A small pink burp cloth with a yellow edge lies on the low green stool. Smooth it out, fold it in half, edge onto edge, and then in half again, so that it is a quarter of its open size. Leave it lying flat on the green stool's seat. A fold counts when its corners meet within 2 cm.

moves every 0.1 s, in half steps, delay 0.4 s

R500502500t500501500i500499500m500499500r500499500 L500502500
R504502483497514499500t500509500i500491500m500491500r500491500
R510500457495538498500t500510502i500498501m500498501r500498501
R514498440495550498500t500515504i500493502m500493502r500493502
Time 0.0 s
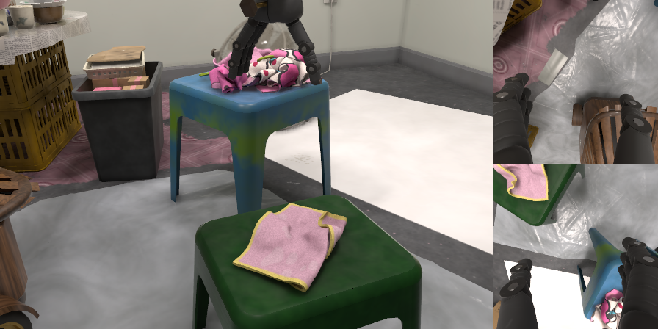C526 R509549444500600500412500548126t500425645i523574647m500574647r477574647e462484373 L334560511500600500588500452126t500576645i523426647m500426647r477426647e294506436

R513498438495554498500t500501499i500497499m500497499r500497499
R513500438493554499500t500499498
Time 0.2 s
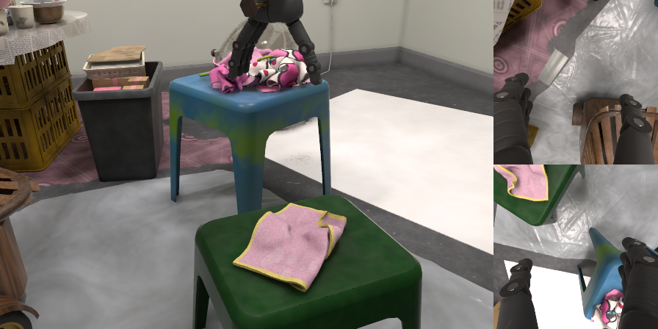C526 R509549444500600500413500549126t500426645i523573647m500573647r477573647e462484373 L334560511500600500588500452126t500576645i523426647m500426647r477426647e294506436

R516500439492554497500t500497497
R516500439492554497500t500500498i500498499m500498499r500498499
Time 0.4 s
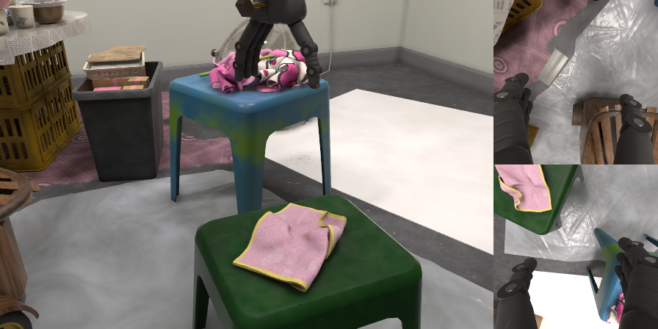C526 R510549438501600497423502563119t500433646i523569647m500569647r477569647e463482369 L334560511500600500588500452126t500576645i523426647m500426647r477426647e294506436

R515498437493554499500t500502500i500499500m500499500r500499500
R515498437493554499500t500515503i500491502m500491502r500491502
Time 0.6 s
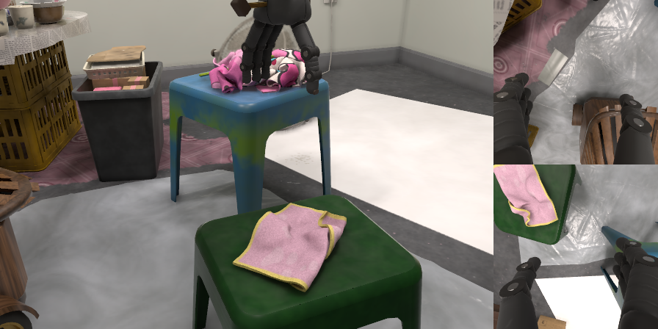C526 R512549431501600495437504578111t500436647i523565648m500565648r477565648e465477364 L334560511500600500588500452126t500576645i523426647m500426647r477426647e294506436

R516500439492554497500t500501500i500499500m500499500r500499500
R516500439492554497500t500508501i500495501m500495501r500495501
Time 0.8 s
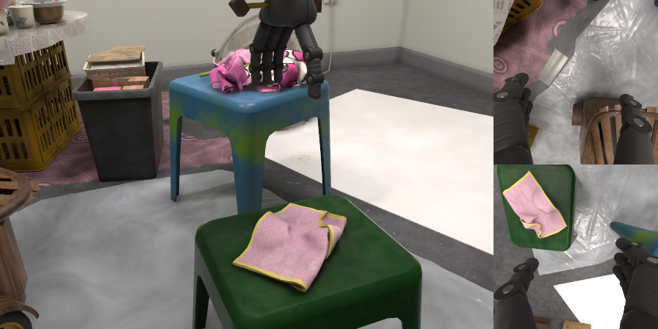C526 R514549422501600491460508591112t500434645i523564647m500564647r477564647e468471358 L334560511500600500588500452126t500576645i523426647m500426647r477426647e294506436

R515498437493554499500t500495498i500502499m500502499r500502499
R515498437493554499500i500502499m500502499r500502499
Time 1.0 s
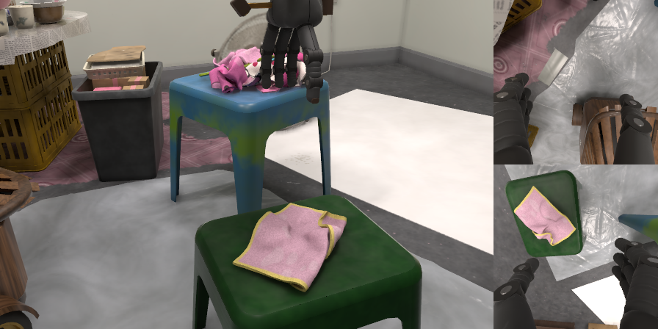C526 R515548417499599489474510596110t500436645i523563647m500563647r477563647e469468356 L334560511500600500588500452126t500576645i523426647m500426647r477426647e294506436

R516498439493554499500
R516500439492554497500
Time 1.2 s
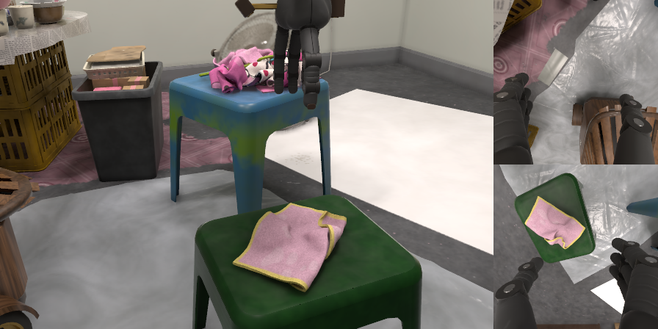C526 R517548410498599486495513599101t500441646i523560647m500560647r477560647e471463353 L334560511500600500588500452126t500576645i523426647m500426647r477426647e294506436

R515500437492554497500
R511500454495538498500
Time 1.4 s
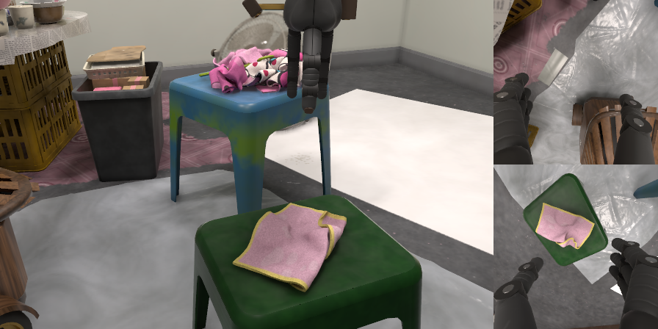C526 R518548403496599484516516597102t500440646i523560647m500560647r477560647e473457350 L334560511500600500588500452126t500576645i523426647m500426647r477426647e294506436

R505500481498516501500
hold
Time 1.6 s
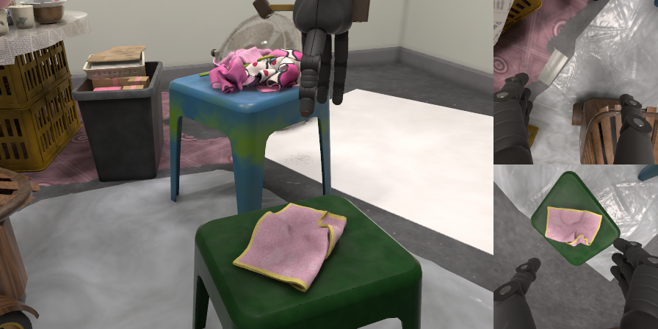C526 R520547396493598483536518591106t500437645i523561647m500561647r477561647e475451349 L334560511500600500588500452126t500576645i523426647m500426647r477426647e294506436

hold
hold
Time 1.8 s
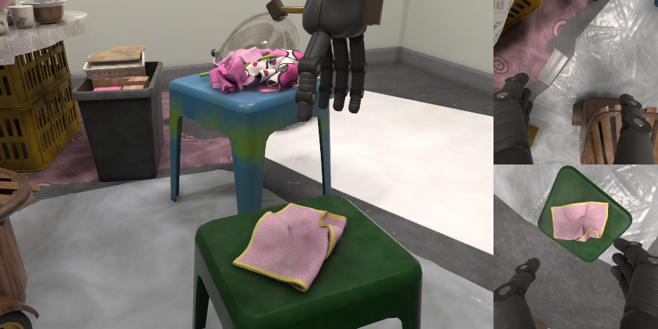C526 R522547390491598482553520582107t500437645i523562646m500562646r477562646e477446348 L334560511500600500588500452126t500576645i523426647m500426647r477426647e294506436

hold
hold
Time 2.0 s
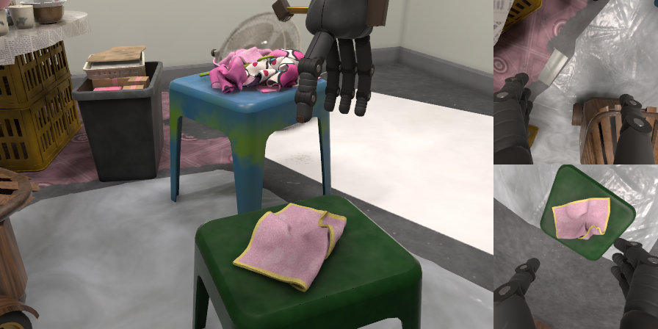C526 R522547389490598482556521580107t500437645i523562646m500562646r477562646e478444347 L334560511500600500588500452126t500576645i523426647m500426647r477426647e294506436

R500504500
hold
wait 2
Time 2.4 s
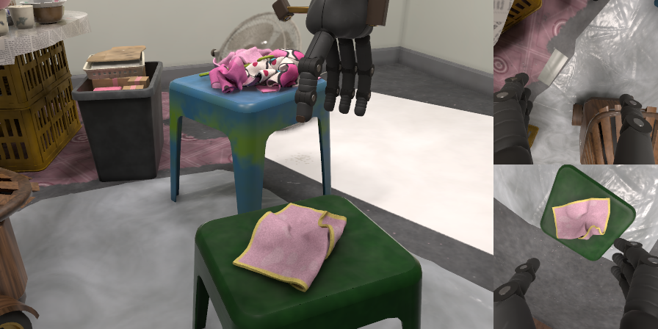C526 R522547389490598482556521580107t500437645i523562646m500562646r477562646e477444347 L334560511500600500588500452126t500576645i523426647m500426647r477426647e294506436

R499508498 L500508500
R499520498e500516500 L500520500e500518500
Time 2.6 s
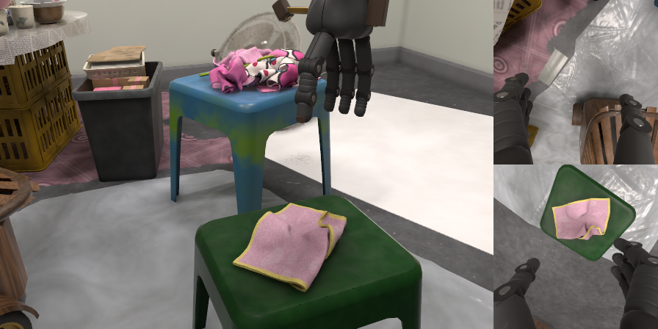C526 R522547389490598482556521580107t500437645i523562646m500562646r477562646e477445347 L334560511500600500588500452126t500576645i523426647m500426647r477426647e294506436

R500536500e502532499 L500536500e500536500
R500550500e498548501 L500548500e500544500
R500552500e496554500 L500552500e500542500
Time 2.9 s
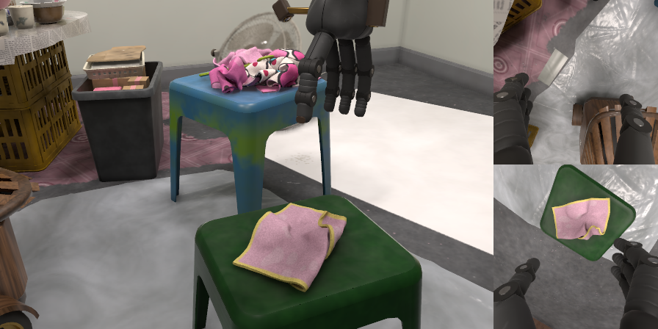C526 R522547389490598482556521580107t500437645i523562646m500562646r477562646e477445347 L334560511500600500588500452126t500576645i523426647m500426647r477426647e294506436

R501548502e496550502 L498548501e497540499
R502542504e500542500 L497542499e497540499
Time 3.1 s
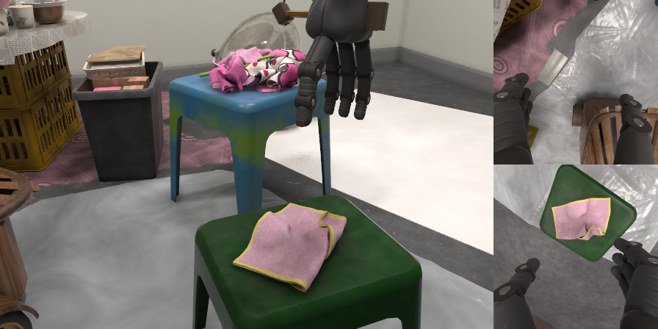C526 R522549388490598482556521580107t500437645i523562646m500562646r477562646e477447347 L335562511500600500588500452126t500576645i523426647m500426647r477426647e294507436

R501536502e504530500 L499536498e500542500
R500524500e511510500 L500524500e500534500
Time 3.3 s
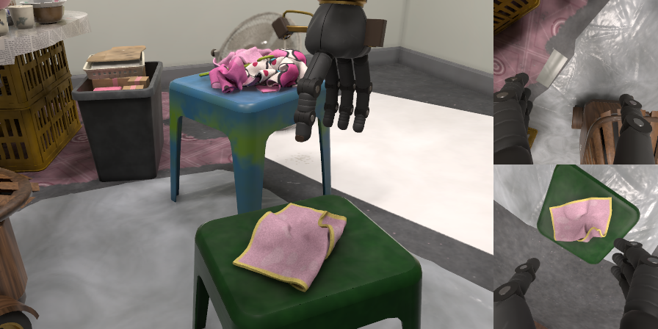C526 R522555388490598482556521580107t500437645i523562646m500562646r477562646e476453347 L335567511500600500588500452126t500576645i523426647m500426647r477426647e294512436

hold
R499502498 L502502499
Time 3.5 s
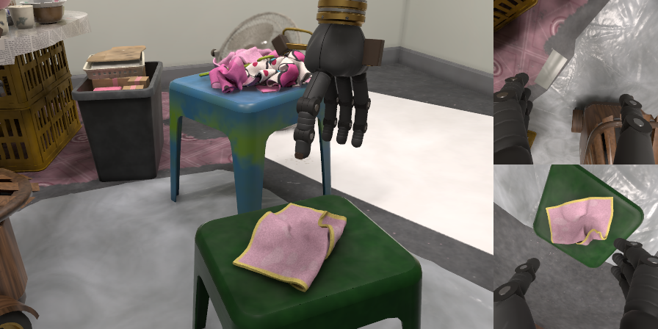C526 R522560388490598482556521580107t500437645i523562646m500562646r477562646e476459347 L334573511500600500588500452126t500576645i523426647m500426647r477426647e293516436

L502502499
hold
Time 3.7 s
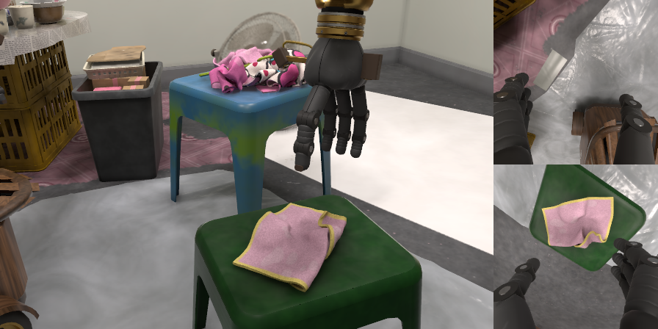C526 R522564389490598482556521580107t500437645i523562646m500562646r477562646e476462347 L334577511500600500588500452126t500576645i523426647m500426647r477426647e293521436

R500502500
R490514502503500497500
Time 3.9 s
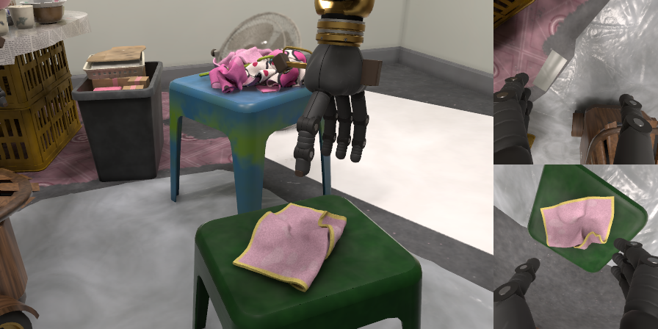C526 R522565389490598482556521580107t500437645i523562646m500562646r477562646e477462347 L334578511500600500588500452126t500576645i523426647m500426647r477426647e293523436

R471542503510496494500
R458566504515494494500
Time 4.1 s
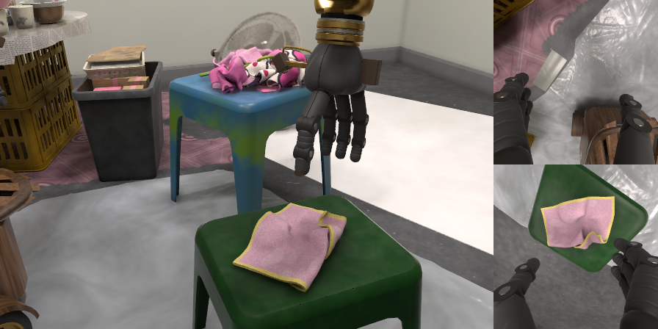C526 R522565389490598482556521580107t500437645i523562646m500562646r477562646e477462347 L335577511500600500588500452126t500576645i523426647m500426647r477426647e294523436

R455572506517494493500
R455572506518494491500
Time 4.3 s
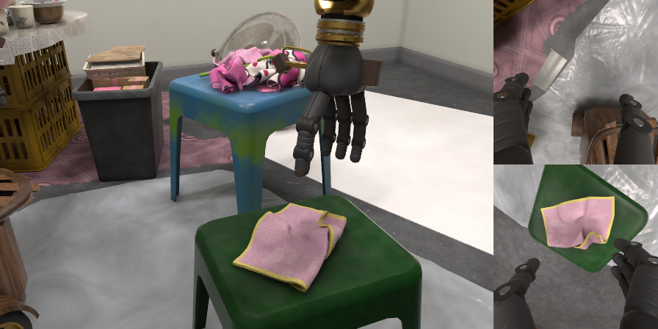C526 R522565389490598482556521580107t500437645i523562646m500562646r477562646e477462347 L335578511500600500588500452126t500576645i523426647m500426647r477426647e294523436

R453570507518494491500
R463564505514496492500
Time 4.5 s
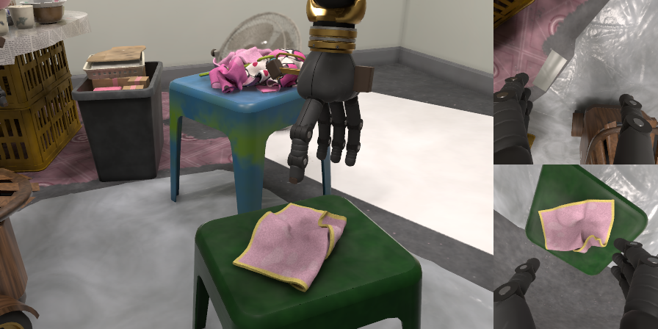C526 R519569389492599485555517582107t500437645i523562646m500562646r477562646e476463346 L335578511500600500588500452126t500576645i523426647m500426647r477426647e294523436

R484554502507498495500
R496542502
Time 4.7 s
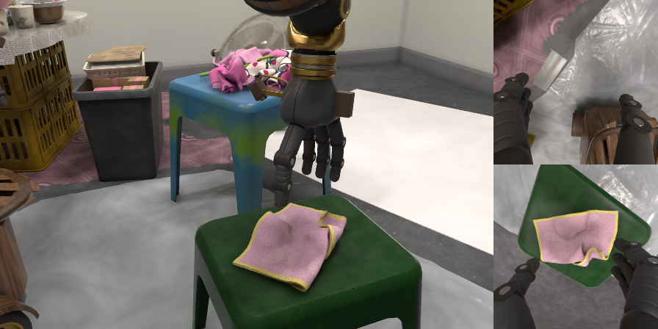C526 R514577390495599491554510584107t500436645i523562646m500562646r477562646e472467343 L335578511500600500588500452126t500576645i523426647m500426647r477426647e294523436

R500532500
R499522498
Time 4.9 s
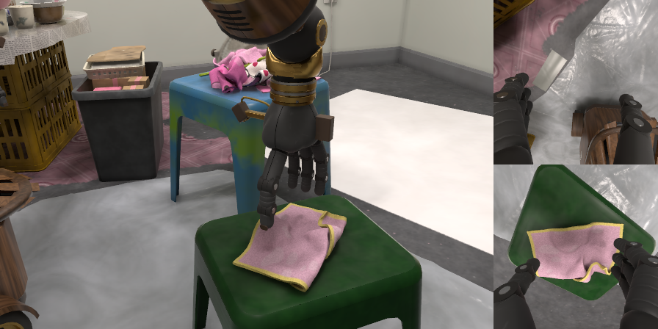C526 R509584391499600498552503585107t500436645i523562646m500562646r477562646e467473341 L335578511500600500588500452126t500576645i523426647m500426647r477426647e294523436

R498516501
R500510500
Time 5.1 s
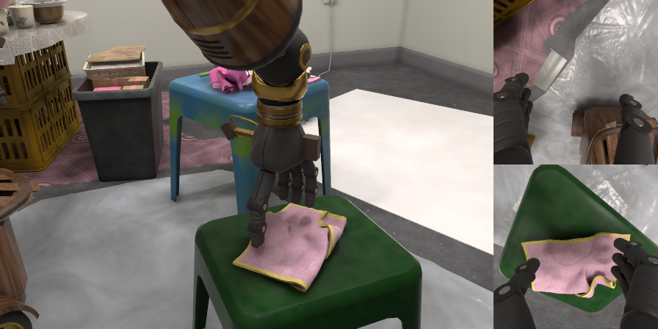C526 R507590391501600501551499586107t500436645i523562646m500562646r477562646e463479340 L335578511500600500588500452126t500576645i523426647m500426647r477426647e294523436

R499506498
hold
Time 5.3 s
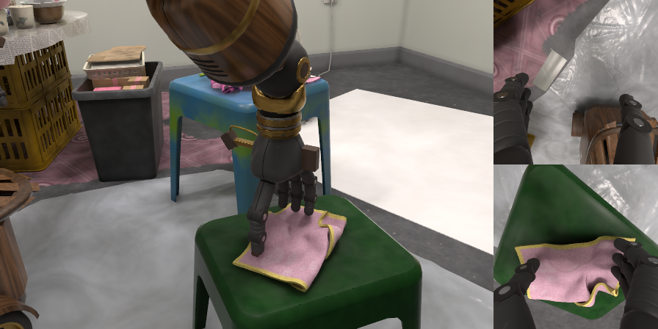C526 R507594391501600500551499586107t500436645i523562646m500562646r477562646e460483342 L335578511500600500588500452126t500576645i523426647m500426647r477426647e294523436

L500502500
R500506500 L501502502
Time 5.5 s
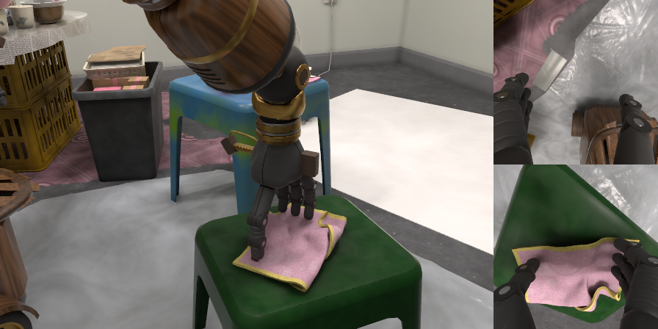C526 R507595391501600500551499586108t500436645i523562646m500562646r477562646e459485342 L335578511500600500588500452126t500576645i523426647m500426647r477426647e294523436

R505506491501506502500t500494501i500506501m500507501r500507501 L503502503
R519506473500520500500t500490501i500511501m500511501r500511501
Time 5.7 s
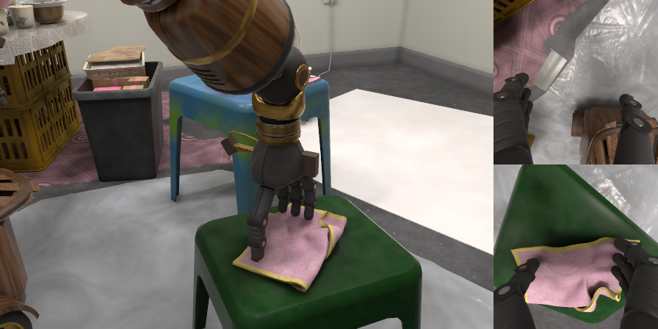C526 R507595391501600500551499586108t500436645i523562646m500562646r477562646e459485342 L334578511500600500588500452126t500576645i523426647m500426647r477426647e294523436

R528506458500532500500t500489500i500512500m500512500r500512500
R530506453500536500500t500493499i500508499m500508499r500508499
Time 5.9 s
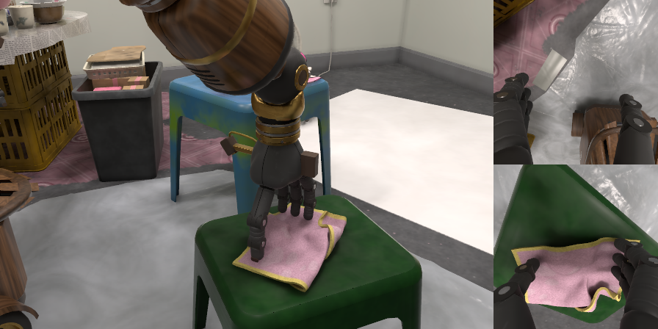C526 R507595391501600500551499586108t500436645i523562646m500562646r477562646e459485342 L334578511500600500588500452126t500576645i523426647m500426647r477426647e293523435

R532506452500534500500t500496499r500503500 L497500499
R532506452500534500500t500499499m500502499r500498500
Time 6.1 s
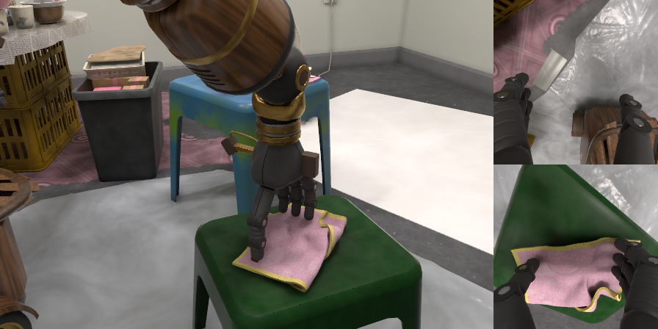C526 R507595390500600501553499585111t500435645i523564646m500564646r477564646e460485342 L334578511500600500588500452126t500576645i523426647m500426647r477426647e294523436

R532506452500536500500m500500499r500496501
R533506454499536498500t500503501i500498501m500497501r500496501 L502502499
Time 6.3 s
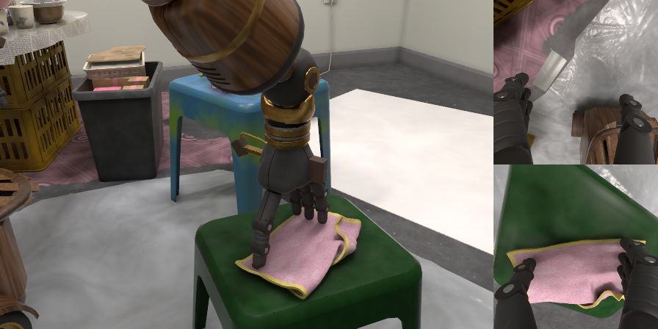C526 R510595386501600501562499578126t500429646i523573647m500572647r477573647e461483342 L335578511500600500588500452126t500576645i523426647m500426647r477426647e294523436

R533504454499534498500t500507503i500494502m500494502r500495502
R532504452500534500500t500511504i500492502m500493503r500494502
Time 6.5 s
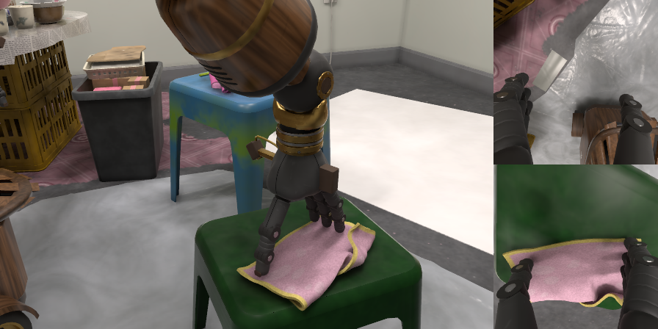C526 R514595381500600500572500570126t500426645i523576646m500576646r477577646e462481342 L334578511500600500588500452126t500576645i523426647m500426647r477426647e294523436

R525506461500528500500
R511506480500516500500
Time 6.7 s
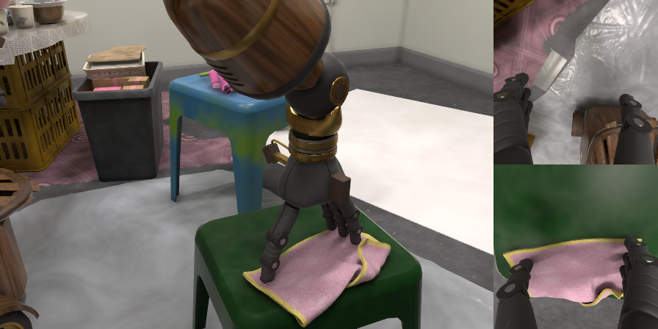C526 R517595376500600500581500559126t500426645i523576646m500576646r477575646e463481342 L334577511500600500588500452126t500576645i523426647m500426647r477426647e293523436

R504508494t500505501 L500502500
Rt500503501m500499500
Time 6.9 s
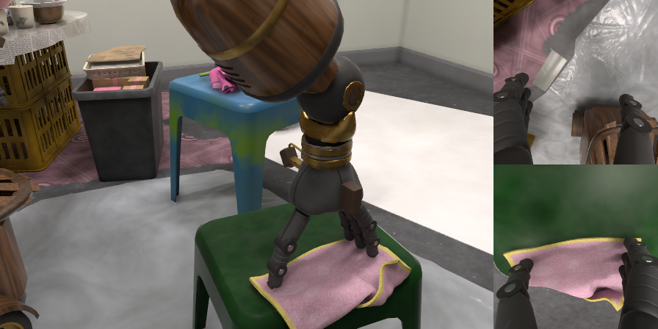C526 R522595370501600500589499546126t500428646i523573647m500573647r477573647e464480343 L334578511500600500588500452126t500576645i523426647m500426647r477426647e294523436

R495508509t500502500i500501500r500499500
R488510533t500500499r500500499
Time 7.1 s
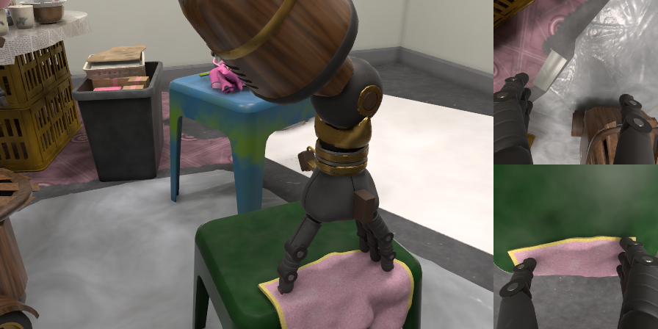C526 R524595367500600500592500539122t500431647i523570648m500571648r477571648e464480343 L334578511500600500588500452126t500576645i523426647m500426647r477426647e294523436

R481510553t500499499i500502499m500501499r500501499 L500502500
R477508559
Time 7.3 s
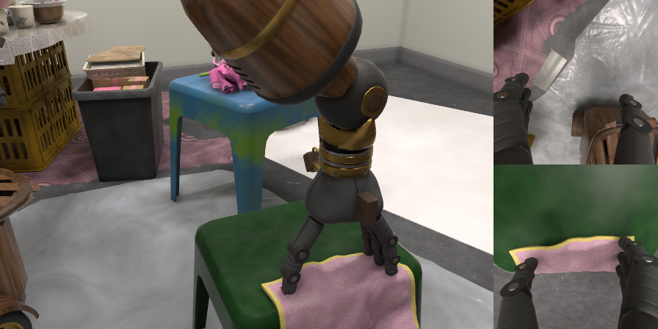C526 R524595367500600500593500536120t500432647i523569648m500570648r477570648e464480343 L334578511500600500588500452126t500576645i523426647m500426647r477426647e294523436

R477508559t500499500
R478508561
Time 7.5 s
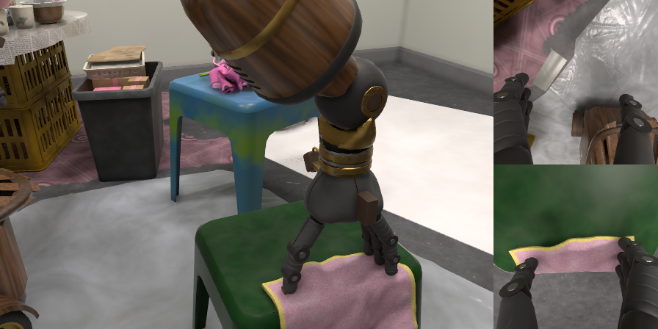C526 R524595367500600500593500536119t500433647i523569648m500570648r477569648e464480343 L334578511500600500588500452126t500576645i523426647m500426647r477426647e294523436

R476506562
R478506561t500501500
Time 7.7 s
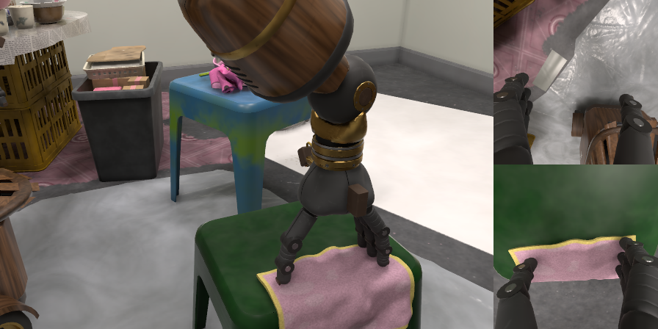C526 R522595373501600500593499536121t500431646i523570648m500570648r477570647e464481344 L334578511500600500588500452126t500576645i523426647m500426647r477426647e294523436

R480506560t500501500
R477506559
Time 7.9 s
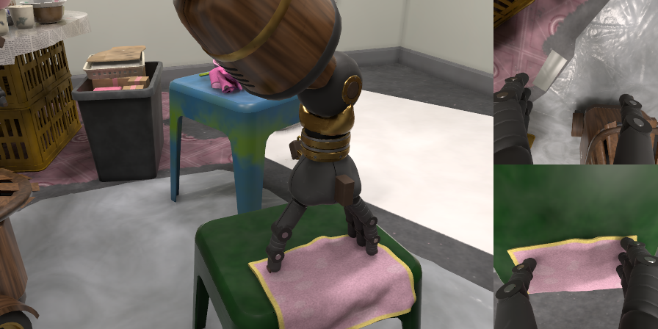C526 R520595379501600500593499536123t500430646i523571647m500571647r477571647e463483344 L334578511500600500588500452126t500576645i523426647m500426647r477426647e294523436

R481504549
R489496526
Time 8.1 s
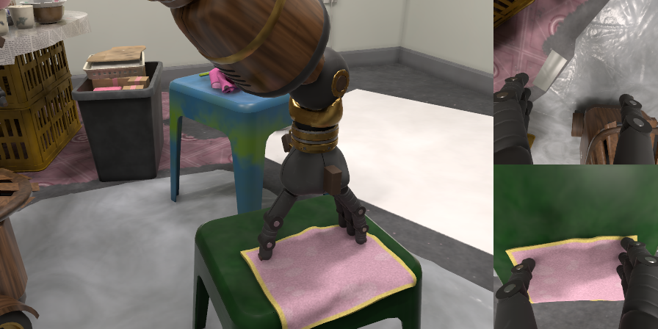C526 R517595386501600500593499536125t500429645i523571647m500571647r477571647e462485346 L334578511500600500588500452126t500576645i523426647m500426647r477426647e294523436

R497480508
R500456500
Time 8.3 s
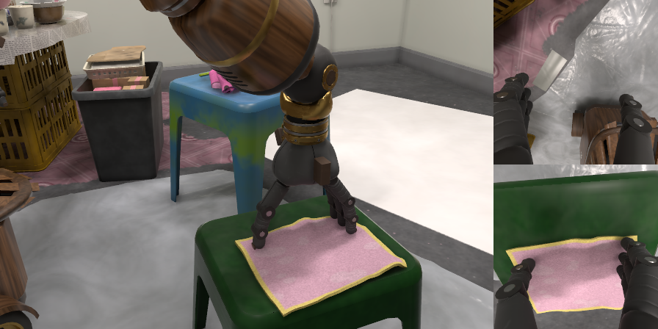C526 R515595392501600500593499536124t500429645i523571647m500571647r477571647e461488347 L334578511500600500588500452126t500576645i523426647m500426647r477426647e294523436

R502454499t500497500i500501500m500501500r500501500
R500476500
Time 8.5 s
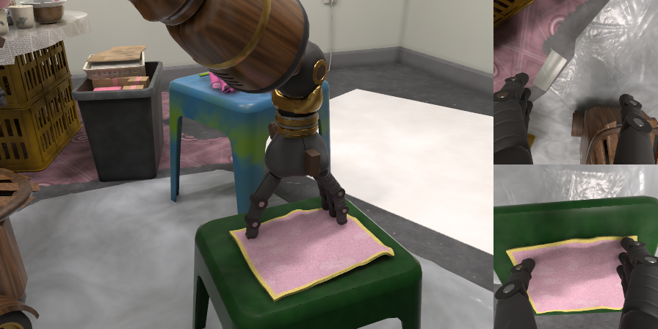C526 R513595398501600500593499536125t500429645i523571647m500571647r477571647e460490349 L334578511500600500588500452126t500576645i523426647m500426647r477426647e294523436

hold
hold
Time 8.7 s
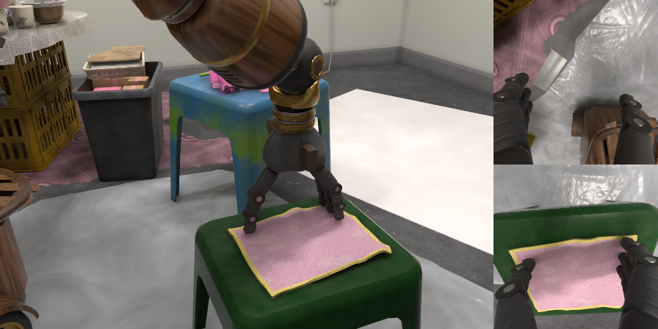C526 R513593398501600500593499536124t500429645i523571647m500571647r477571647e461489348 L334578511500600500588500452126t500576645i523426647m500426647r477426647e294523436

hold
R509472501496500502500t500508500i500493500m500493500r500493500
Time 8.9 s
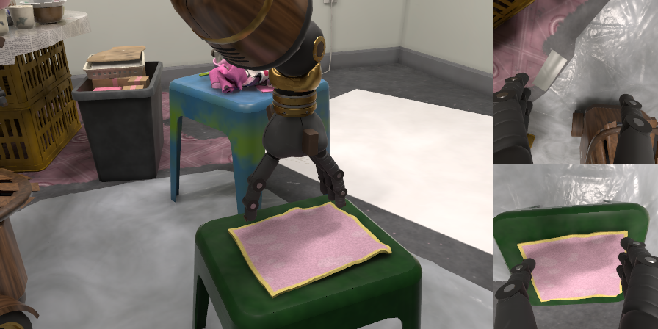C526 R513587398501600500593499536125t500429645i523571647m500571647r477571647e464483345 L334578511500600500588500452126t500576645i523426647m500426647r477426647e294523436

R517440504492500506500t500512500i500488500m500489500r500489500
R519428503488500507500t500511499i500489499m500490499r500489499
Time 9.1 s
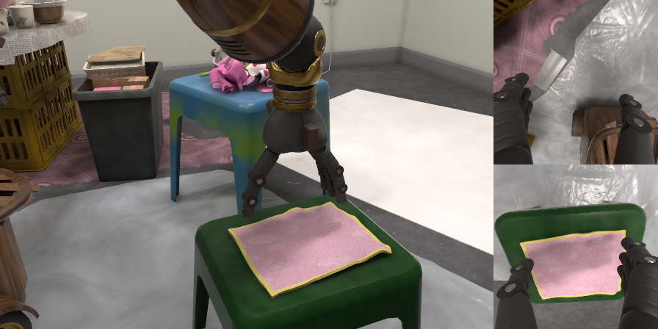C526 R513587398501600500593499536126t500426645i523572647m500572647r477572647e464482345 L334578511500600500588500452126t500576645i523426647m500426647r477426647e294523436

R520430502488500507500t500508499i500490499m500490499r500490499
R521430504490500506500t500506500i500489500m500490500r500489500
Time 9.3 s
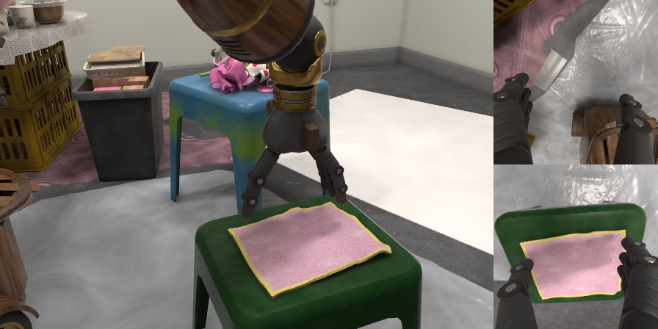C526 R513586398500600500593500536126t500427645i523572647m500572647r477572647e464482345 L334578511500600500588500452126t500576645i523426647m500426647r477426647e294523436

R519434503490500506500t500506500i500488500m500488500r500488500
R512460502t500506500i500487500m500488500r500488500
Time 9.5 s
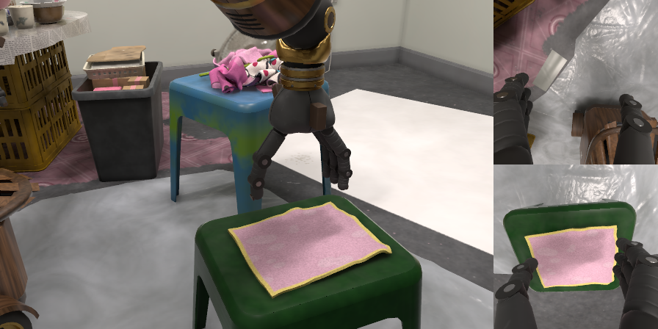C526 R515578399498600496593503536110t500435646i523563647m500563647r477563647e468476345 L334578511500600500588500452126t500576645i523426647m500426647r477426647e294523436

Rt500507500i500488500m500489500r500488500
Rt500508500i500488500m500488500r500488500
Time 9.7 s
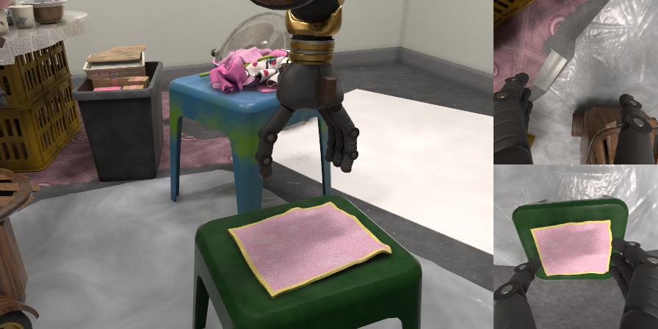C526 R517570399496600491593507536100t500439645i523557646m500558647r477557646e473470346 L334578511500600500588500452126t500576645i523426647m500426647r477426647e294523436

Rt500509500i500488500m500488500r500488500
Rt500510500i500488500m500488500r500488500
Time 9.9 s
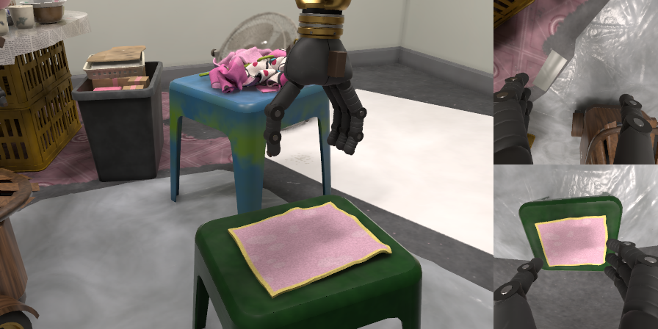C526 R519563399494599488593510536090t500443645i523549647m500550647r477549647e477463347 L334578511500600500588500452126t500576645i523426647m500426647r477426647e294523436

Rt500511500i500488500m500488500r500488500
Rt500510500i500488500m500488500r500488500
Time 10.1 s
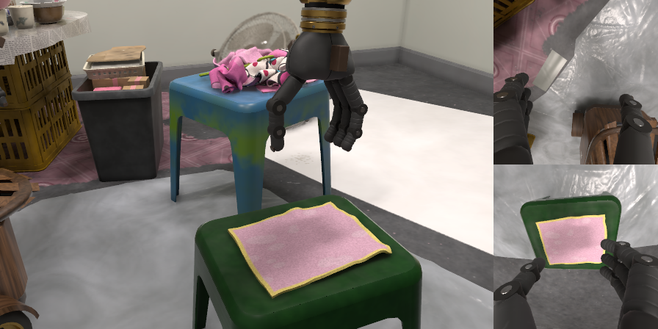C526 R519563399494599488593510536080t500446645i523542647m500544647r477542647e478462348 L334578511500600500588500452126t500576645i523426647m500426647r477426647e294523436

Rt500511500i500495500m500493500r500495500
Rt500512500i500495500m500494500r500495500
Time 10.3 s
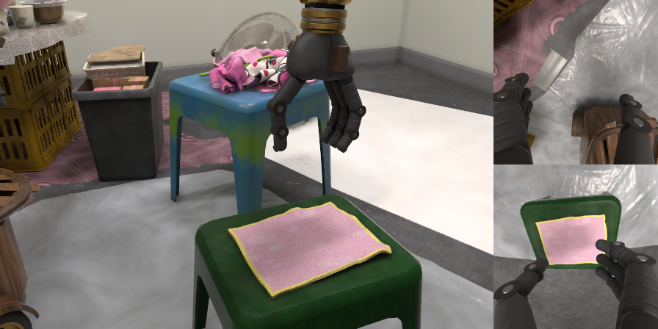C526 R519563399494599488593510536068t500451645i523535647m500536647r477535647e478462348 L334578511500600500588500452126t500576645i523426647m500426647r477426647e294523436

Rt500512500m500496500
Rt500513500
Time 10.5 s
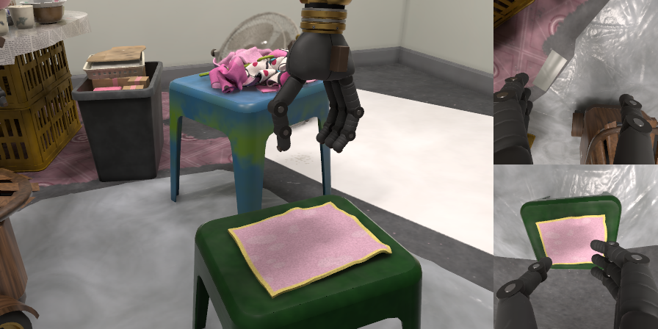C526 R519563399494599488593510536055t500457645i523528647m500529647r477528647e478462348 L334578511500600500588500452126t500576645i523426647m500426647r477426647e294523436

Rt500507498i500496499m500495499r500496499
Rt500503499i500499500m500499500r500499500
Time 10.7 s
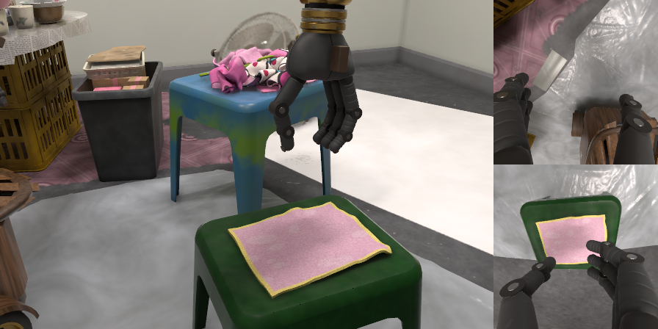C526 R519563399494599488593510536044t500462645i523524647m500524647r477524647e478462348 L334578511500600500588500452126t500576645i523426647m500426647r477426647e294523436

R506512498502498499500t500506498i500498499m500498499r500497499
R513526495504498498500t500515496i500494498m500494498r500493498
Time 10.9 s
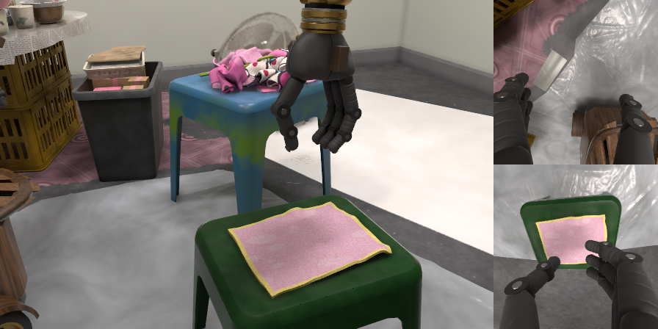C526 R519563399494599488593510536035t500469646i523522647m500522647r477522647e478462348 L334578511500600500588500452126t500576645i523426647m500426647r477426647e294523436

R517534493505498496500t500502500i500501500m500502500r500501500
R519534494505498496500m500503501r500503501
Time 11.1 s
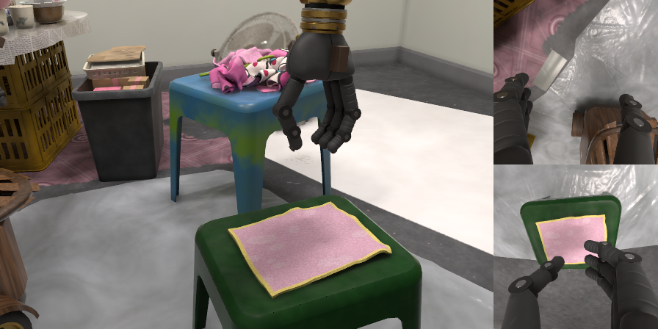C526 R519563399494599488593510536028t500474645i523520646m500520646r477520646e478462348 L334578511500600500588500452126t500576645i523426647m500426647r477426647e294523436

R519532494505498496500t500495502
R517534493505498496500i500502501
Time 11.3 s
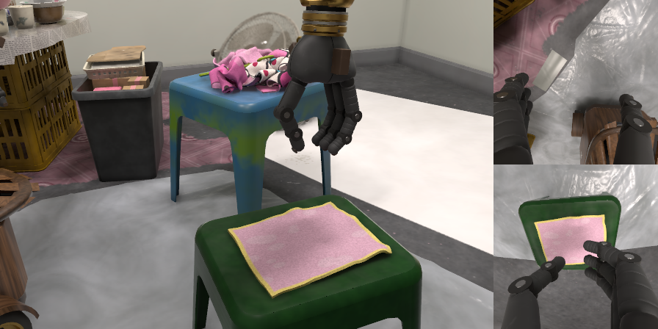C526 R520564399494599489593510537025t500477644i523519646m500519646r477519646e477463348 L334578511500600500588500452126t500576645i523426647m500426647r477426647e294523436

R518534492505498496500
R519534494505498496500
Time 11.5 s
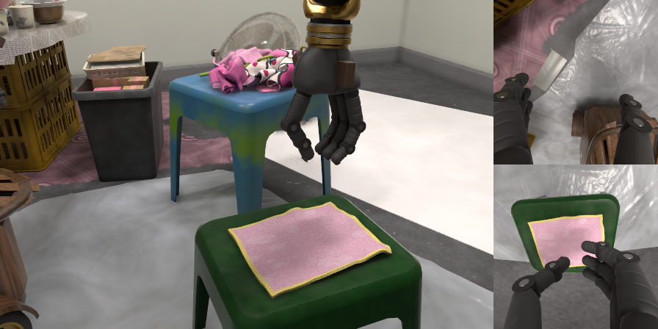C526 R522568398495599490592508537019t500482643i523518645m500518646r477518646e475468348 L334578511500600500588500452126t500576645i523426647m500426647r477426647e294523436

R517534495505498496500
R519532494505498496500
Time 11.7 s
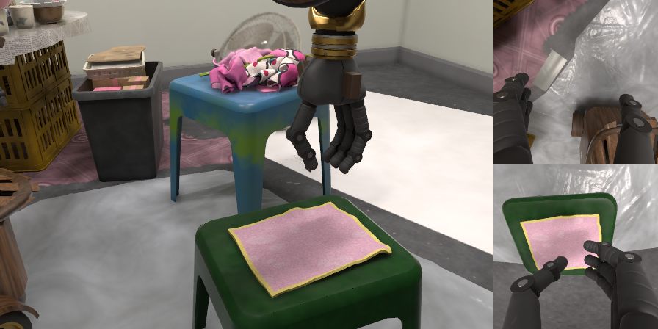C526 R524571398497600492592506538024t500478644i523520646m500520647r477520646e474472348 L334578511500600500588500452126t500576645i523426647m500426647r477426647e294523436

R519532494505498496500
R517534493505498496500
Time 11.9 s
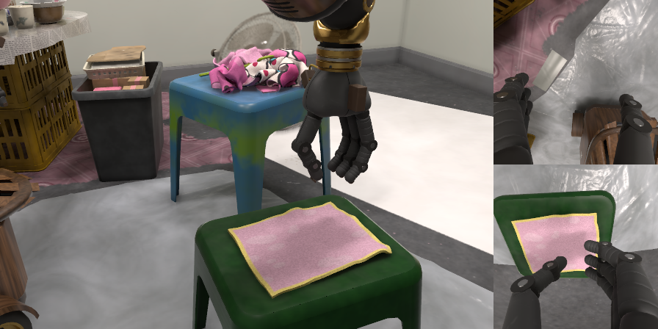C526 R527575397498600494592504539025t500478645i523521647m500521647r477521647e472476349 L334578511500600500588500452126t500576645i523426647m500426647r477426647e294523436

R518534492505498496500
R519534494505498496500
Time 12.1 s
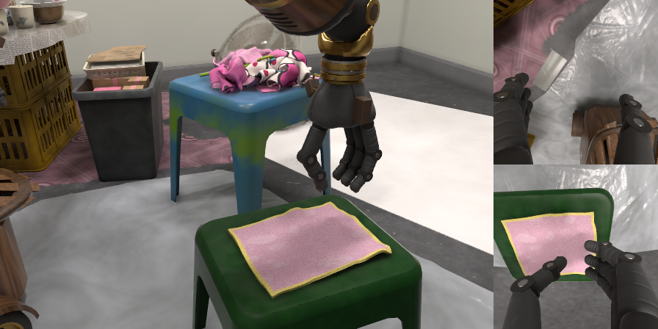C526 R528579396499600496592502540025t500478645i523521647m500521647r477521647e471479351 L334578511500600500588500452126t500576645i523426647m500426647r477426647e294523436

R514536496
R506538498501500497500
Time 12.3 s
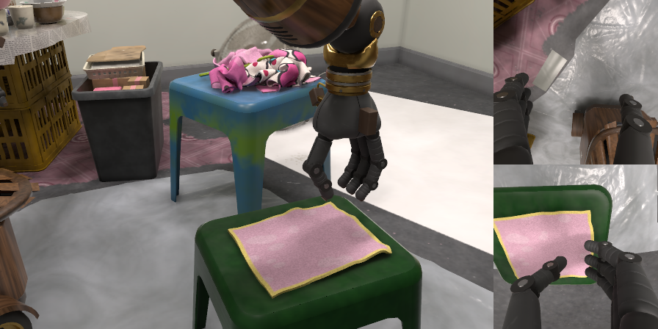C526 R531582396500600498591500540025t500478645i523521647m500521647r477521647e469483352 L334578511500600500588500452126t500576645i523426647m500426647r477426647e294523436

R500536500
R500528500
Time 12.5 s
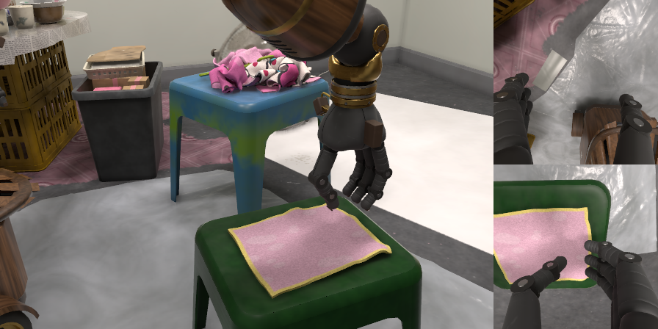C526 R533586395502600500591499541025t500478645i523521647m500521647r477521647e468485355 L334578511500600500588500452126t500576645i523426647m500426647r477426647e294523436

R499520498500500500500
R500514500
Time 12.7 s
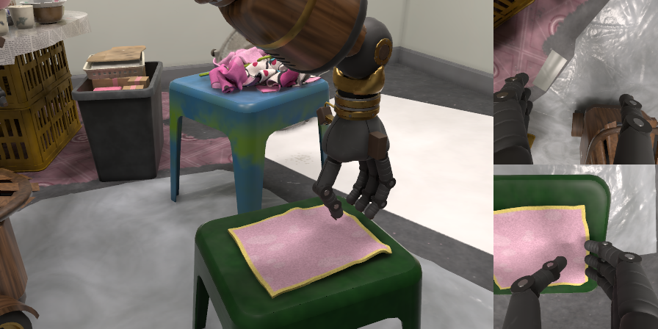C526 R534590395502600501591498541025t500478645i523521647m500521647r477521647e468489358 L334578511500600500588500452126t500576645i523426647m500426647r477426647e294523436

R500510500
hold
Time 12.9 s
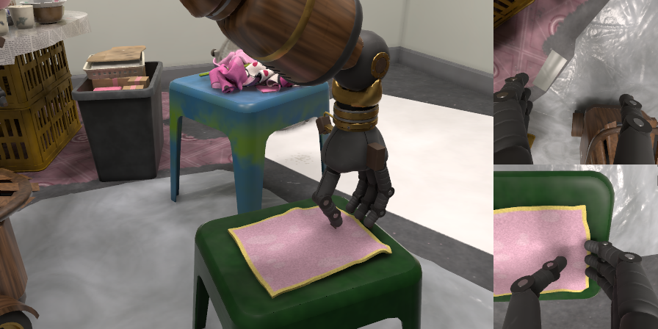C526 R534593395503600501591497541025t500478645i523521647m500521647r477521647e466491360 L334578511500600500588500452126t500576645i523426647m500426647r477426647e294523436

hold
Rt500512500i500490500m500490500r500490500
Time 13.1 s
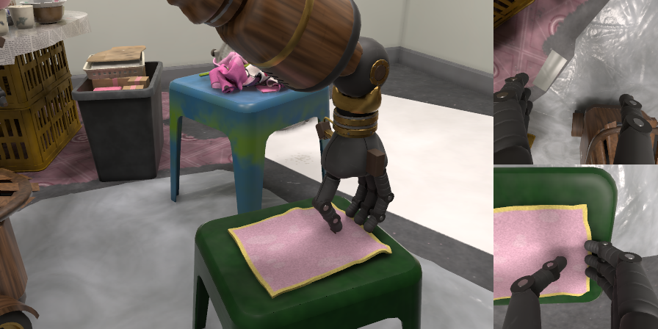C526 R534595395502600501591497541025t500478645i523521647m500521647r477521647e466493362 L334578511500600500588500452126t500576645i523426647m500426647r477426647e294523436

Rt500522495m500483494
Rt500521495i500490500m500483494r500491500
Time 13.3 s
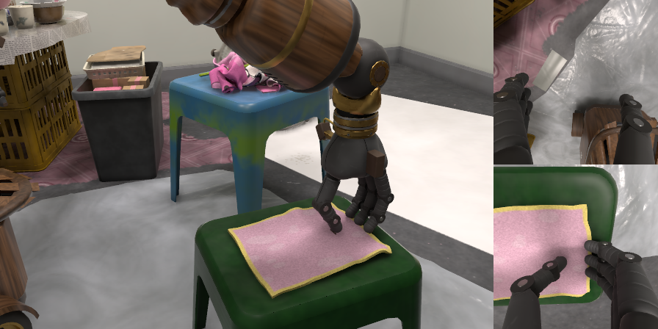C526 R534595395502600501591497541025t500478644i523521647m500521647r477521647e466493363 L334578511500600500588500452126t500576645i523426647m500426647r477426647e294523436

Rm500485493
hold
hold
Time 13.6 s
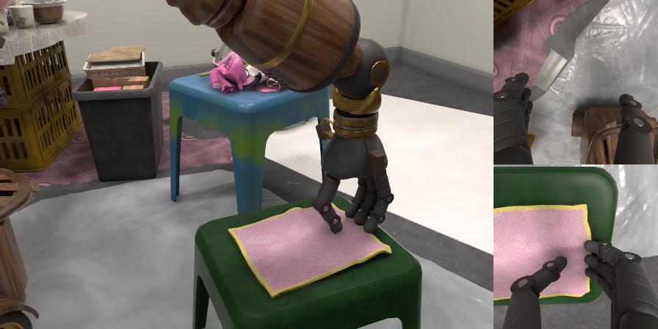C526 R534595395502600501591497541022t500479645i523519647m500519647r477519647e466493363 L334578511500600500588500452126t500576645i523426647m500426647r477426647e294523436

hold
hold
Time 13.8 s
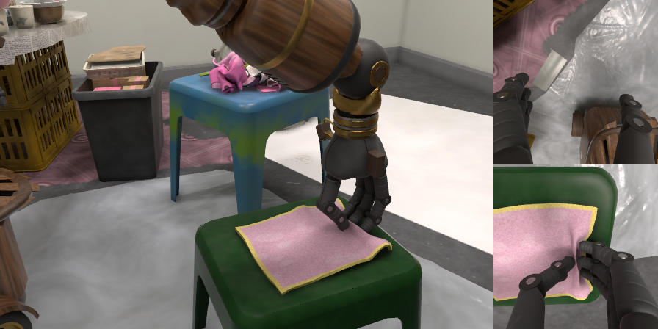C526 R534595395503600501591497541001t500491643i523512647m500510644r477512646e466493363 L334578511500600500588500452126t500576645i523426647m500426647r477426647e294523436

hold
R495482498
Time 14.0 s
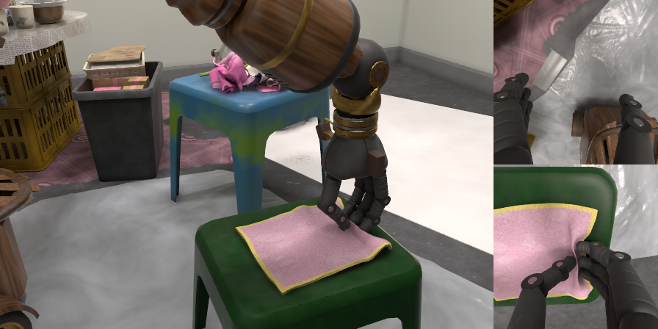C526 R534595395503600501591497541001t500492643i523509647m500510644r477510646e466493363 L334578511500600500588500452126t500576645i523426647m500426647r477426647e294523436

R491460495
R484452492
R476454488
R470460486499500503500 L500502500
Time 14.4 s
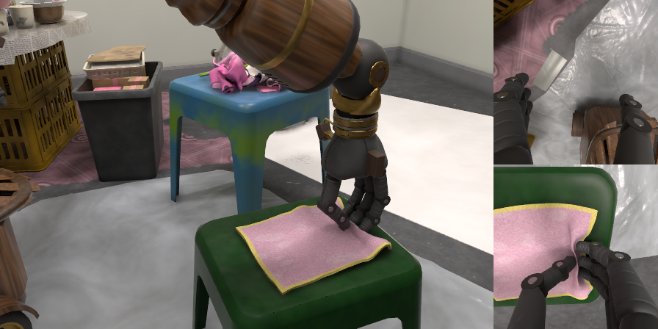C526 R534595395503600501591497541001t500492643i523509647m500510644r477510647e466493362 L334578511500600500588500452126t500576645i523426647m500426647r477426647e294523436

R464468487
R459476485
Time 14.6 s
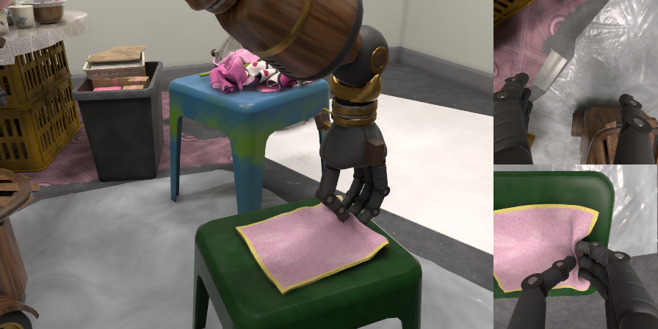C526 R533589394503600501591497541001t500492643i523510647m500510644r477510647e467490357 L335578511500600500588500452126t500576645i523426647m500426647r477426647e294523436

R456484482501500502500 L498502501
R455496480
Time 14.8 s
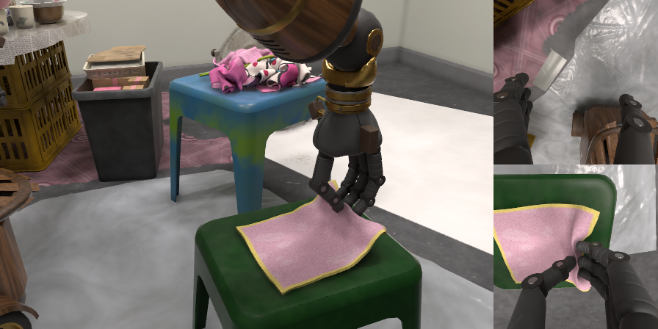C526 R530584392503600501591497541001t500492643i523510647m500510644r477510647e468483351 L335578511500600500588500452126t500576645i523426647m500426647r477426647e294523436

R455506480
R457516481499500503500
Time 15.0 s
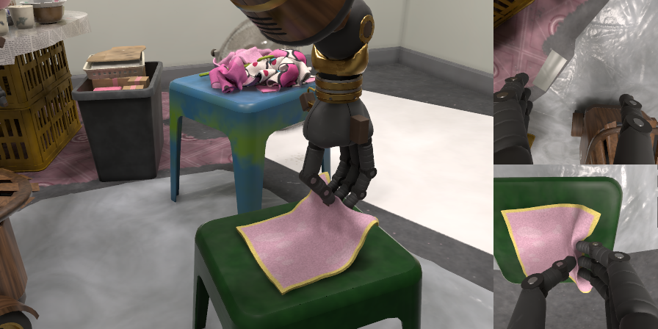C526 R525581391502600500591498541001t500492643i523510647m500510644r477510647e470476346 L335578511500600500588500452126t500576645i523426647m500426647r477426647e294523436

R462524481 L502502499
R467534483501500502500
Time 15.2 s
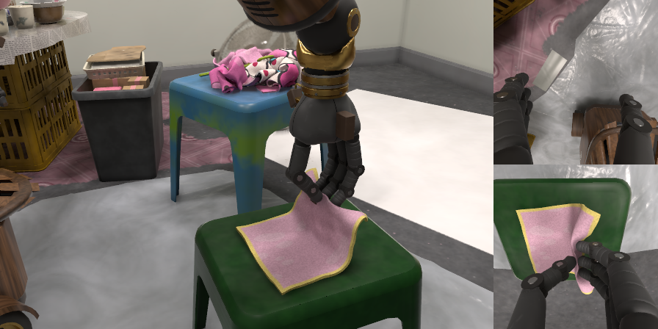C526 R521579389502600500591498541001t500492643i523510647m500510644r477510647e472468343 L334578511500600500588500452126t500576645i523426647m500426647r477426647e293523436

R475542487501500502500
R483548490
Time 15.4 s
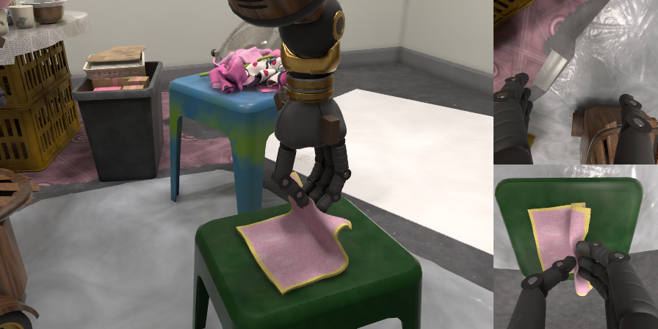C526 R516580387502600500591498541001t500492643i523509647m500510644r477510647e473463341 L334578511500600500588500452126t500576645i523426647m500426647r477426647e293523436

R489548494
R495530498
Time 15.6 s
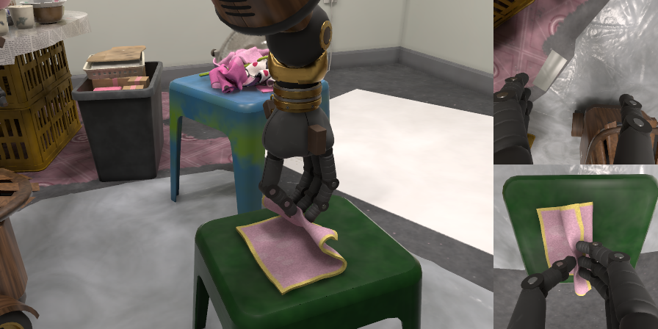C526 R512583385501600500591499541001t500492643i523509647m500510644r477510647e472463340 L334578511500600500588500452126t500576645i523426647m500426647r477426647e294523436

R498510501
R500502500
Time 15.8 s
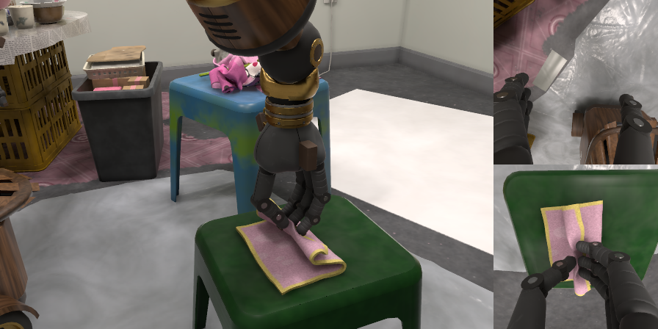C526 R509588383500600500591499541001t500492643i523509647m500510644r477510647e468468338 L335578511500600500588500452126t500576645i523426647m500426647r477426647e294523436

hold
hold
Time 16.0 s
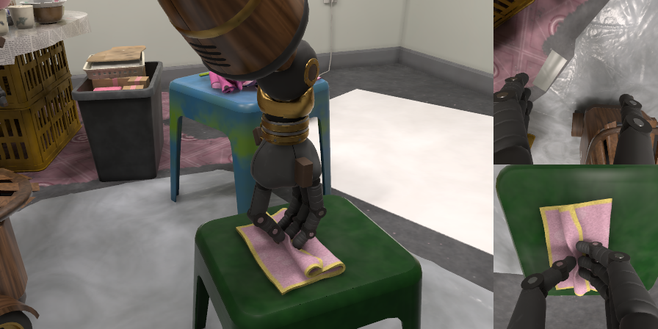C526 R508593383500600500591500541001t500492643i523509647m500510644r477510647e464475338 L335578511500600500588500452126t500576645i523426647m500426647r477426647e294523436

hold
hold
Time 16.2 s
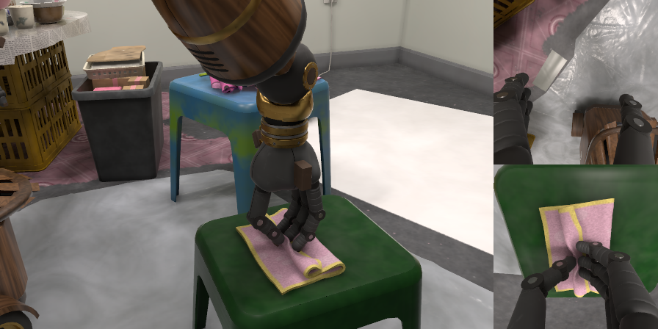C526 R508593383500600500591500541001t500492643i523509647m500510644r477510647e463477339 L335578511500600500588500452126t500576645i523426647m500426647r477426647e294523436

hold
hold
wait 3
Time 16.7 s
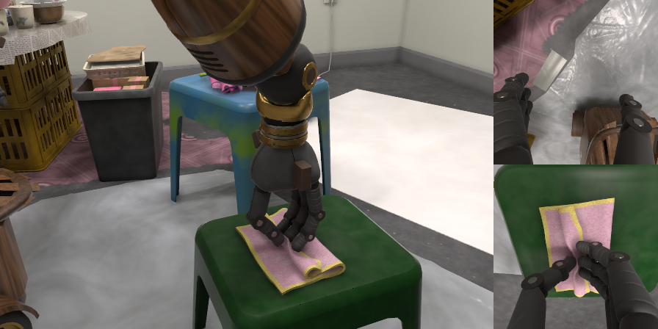C526 R508593383501600500591499541001t500492643i523509647m500510644r477510647e463477339 L335578511500600500588500452126t500576645i523426647m500426647r477426647e294523436

hold
Rt500480501i500509499m500514502r500509499 L500502500
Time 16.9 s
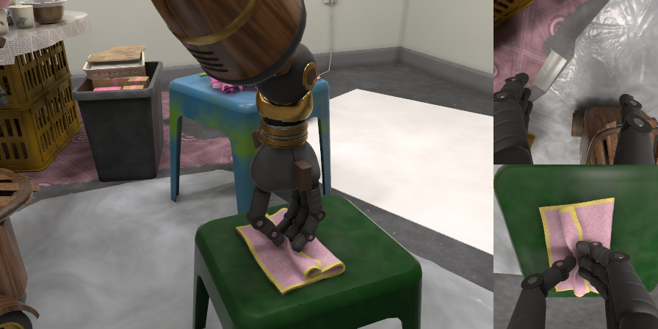C526 R508593383500600500591500541001t500492643i523509647m500510644r477510647e463477339 L335578511500600500588500452126t500576645i523426647m500426647r477426647e294523436

Rt500479502r500510500 L501502502
Rt500478502i500511500m500515503r500511500
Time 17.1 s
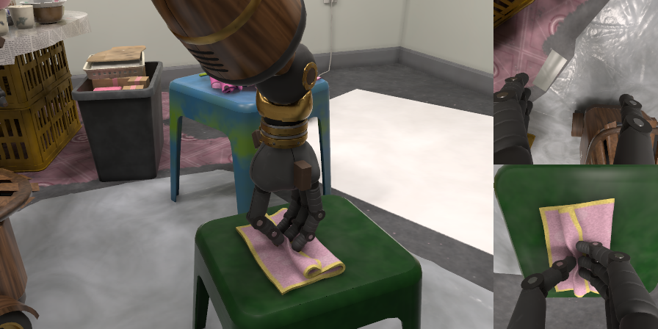C526 R508593383501600500591499541001t500492643i523509647m500510644r477510647e463477339 L334578511500600500588500452126t500576645i523426647m500426647r477426647e294523436

Rt500479501i500513501m500515502r500513501
Ri500514501m500514501r500513501
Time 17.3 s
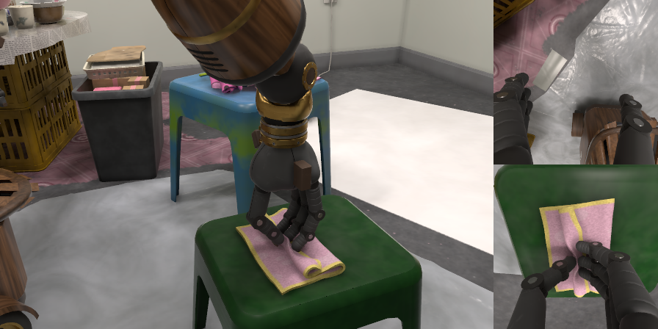C526 R508593383501600500591499541001t500492643i523510647m500510644r477510647e463477339 L334578511500600500588500452126t500576645i523426647m500426647r477426647e293523436

Ri500514500m500512499r500513500 L499502498
Ri500512500r500511500
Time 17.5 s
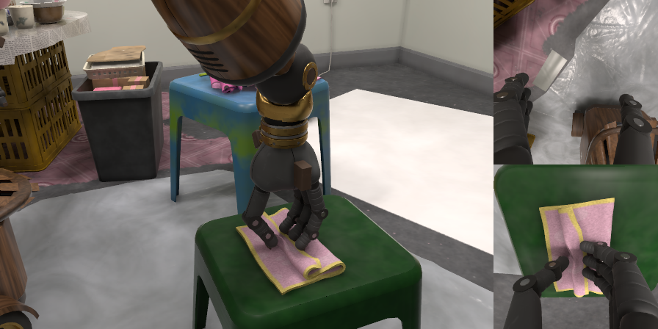C526 R508593383501600500591499541025t500478645i523516646m500520646r477518646e463477339 L334578511500600500588500452126t500576645i523426647m500426647r477426647e294523436

Rm500503500
hold
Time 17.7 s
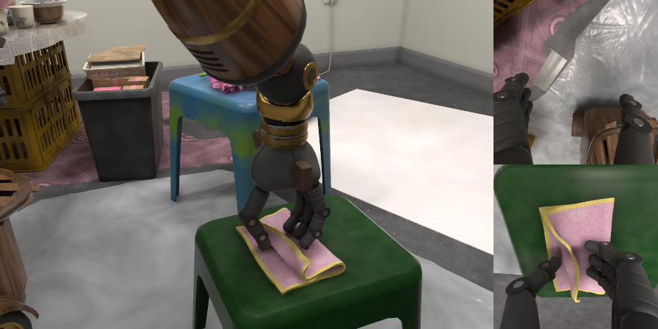C526 R508593383501600500591499541043t500467645i523524647m500528647r477525647e463477339 L335578511500600500588500452126t500576645i523426647m500426647r477426647e294523436

hold
hold
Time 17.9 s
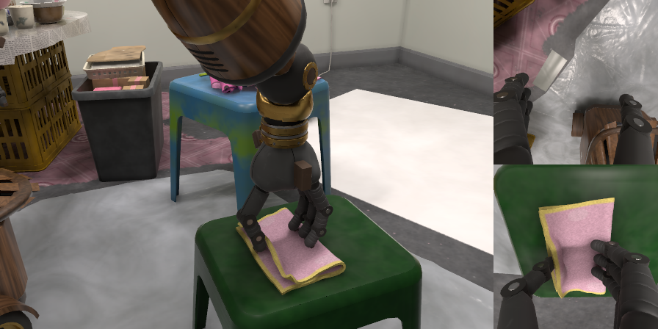C526 R508593383501600500591499541056t500462645i523532647m500536647r477532647e463477339 L334578511500600500588500452126t500576645i523426647m500426647r477426647e294523436

hold
R476502490
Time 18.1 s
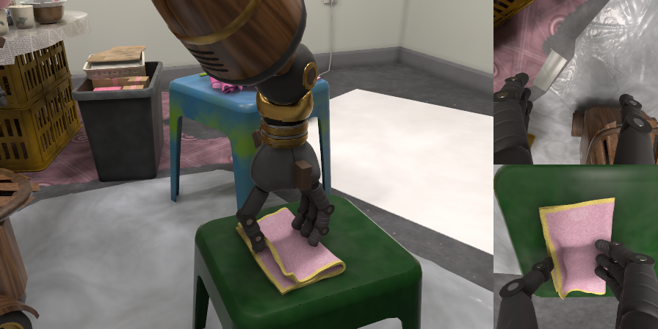C526 R508593383501600500591499541059t500461645i523537647m500538647r477537647e463477339 L335578511500600500588500452126t500576645i523426647m500426647r477426647e294523436

R455502480
R447502476
R450500478498500501500
R450496478492500501500
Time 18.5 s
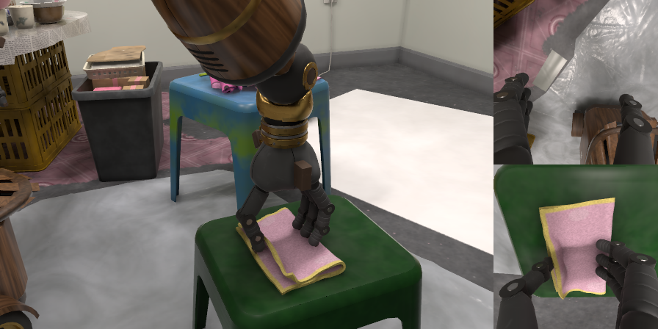C526 R507593383501600500591499541059t500461645i523538647m500537647r477537647e463475338 L335578511500600500588500452126t500576645i523426647m500426647r477426647e294523436

R453488481485500500500
R462460487474500500500
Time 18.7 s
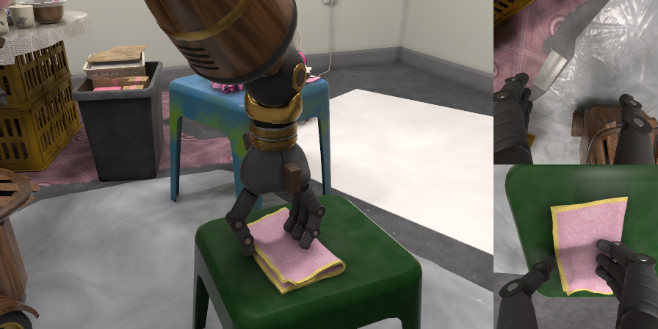C526 R503593381501600500591499541059t500461645i523538647m500537647r477537647e462474336 L334578511500600500588500452126t500576645i523426647m500426647r477426647e294523436

R475436493470504500500
R498450501482524494500
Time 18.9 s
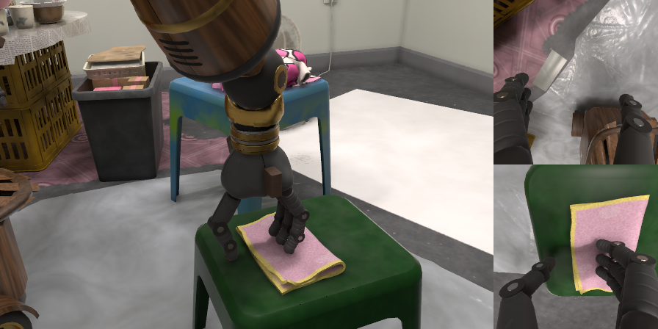C526 R497593378501600499591500541059t500461645i523538647m500537647r477537647e462470334 L334578511500600500588500452126t500576645i523426647m500426647r477426647e294523436

R520478507499546487500
R528490510502554484500
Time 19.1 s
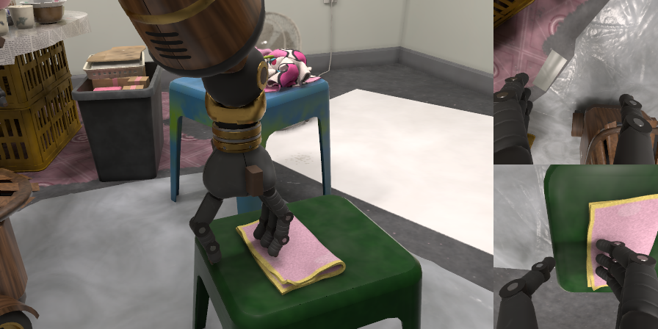C526 R492591376501600494591502541059t500461645i523538647m500537647r477537647e463467333 L334578511500600500588500452126t500576645i523426647m500426647r477426647e294523436

R531492511496556484500
R531490513493556483500
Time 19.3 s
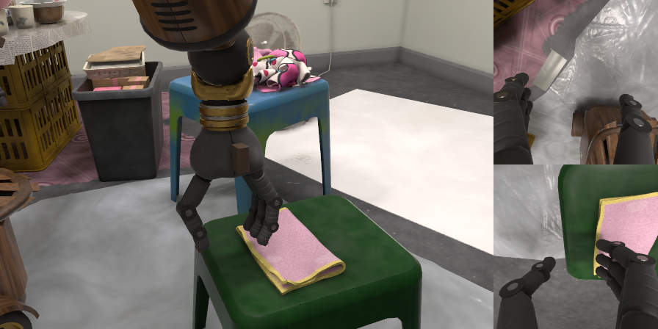C526 R489584375501599483592506540059t500461645i523538647m500537647r477537647e469460335 L334578511500600500588500452126t500576645i523426647m500426647r477426647e294523436

R529490512493556483500
R531490511500556485500
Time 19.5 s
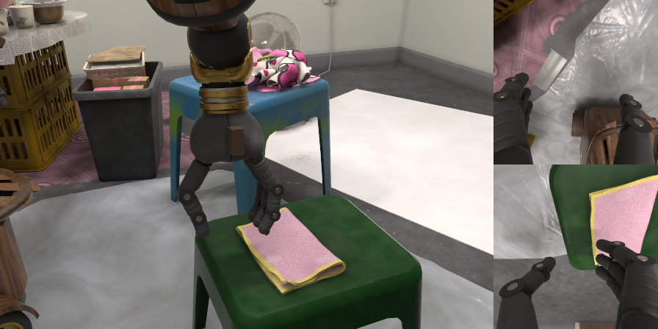C526 R491581375503598482597501524059t500461645i523538647m500537647r477537647e474455339 L334578511500600500588500452126t500576645i523426647m500426647r477426647e294523436

R531490511505556487500
R531488511503556486500
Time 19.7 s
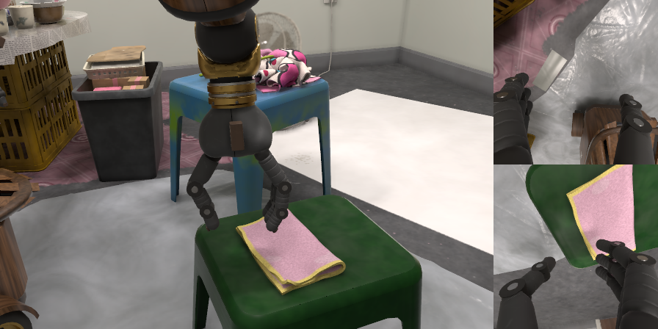C526 R495580376505598479600496502059t500461645i523538647m500537647r477537647e473456339 L334578511500600500588500452126t500576645i523426647m500426647r477426647e294523436

R531488511496556486500
R531488511500556489500
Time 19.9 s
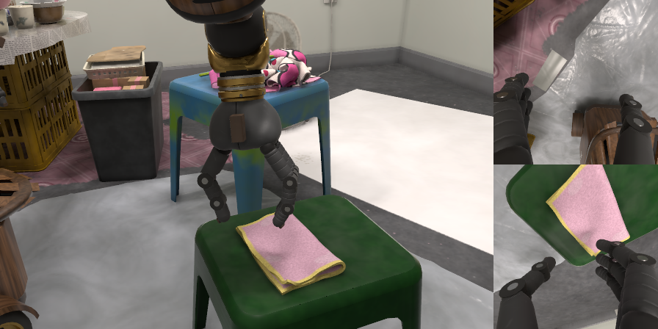C526 R498579378506597476598489481059t500461645i523538647m500537647r477537647e472459339 L334578511500600500588500452126t500576645i523426647m500426647r477426647e294523436

R531486511506558489500
R531486513502558490500
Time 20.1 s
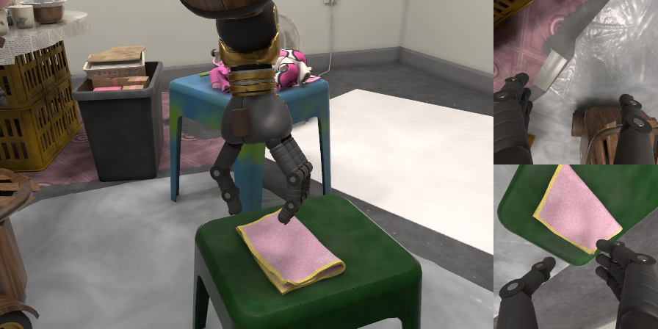C526 R501577379506597476590485460059t500461645i523538647m500537647r477537647e474458340 L334578511500600500588500452126t500576645i523426647m500426647r477426647e294523436

R529488512496552491500
R516494508496532495500
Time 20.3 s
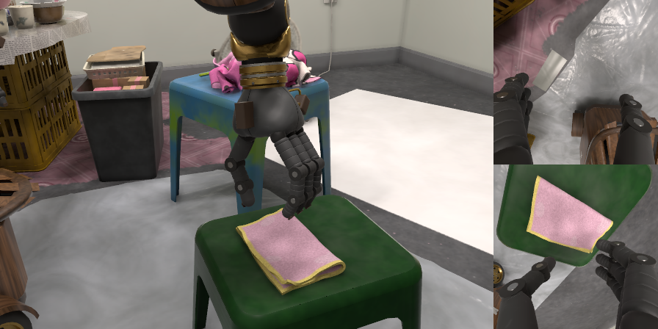C526 R505576380505596474579480442059t500461645i523538647m500537647r477537647e474460341 L334578511500600500588500452126t500576645i523426647m500426647r477426647e294523436

R505500502
hold
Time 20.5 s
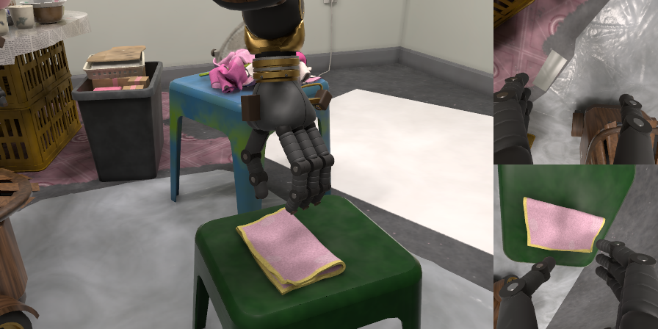C526 R508574381504597475563478425059t500461645i523538647m500537647r477537647e475458342 L334578511500600500588500452126t500576645i523426647m500426647r477426647e294523436

hold
R504516488506500500500t500504500i500496500m500496500r500496500
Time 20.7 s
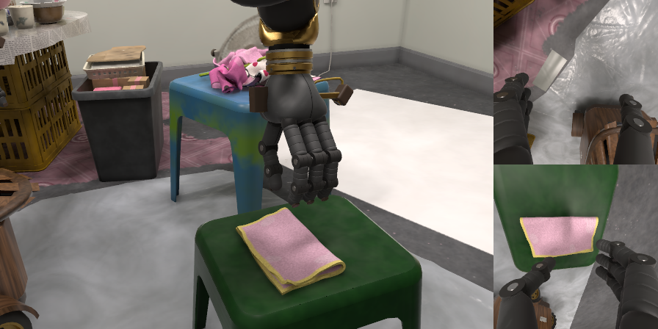C526 R511572383501596473545476414059t500461645i523538647m500537647r477537647e475462343 L334578511500600500588500452126t500576645i523426647m500426647r477426647e294523436

R505530474513500499500t500512500i500488500m500488500r500488500
R507536469517500499500t500512500i500488500m500488500r500488500
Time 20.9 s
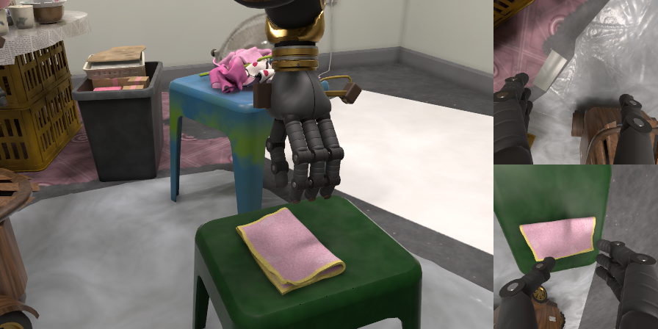C526 R512572383500596473541475412059t500461645i523538647m500537647r477537647e474463343 L334578511500600500588500452126t500576645i523426647m500426647r477426647e294523436

R507536471517502499500t500513500i500488500m500488500r500488500
R507534471517502499500t500506498i500497499m500497499r500497499
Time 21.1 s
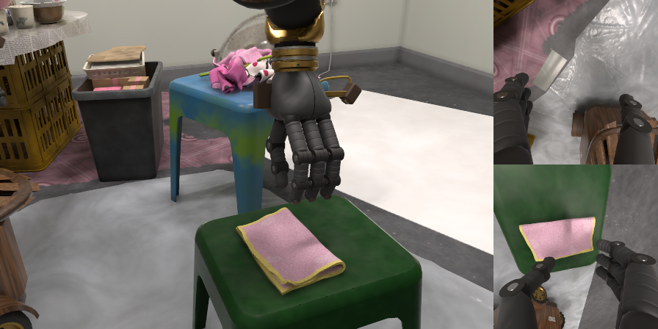C526 R512572383500596473541475412059t500461645i523538647m500537647r477537647e474463343 L334578511500600500588500452126t500576645i523426647m500426647r477426647e294523436

R508534473517500499500t500516495i500491498m500491498r500491498
R508534473516500498500t500504499i500498499m500497499r500497499
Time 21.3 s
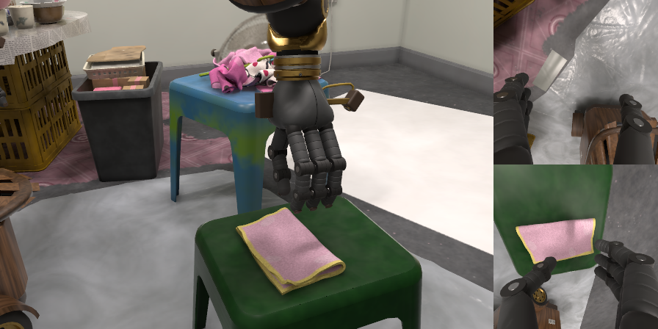C526 R513575380501597477541479411052t500464645i523534647m500533647r477533647e474462342 L335578511500600500588500452126t500576645i523426647m500426647r477426647e294523436

R506536474514500498500t500512496i500493498m500493498r500492498
R504538483509500501500t500497502i500500501m500501501r500501501
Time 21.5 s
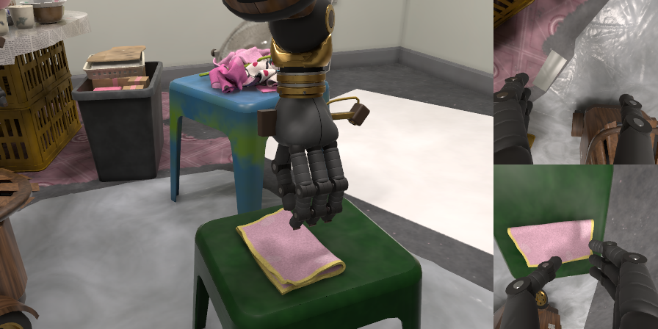C526 R513579377500599483540485410036t500471646i523526647m500526647r477526647e473461341 L335578511500600500588500452126t500576645i523426647m500426647r477426647e294523436

R502540495t500504500i500498500m500498500r500498500
R499536498t500494502i500502501m500502501r500503501
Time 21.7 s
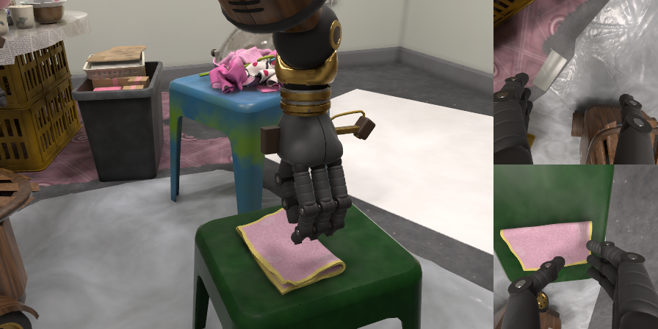C526 R514583374501599490540490409028t500477644i523523646m500523646r477523646e472462339 L334578511500600500588500452126t500576645i523426647m500426647r477426647e293523436

R499528498t500496502
R499518498
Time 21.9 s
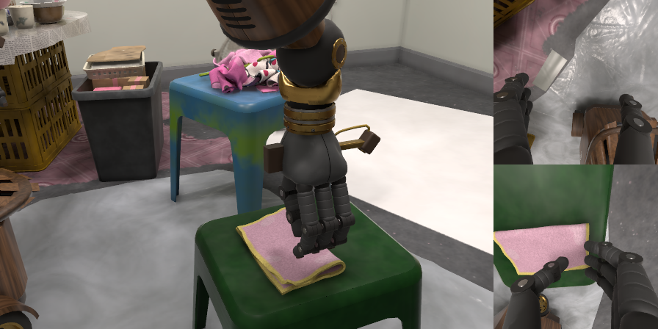C526 R515586371501600495540495408021t500481643i523520645m500520646r477519646e469465338 L334578511500600500588500452126t500576645i523426647m500426647r477426647e293523436

R498512501
Rt500498500
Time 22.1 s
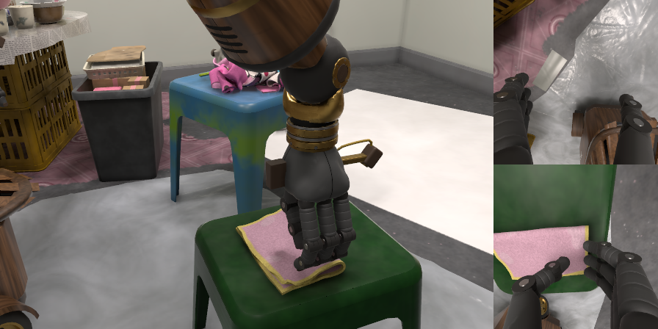C526 R515591371500600497540497408020t500482643i523520646m500520646r477519646e466471338 L334578511500600500588500452126t500576645i523426647m500426647r477426647e293523436

hold
hold
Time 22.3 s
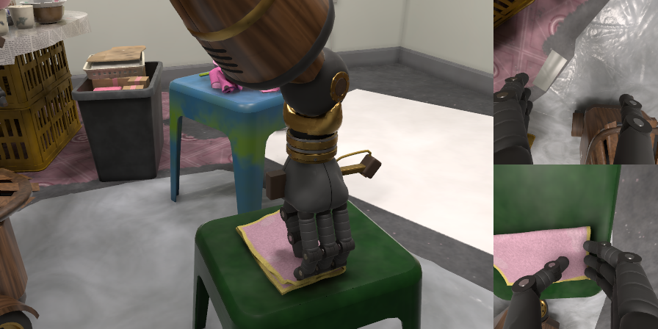C526 R515594370501600497540497408022t500480644i523520646m500520646r477520646e464475339 L334578511500600500588500452126t500576645i523426647m500426647r477426647e293523436

Rt500520496i500491501m500486497r500491501
Rt500521495m500484495
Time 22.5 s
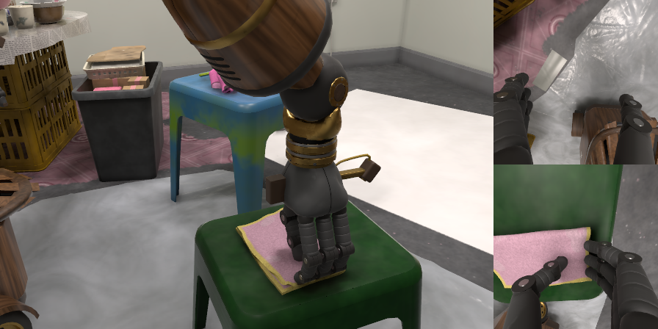C526 R515595371501600497540497408023t500480645i523520646m500520646r477521646e463477339 L334578511500600500588500452126t500576645i523426647m500426647r477426647e294523436

Ri500490500m500484495r500490500
Rm500487495
hold
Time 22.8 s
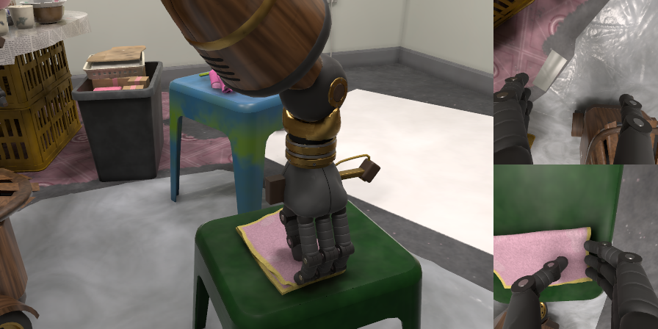C526 R515595371501600497540497408023t500480644i523520646m500520646r477521646e463477339 L334578511500600500588500452126t500576645i523426647m500426647r477426647e294523436

Rm500487495
hold
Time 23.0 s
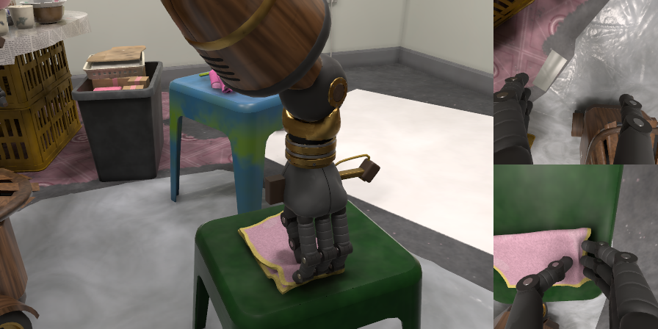C526 R515595371501600497540497408003t500491642i523515647m500511644r477516647e463477339 L334578511500600500588500452126t500576645i523426647m500426647r477426647e294523436

hold
hold
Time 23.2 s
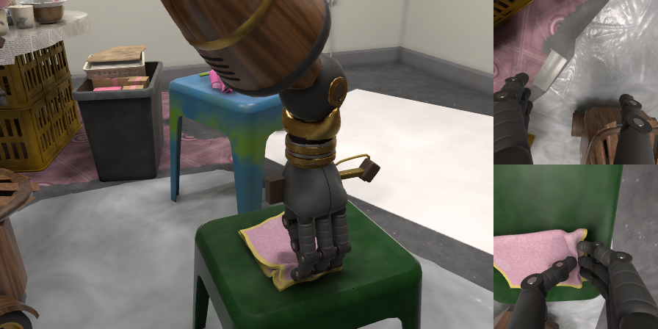C526 R515595371501600497540497408001t500492642i523511647m500511644r477511647e463477339 L334578511500600500588500452126t500576645i523426647m500426647r477426647e294523436

R497488503502500499500
R496470510
R493464520
R487464527503500501500
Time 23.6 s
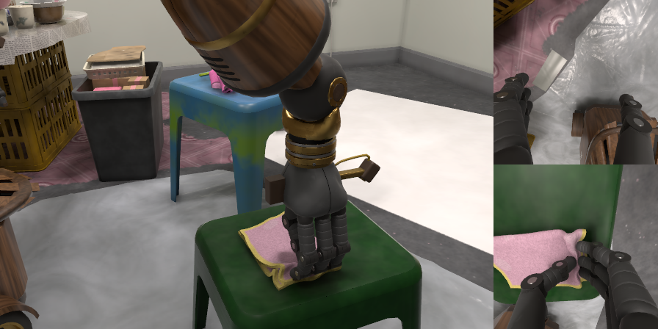C526 R515595371501600497540497408001t500492643i523510647m500510644r477510647e463477339 L334578511500600500588500452126t500576645i523426647m500426647r477426647e294523436

R483470533 L500502500
R482478540 L503502501
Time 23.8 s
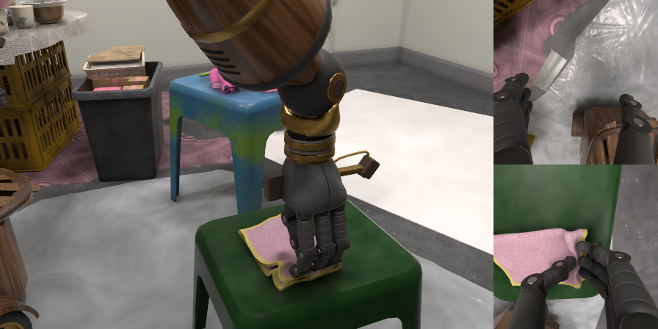C526 R515592371501600497540497408001t500492643i523510647m500510644r477510647e464475338 L335578511500600500588500452126t500576645i523426647m500426647r477426647e294523436

R482486540501502502500 L503502503
R483494537
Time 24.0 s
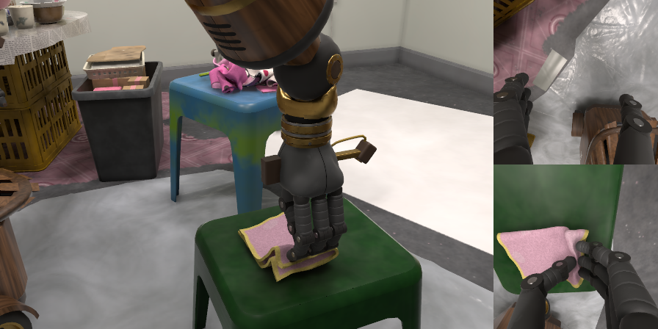C526 R514588374502600498540497409001t500492643i523509646m500510644r477510647e467469338 L334578511500600500588500453126t500576645i523426647m500426647r477426647e293523436

R487506536503500501500 L500502500
R487516531
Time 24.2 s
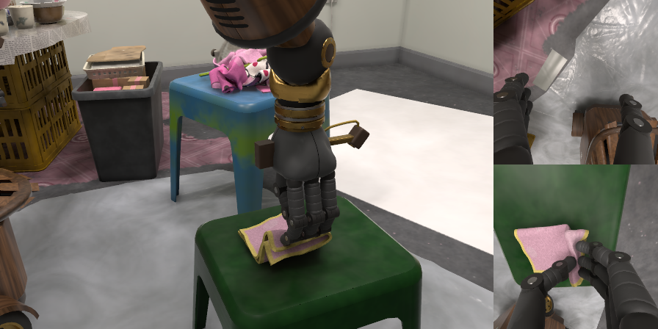C526 R512585378501600498540498408001t500492643i523509646m500510644r477510647e470464338 L334578511500600500588500452126t500576645i523426647m500426647r477426647e293523435

R489524522
R493528514501500502500
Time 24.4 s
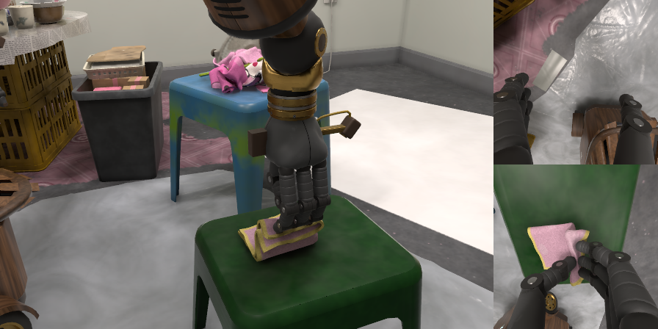C526 R510583382501600499539498408001t500492643i523509646m500510644r477510647e471462339 L334578511500600500588500452126t500576645i523426647m500426647r477426647e294523436

R497520508
hold
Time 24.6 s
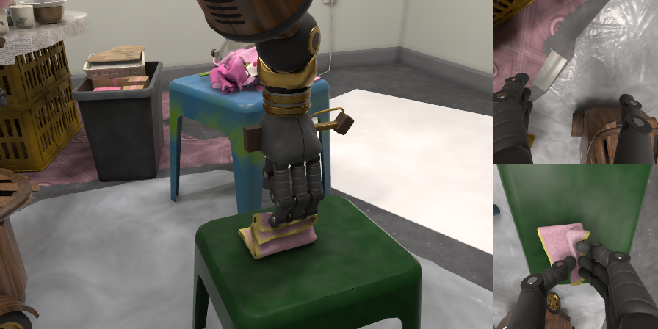C526 R508584386500600499539499408001t500492643i523509646m500510644r477510647e470465339 L335578511500600500588500452126t500576645i523426647m500426647r477426647e294523436

R499504498
hold
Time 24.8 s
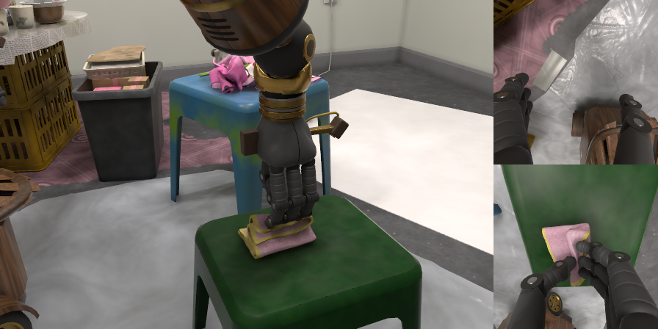C526 R507587388500600500539500408001t500492643i523509646m500510644r477510647e467470339 L335578511500600500588500452126t500576645i523426647m500426647r477426647e294523436

R500502500
R498500505
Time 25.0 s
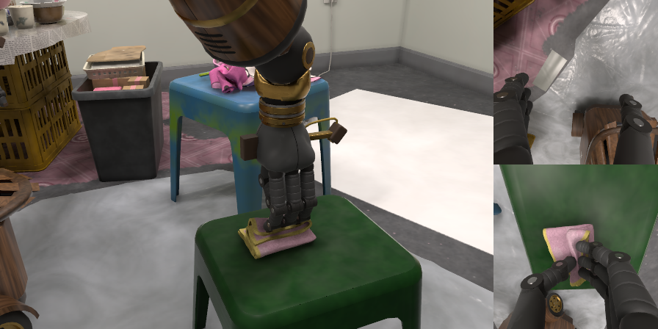C526 R507588389500600500539500408001t500492643i523509646m500510644r477510647e465475339 L335578511500600500588500452126t500576645i523426647m500426647r477426647e294523436

R498502510
R496502510
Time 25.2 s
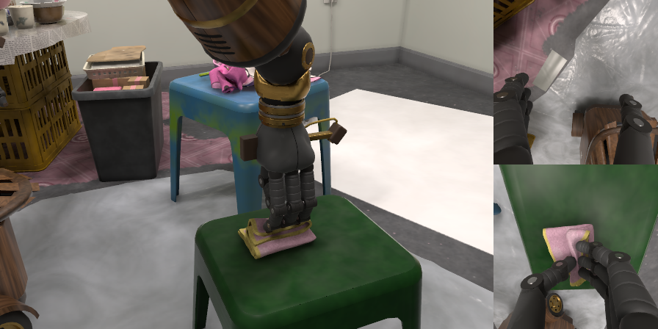C526 R507589389500600500539500408001t500492643i523509646m500510644r477510647e465475339 L334578511500600500588500452126t500576645i523426647m500426647r477426647e294523436

R497502508
hold
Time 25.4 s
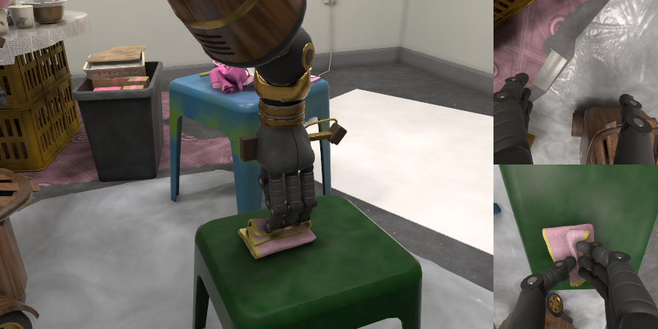C526 R507589389500600500539500408001t500492643i523509646m500510644r477510647e465475339 L334578511500600500588500452126t500576645i523426647m500426647r477426647e294523436

hold
hold
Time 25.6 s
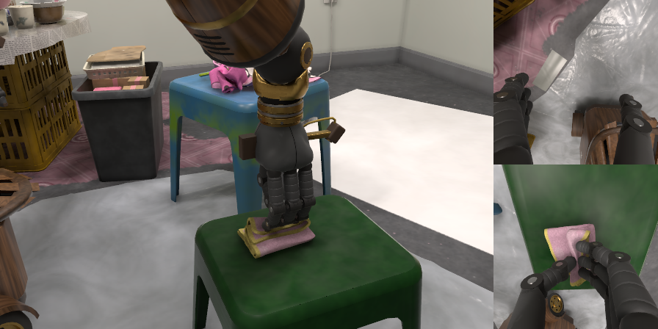C526 R507589390500600500539500408001t500492643i523509646m500510644r477510647e464476340 L334578511500600500588500452126t500576645i523426647m500426647r477426647e294523436

Rt500479502i500509499m500513502r500509499
Ri500511501m500515504r500511501
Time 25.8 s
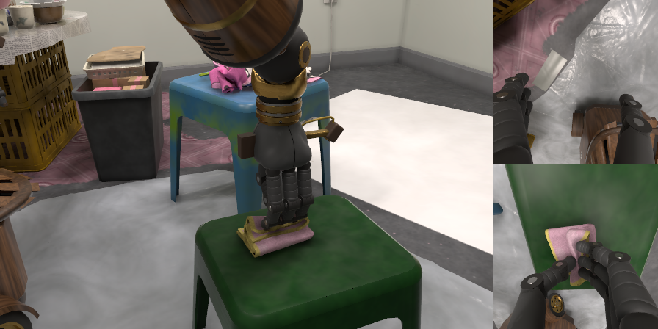C526 R506589391500600500539500408001t500492643i523509646m500510644r477510647e464476340 L334578511500600500588500452126t500576645i523426647m500426647r477426647e294523436

Rt500478502i500513501m500516503r500512501
Rt500480501i500514502m500515502r500514502
R500502500t500486500i500514501m500514500r500513501
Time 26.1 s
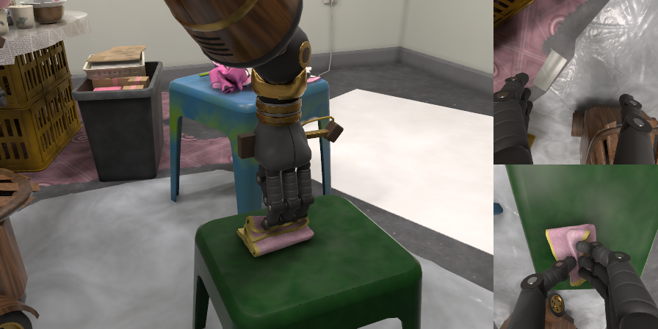C526 R506589391500600500539500408001t500492643i523510646m500510644r477510647e464476340 L334578511500600500588500452126t500576645i523426647m500426647r477426647e294523436

R500502500i500514500m500513500r500513500 L500502500
R499502503i500513499m500513499r500513499
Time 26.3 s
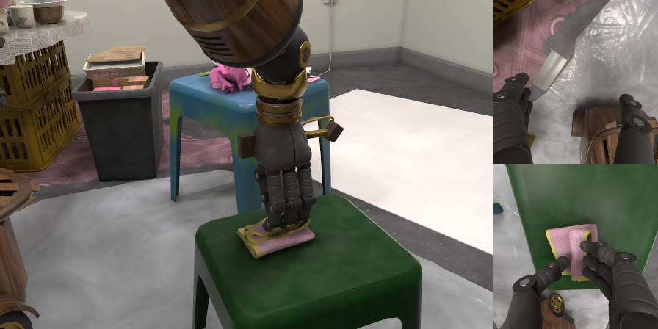C526 R506589391500600500539500408030t500475645i523519647m500523647r477519647e464476340 L335578511500600500588500452126t500576645i523426647m500426647r477426647e294523436

Ri500513499r500513499
Rm500506499 L498502501
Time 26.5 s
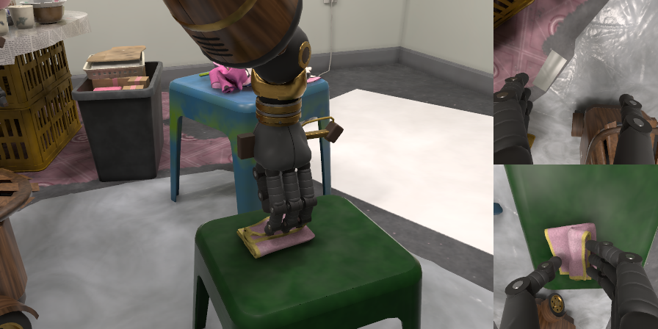C526 R506589390500600500539500408044t500467645i523525648m500529648r477525648e464476339 L335578511500600500588500452126t500576645i523426647m500426647r477426647e294523436

R500502500
hold
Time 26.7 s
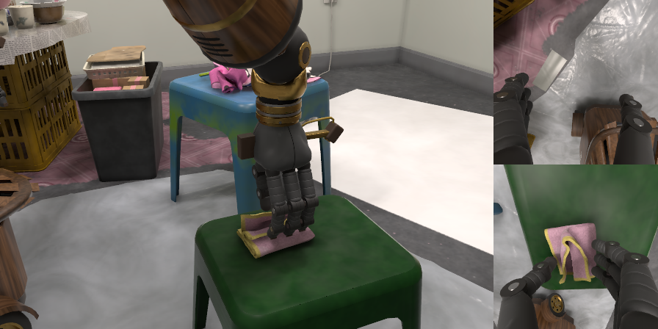C526 R506589390500600500539500408057t500462645i523534648m500537648r477533648e464476339 L335578511500600500588500452126t500576645i523426647m500426647r477426647e294523436

hold
L502502499
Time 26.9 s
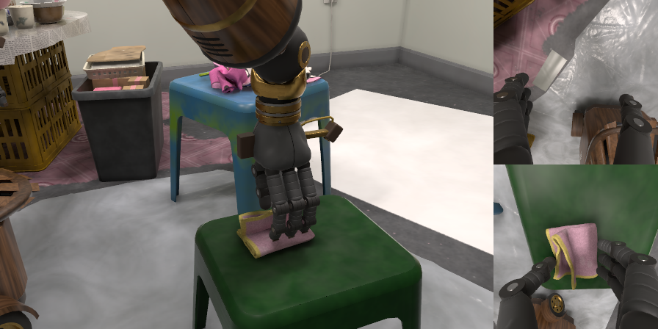C526 R506589391500600500540500408064t500461645i523541647m500542647r477540647e464476340 L335578511500600500588500452126t500576645i523426647m500426647r477426647e294523436

hold
hold
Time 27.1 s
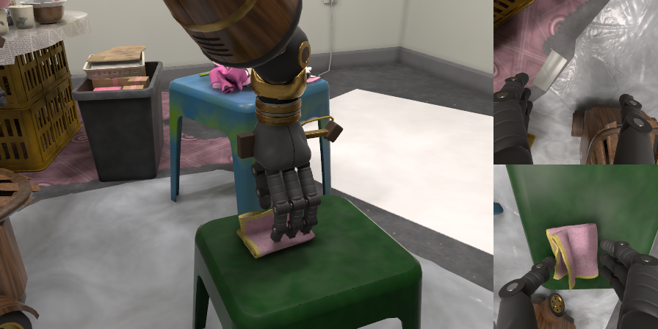C526 R506589391500600500540500408065t500461645i523544647m500544647r477543647e464476340 L334578511500600500588500452126t500576645i523426647m500426647r477426647e293523436

hold
hold
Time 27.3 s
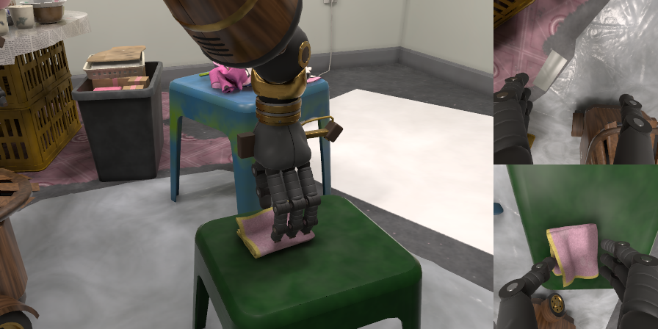C526 R506589391500600500540500408066t500461645i523544647m500544647r477544647e464476340 L334578511500600500588500452126t500576645i523426647m500426647r477426647e293523436

R491500521
R482500544
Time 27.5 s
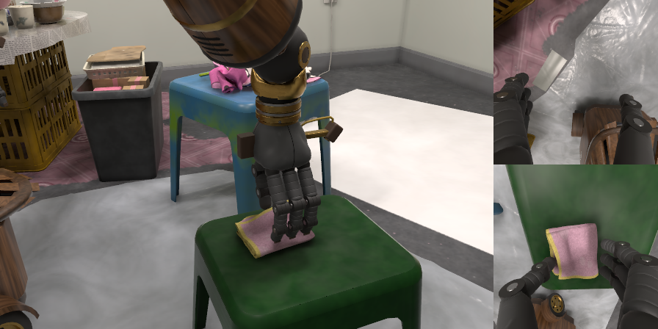C526 R506589391500600500539500408066t500461645i523544647m500544647r477544647e464476340 L335578511500600500588500452126t500576645i523426647m500426647r477426647e294523436

R476500553
R478502550
R483514537
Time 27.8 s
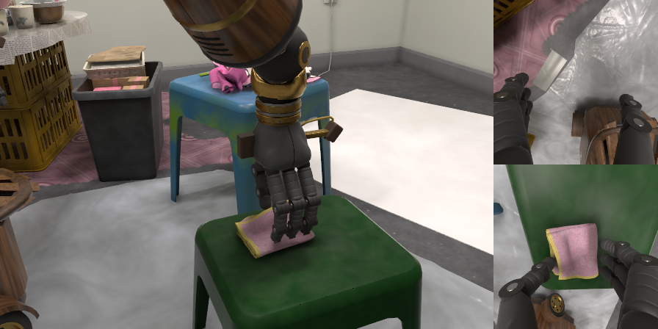C526 R506589391500600500539500408066t500461645i523544647m500544647r477544647e464476340 L335578511500600500588500452126t500576645i523426647m500426647r477426647e294523436

R487524527
R491526519
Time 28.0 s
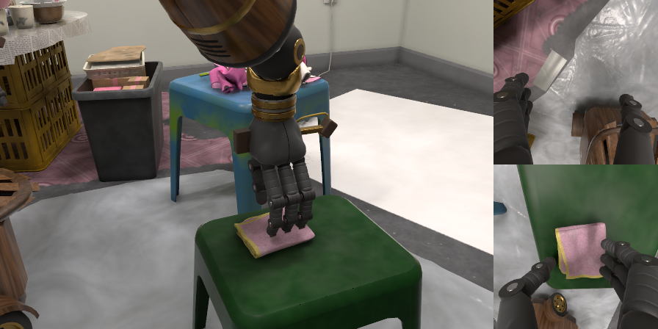C526 R504588395500600500539500408066t500461645i523544647m500544647r477544647e463479341 L335578511500600500588500452126t500576645i523426647m500426647r477426647e294523436

R495524513
R498518505
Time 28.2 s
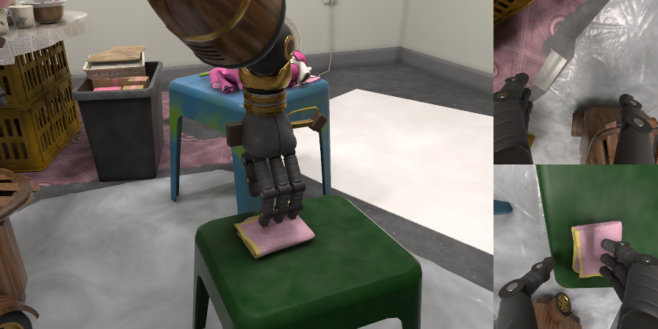C526 R502588401500600500539500408066t500461645i523544647m500544647r477544647e461483342 L335578511500600500588500452126t500576645i523426647m500426647r477426647e294523436

R498510501
hold
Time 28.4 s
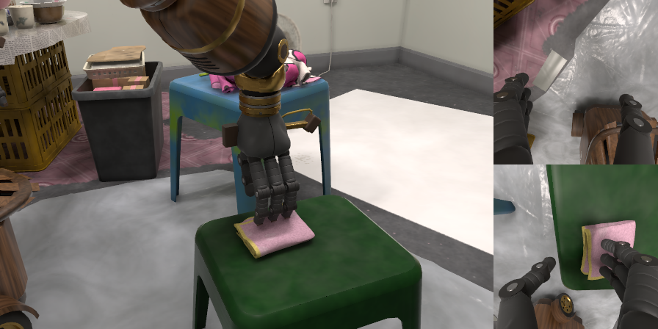C526 R500591404500600500539500408066t500461645i523544647m500544647r477544647e458488344 L335578511500600500588500452126t500576645i523426647m500426647r477426647e294523436

R500508500 L500502500
L503502501
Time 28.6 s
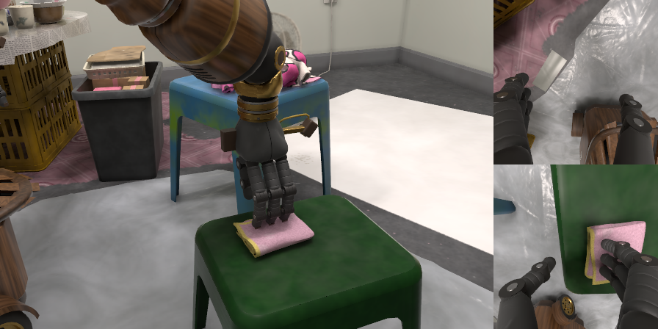C526 R500593406500600500539500408066t500461645i523544647m500544647r477544647e456492346 L335578511500600500588500452126t500576645i523426647m500426647r477426647e294523436

hold
R499504498
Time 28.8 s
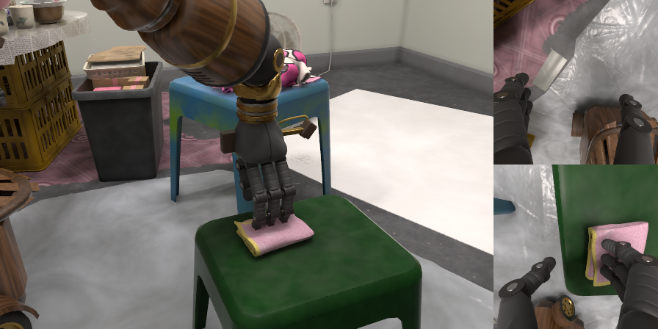C526 R500594406500600499540499408066t500461645i523545647m500545646r477544647e456493347 L334578511500600500588500453126t500576645i523426647m500426647r477426647e293523436

R499492498
R499478498
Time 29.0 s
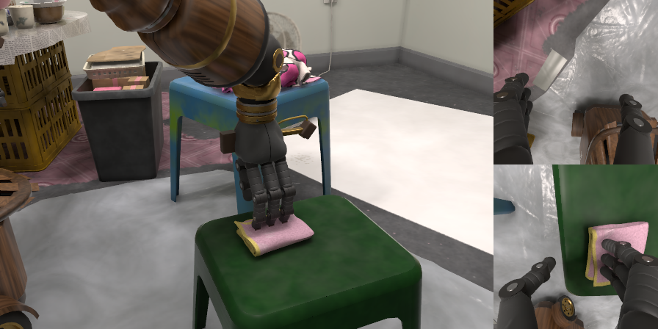C526 R500594406500600499540499408066t500461645i523545647m500545646r477545647e455493347 L334578511500600500588500452126t500576645i523426647m500426647r477426647e293523436

R500456500
R503436501500498500500
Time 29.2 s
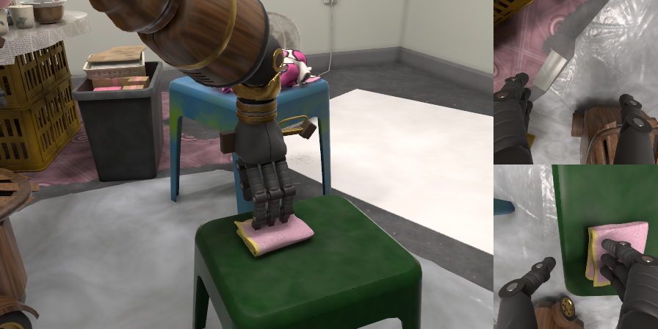C526 R500594406500600499539499408066t500461645i523545647m500545646r477544647e455493347 L334578511500600500588500452126t500576645i523426647m500426647r477426647e294523436

R517424499489498500500 L500502500
R532416498478500500500
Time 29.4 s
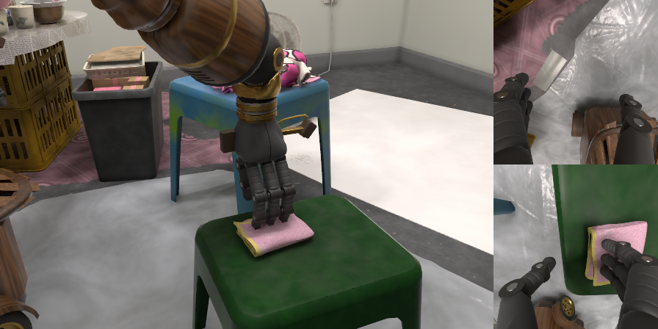C526 R500593406500600499539499408066t500461645i523545647m500545646r477544647e456492346 L334578511500600500588500452126t500576645i523426647m500426647r477426647e294523436

R540412497474502500500
R537418495474500500500
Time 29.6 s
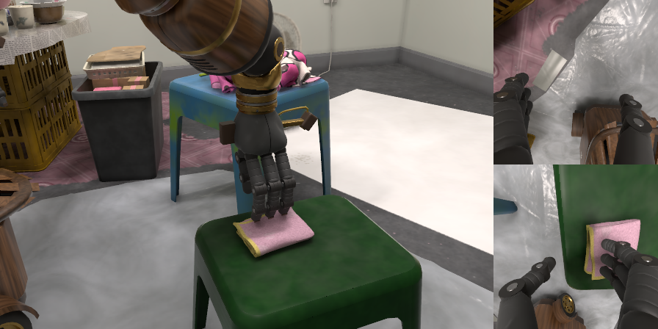C526 R500588406500600500539500408066t500461645i523545647m500545646r477544647e459487344 L334578511500600500588500452126t500576645i523426647m500426647r477426647e294523436

R523450497483500501500
hold
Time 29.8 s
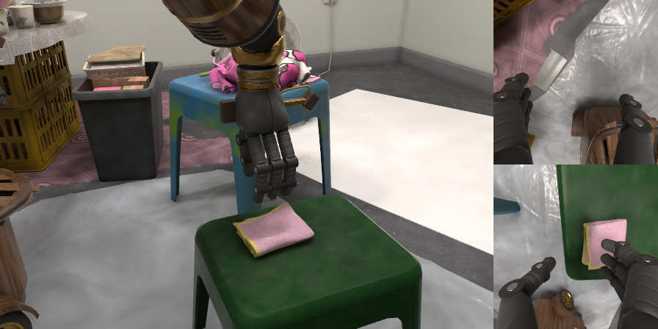C526 R501580406500600496540496408066t500461645i523545647m500545646r477544647e465479343 L334578511500600500588500452126t500576645i523426647m500426647r477426647e294523436

hold
hold
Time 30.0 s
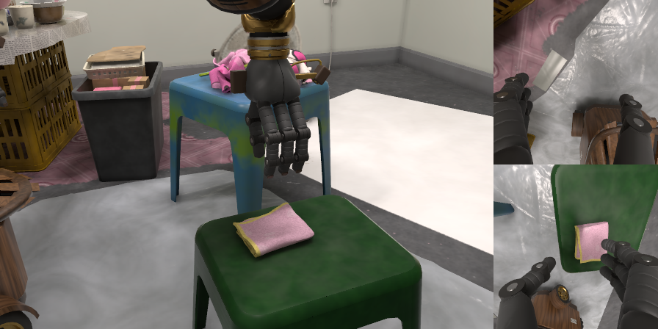C526 R506570405501599487540487409066t500461645i523545647m500545646r477544647e471472345 L334578511500600500588500452126t500576645i523426647m500426647r477426647e294523436

R463508511
R427514522
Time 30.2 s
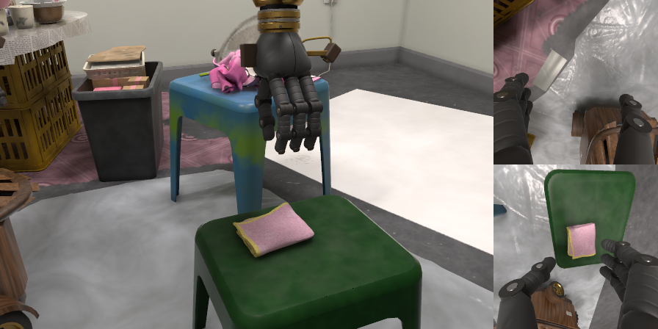C526 R508563405501598480540481410066t500461645i523545647m500545646r477544647e474469347 L334578511500600500588500452126t500576645i523426647m500426647r477426647e294523436

R413516525
R412516523
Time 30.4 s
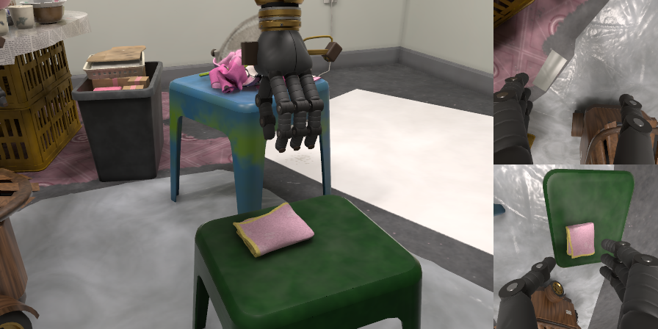C526 R508563405500598479540481410066t500461645i523545647m500545646r477544647e474470347 L334578511500600500588500452126t500576645i523426647m500426647r477426647e294523436

R414516523
R420516522
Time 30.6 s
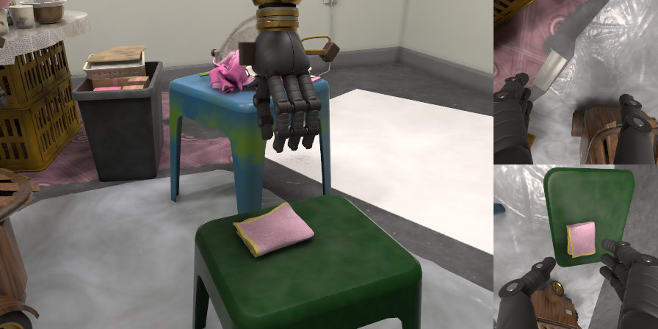C526 R505563406500598479540481410066t500461645i523545647m500545646r477544647e473471347 L334578511500600500588500452126t500576645i523426647m500426647r477426647e294523436

R452510515
hold
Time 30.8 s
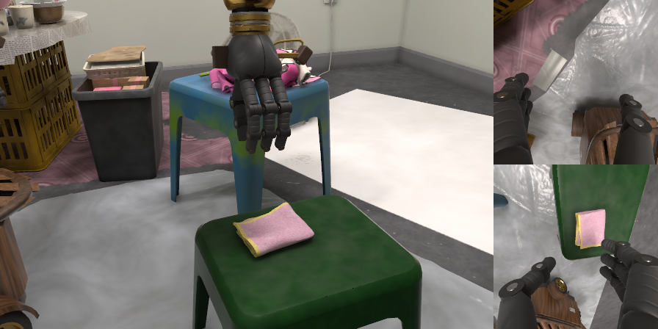C526 R496565408501598479540481410066t500461645i523545647m500545646r477544647e469476345 L334578511500600500588500452126t500576645i523426647m500426647r477426647e294523436

hold
R500502500
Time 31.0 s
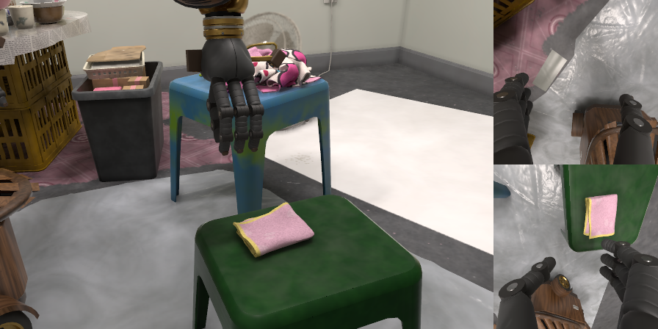C526 R486567411501598479540481410066t500461645i523545647m500544646r477544647e463483345 L334578511500600500588500452126t500576645i523426647m500426647r477426647e294523436

hold
hold
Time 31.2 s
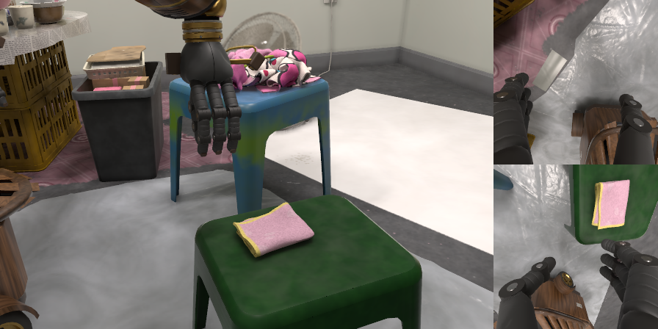C526 R480567413501598479539481410066t500461645i523545647m500544646r477544647e458489345 L334578511500600500588500452126t500576645i523426647m500426647r477426647e294523436

hold
hold
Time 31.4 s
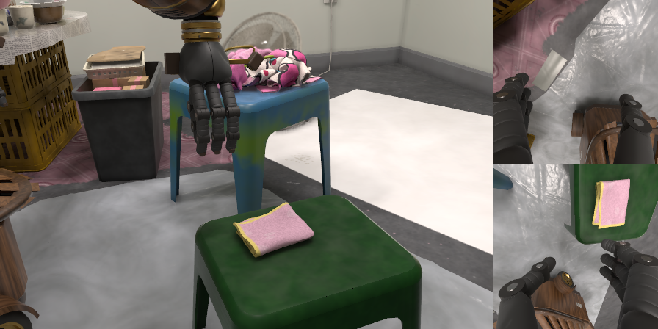C526 R480568413501598479540481410066t500461645i523545647m500544646r477544647e458489345 L335578511500600500588500452126t500576645i523426647m500426647r477426647e294523436

hold
hold
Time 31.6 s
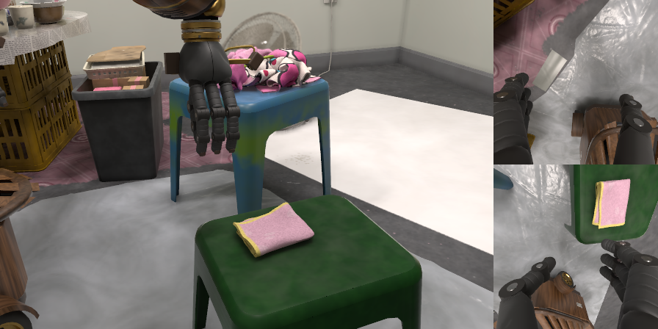C526 R480567413501598479540481410066t500461645i523545647m500544646r477544647e458489345 L334578511500600500588500452126t500576645i523426647m500426647r477426647e294523436

hold
hold
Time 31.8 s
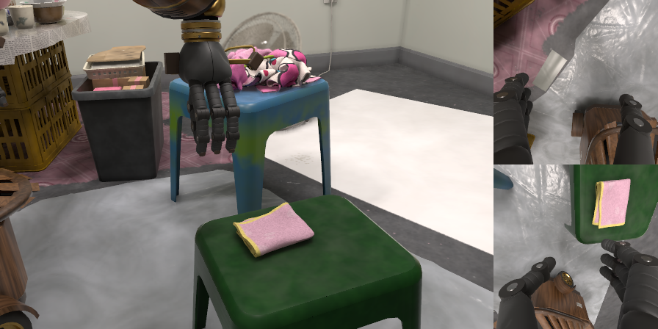C526 R480568413500598479540481410066t500461645i523545647m500544646r477544647e458489345 L335578511500600500588500452126t500576645i523426647m500426647r477426647e294523436

hold
hold
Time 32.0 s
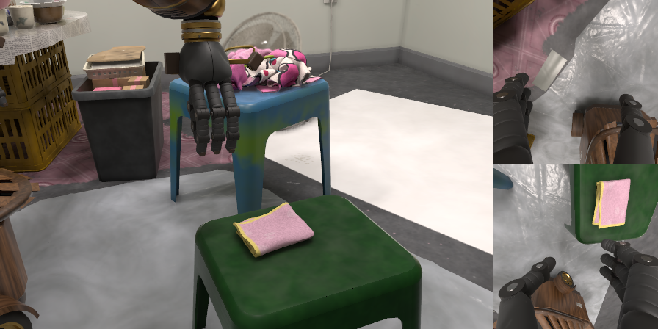C526 R480568413500598479540481410066t500461645i523545647m500544646r477544647e458489345 L334578511500600500588500452126t500576645i523426647m500426647r477426647e294523436

done
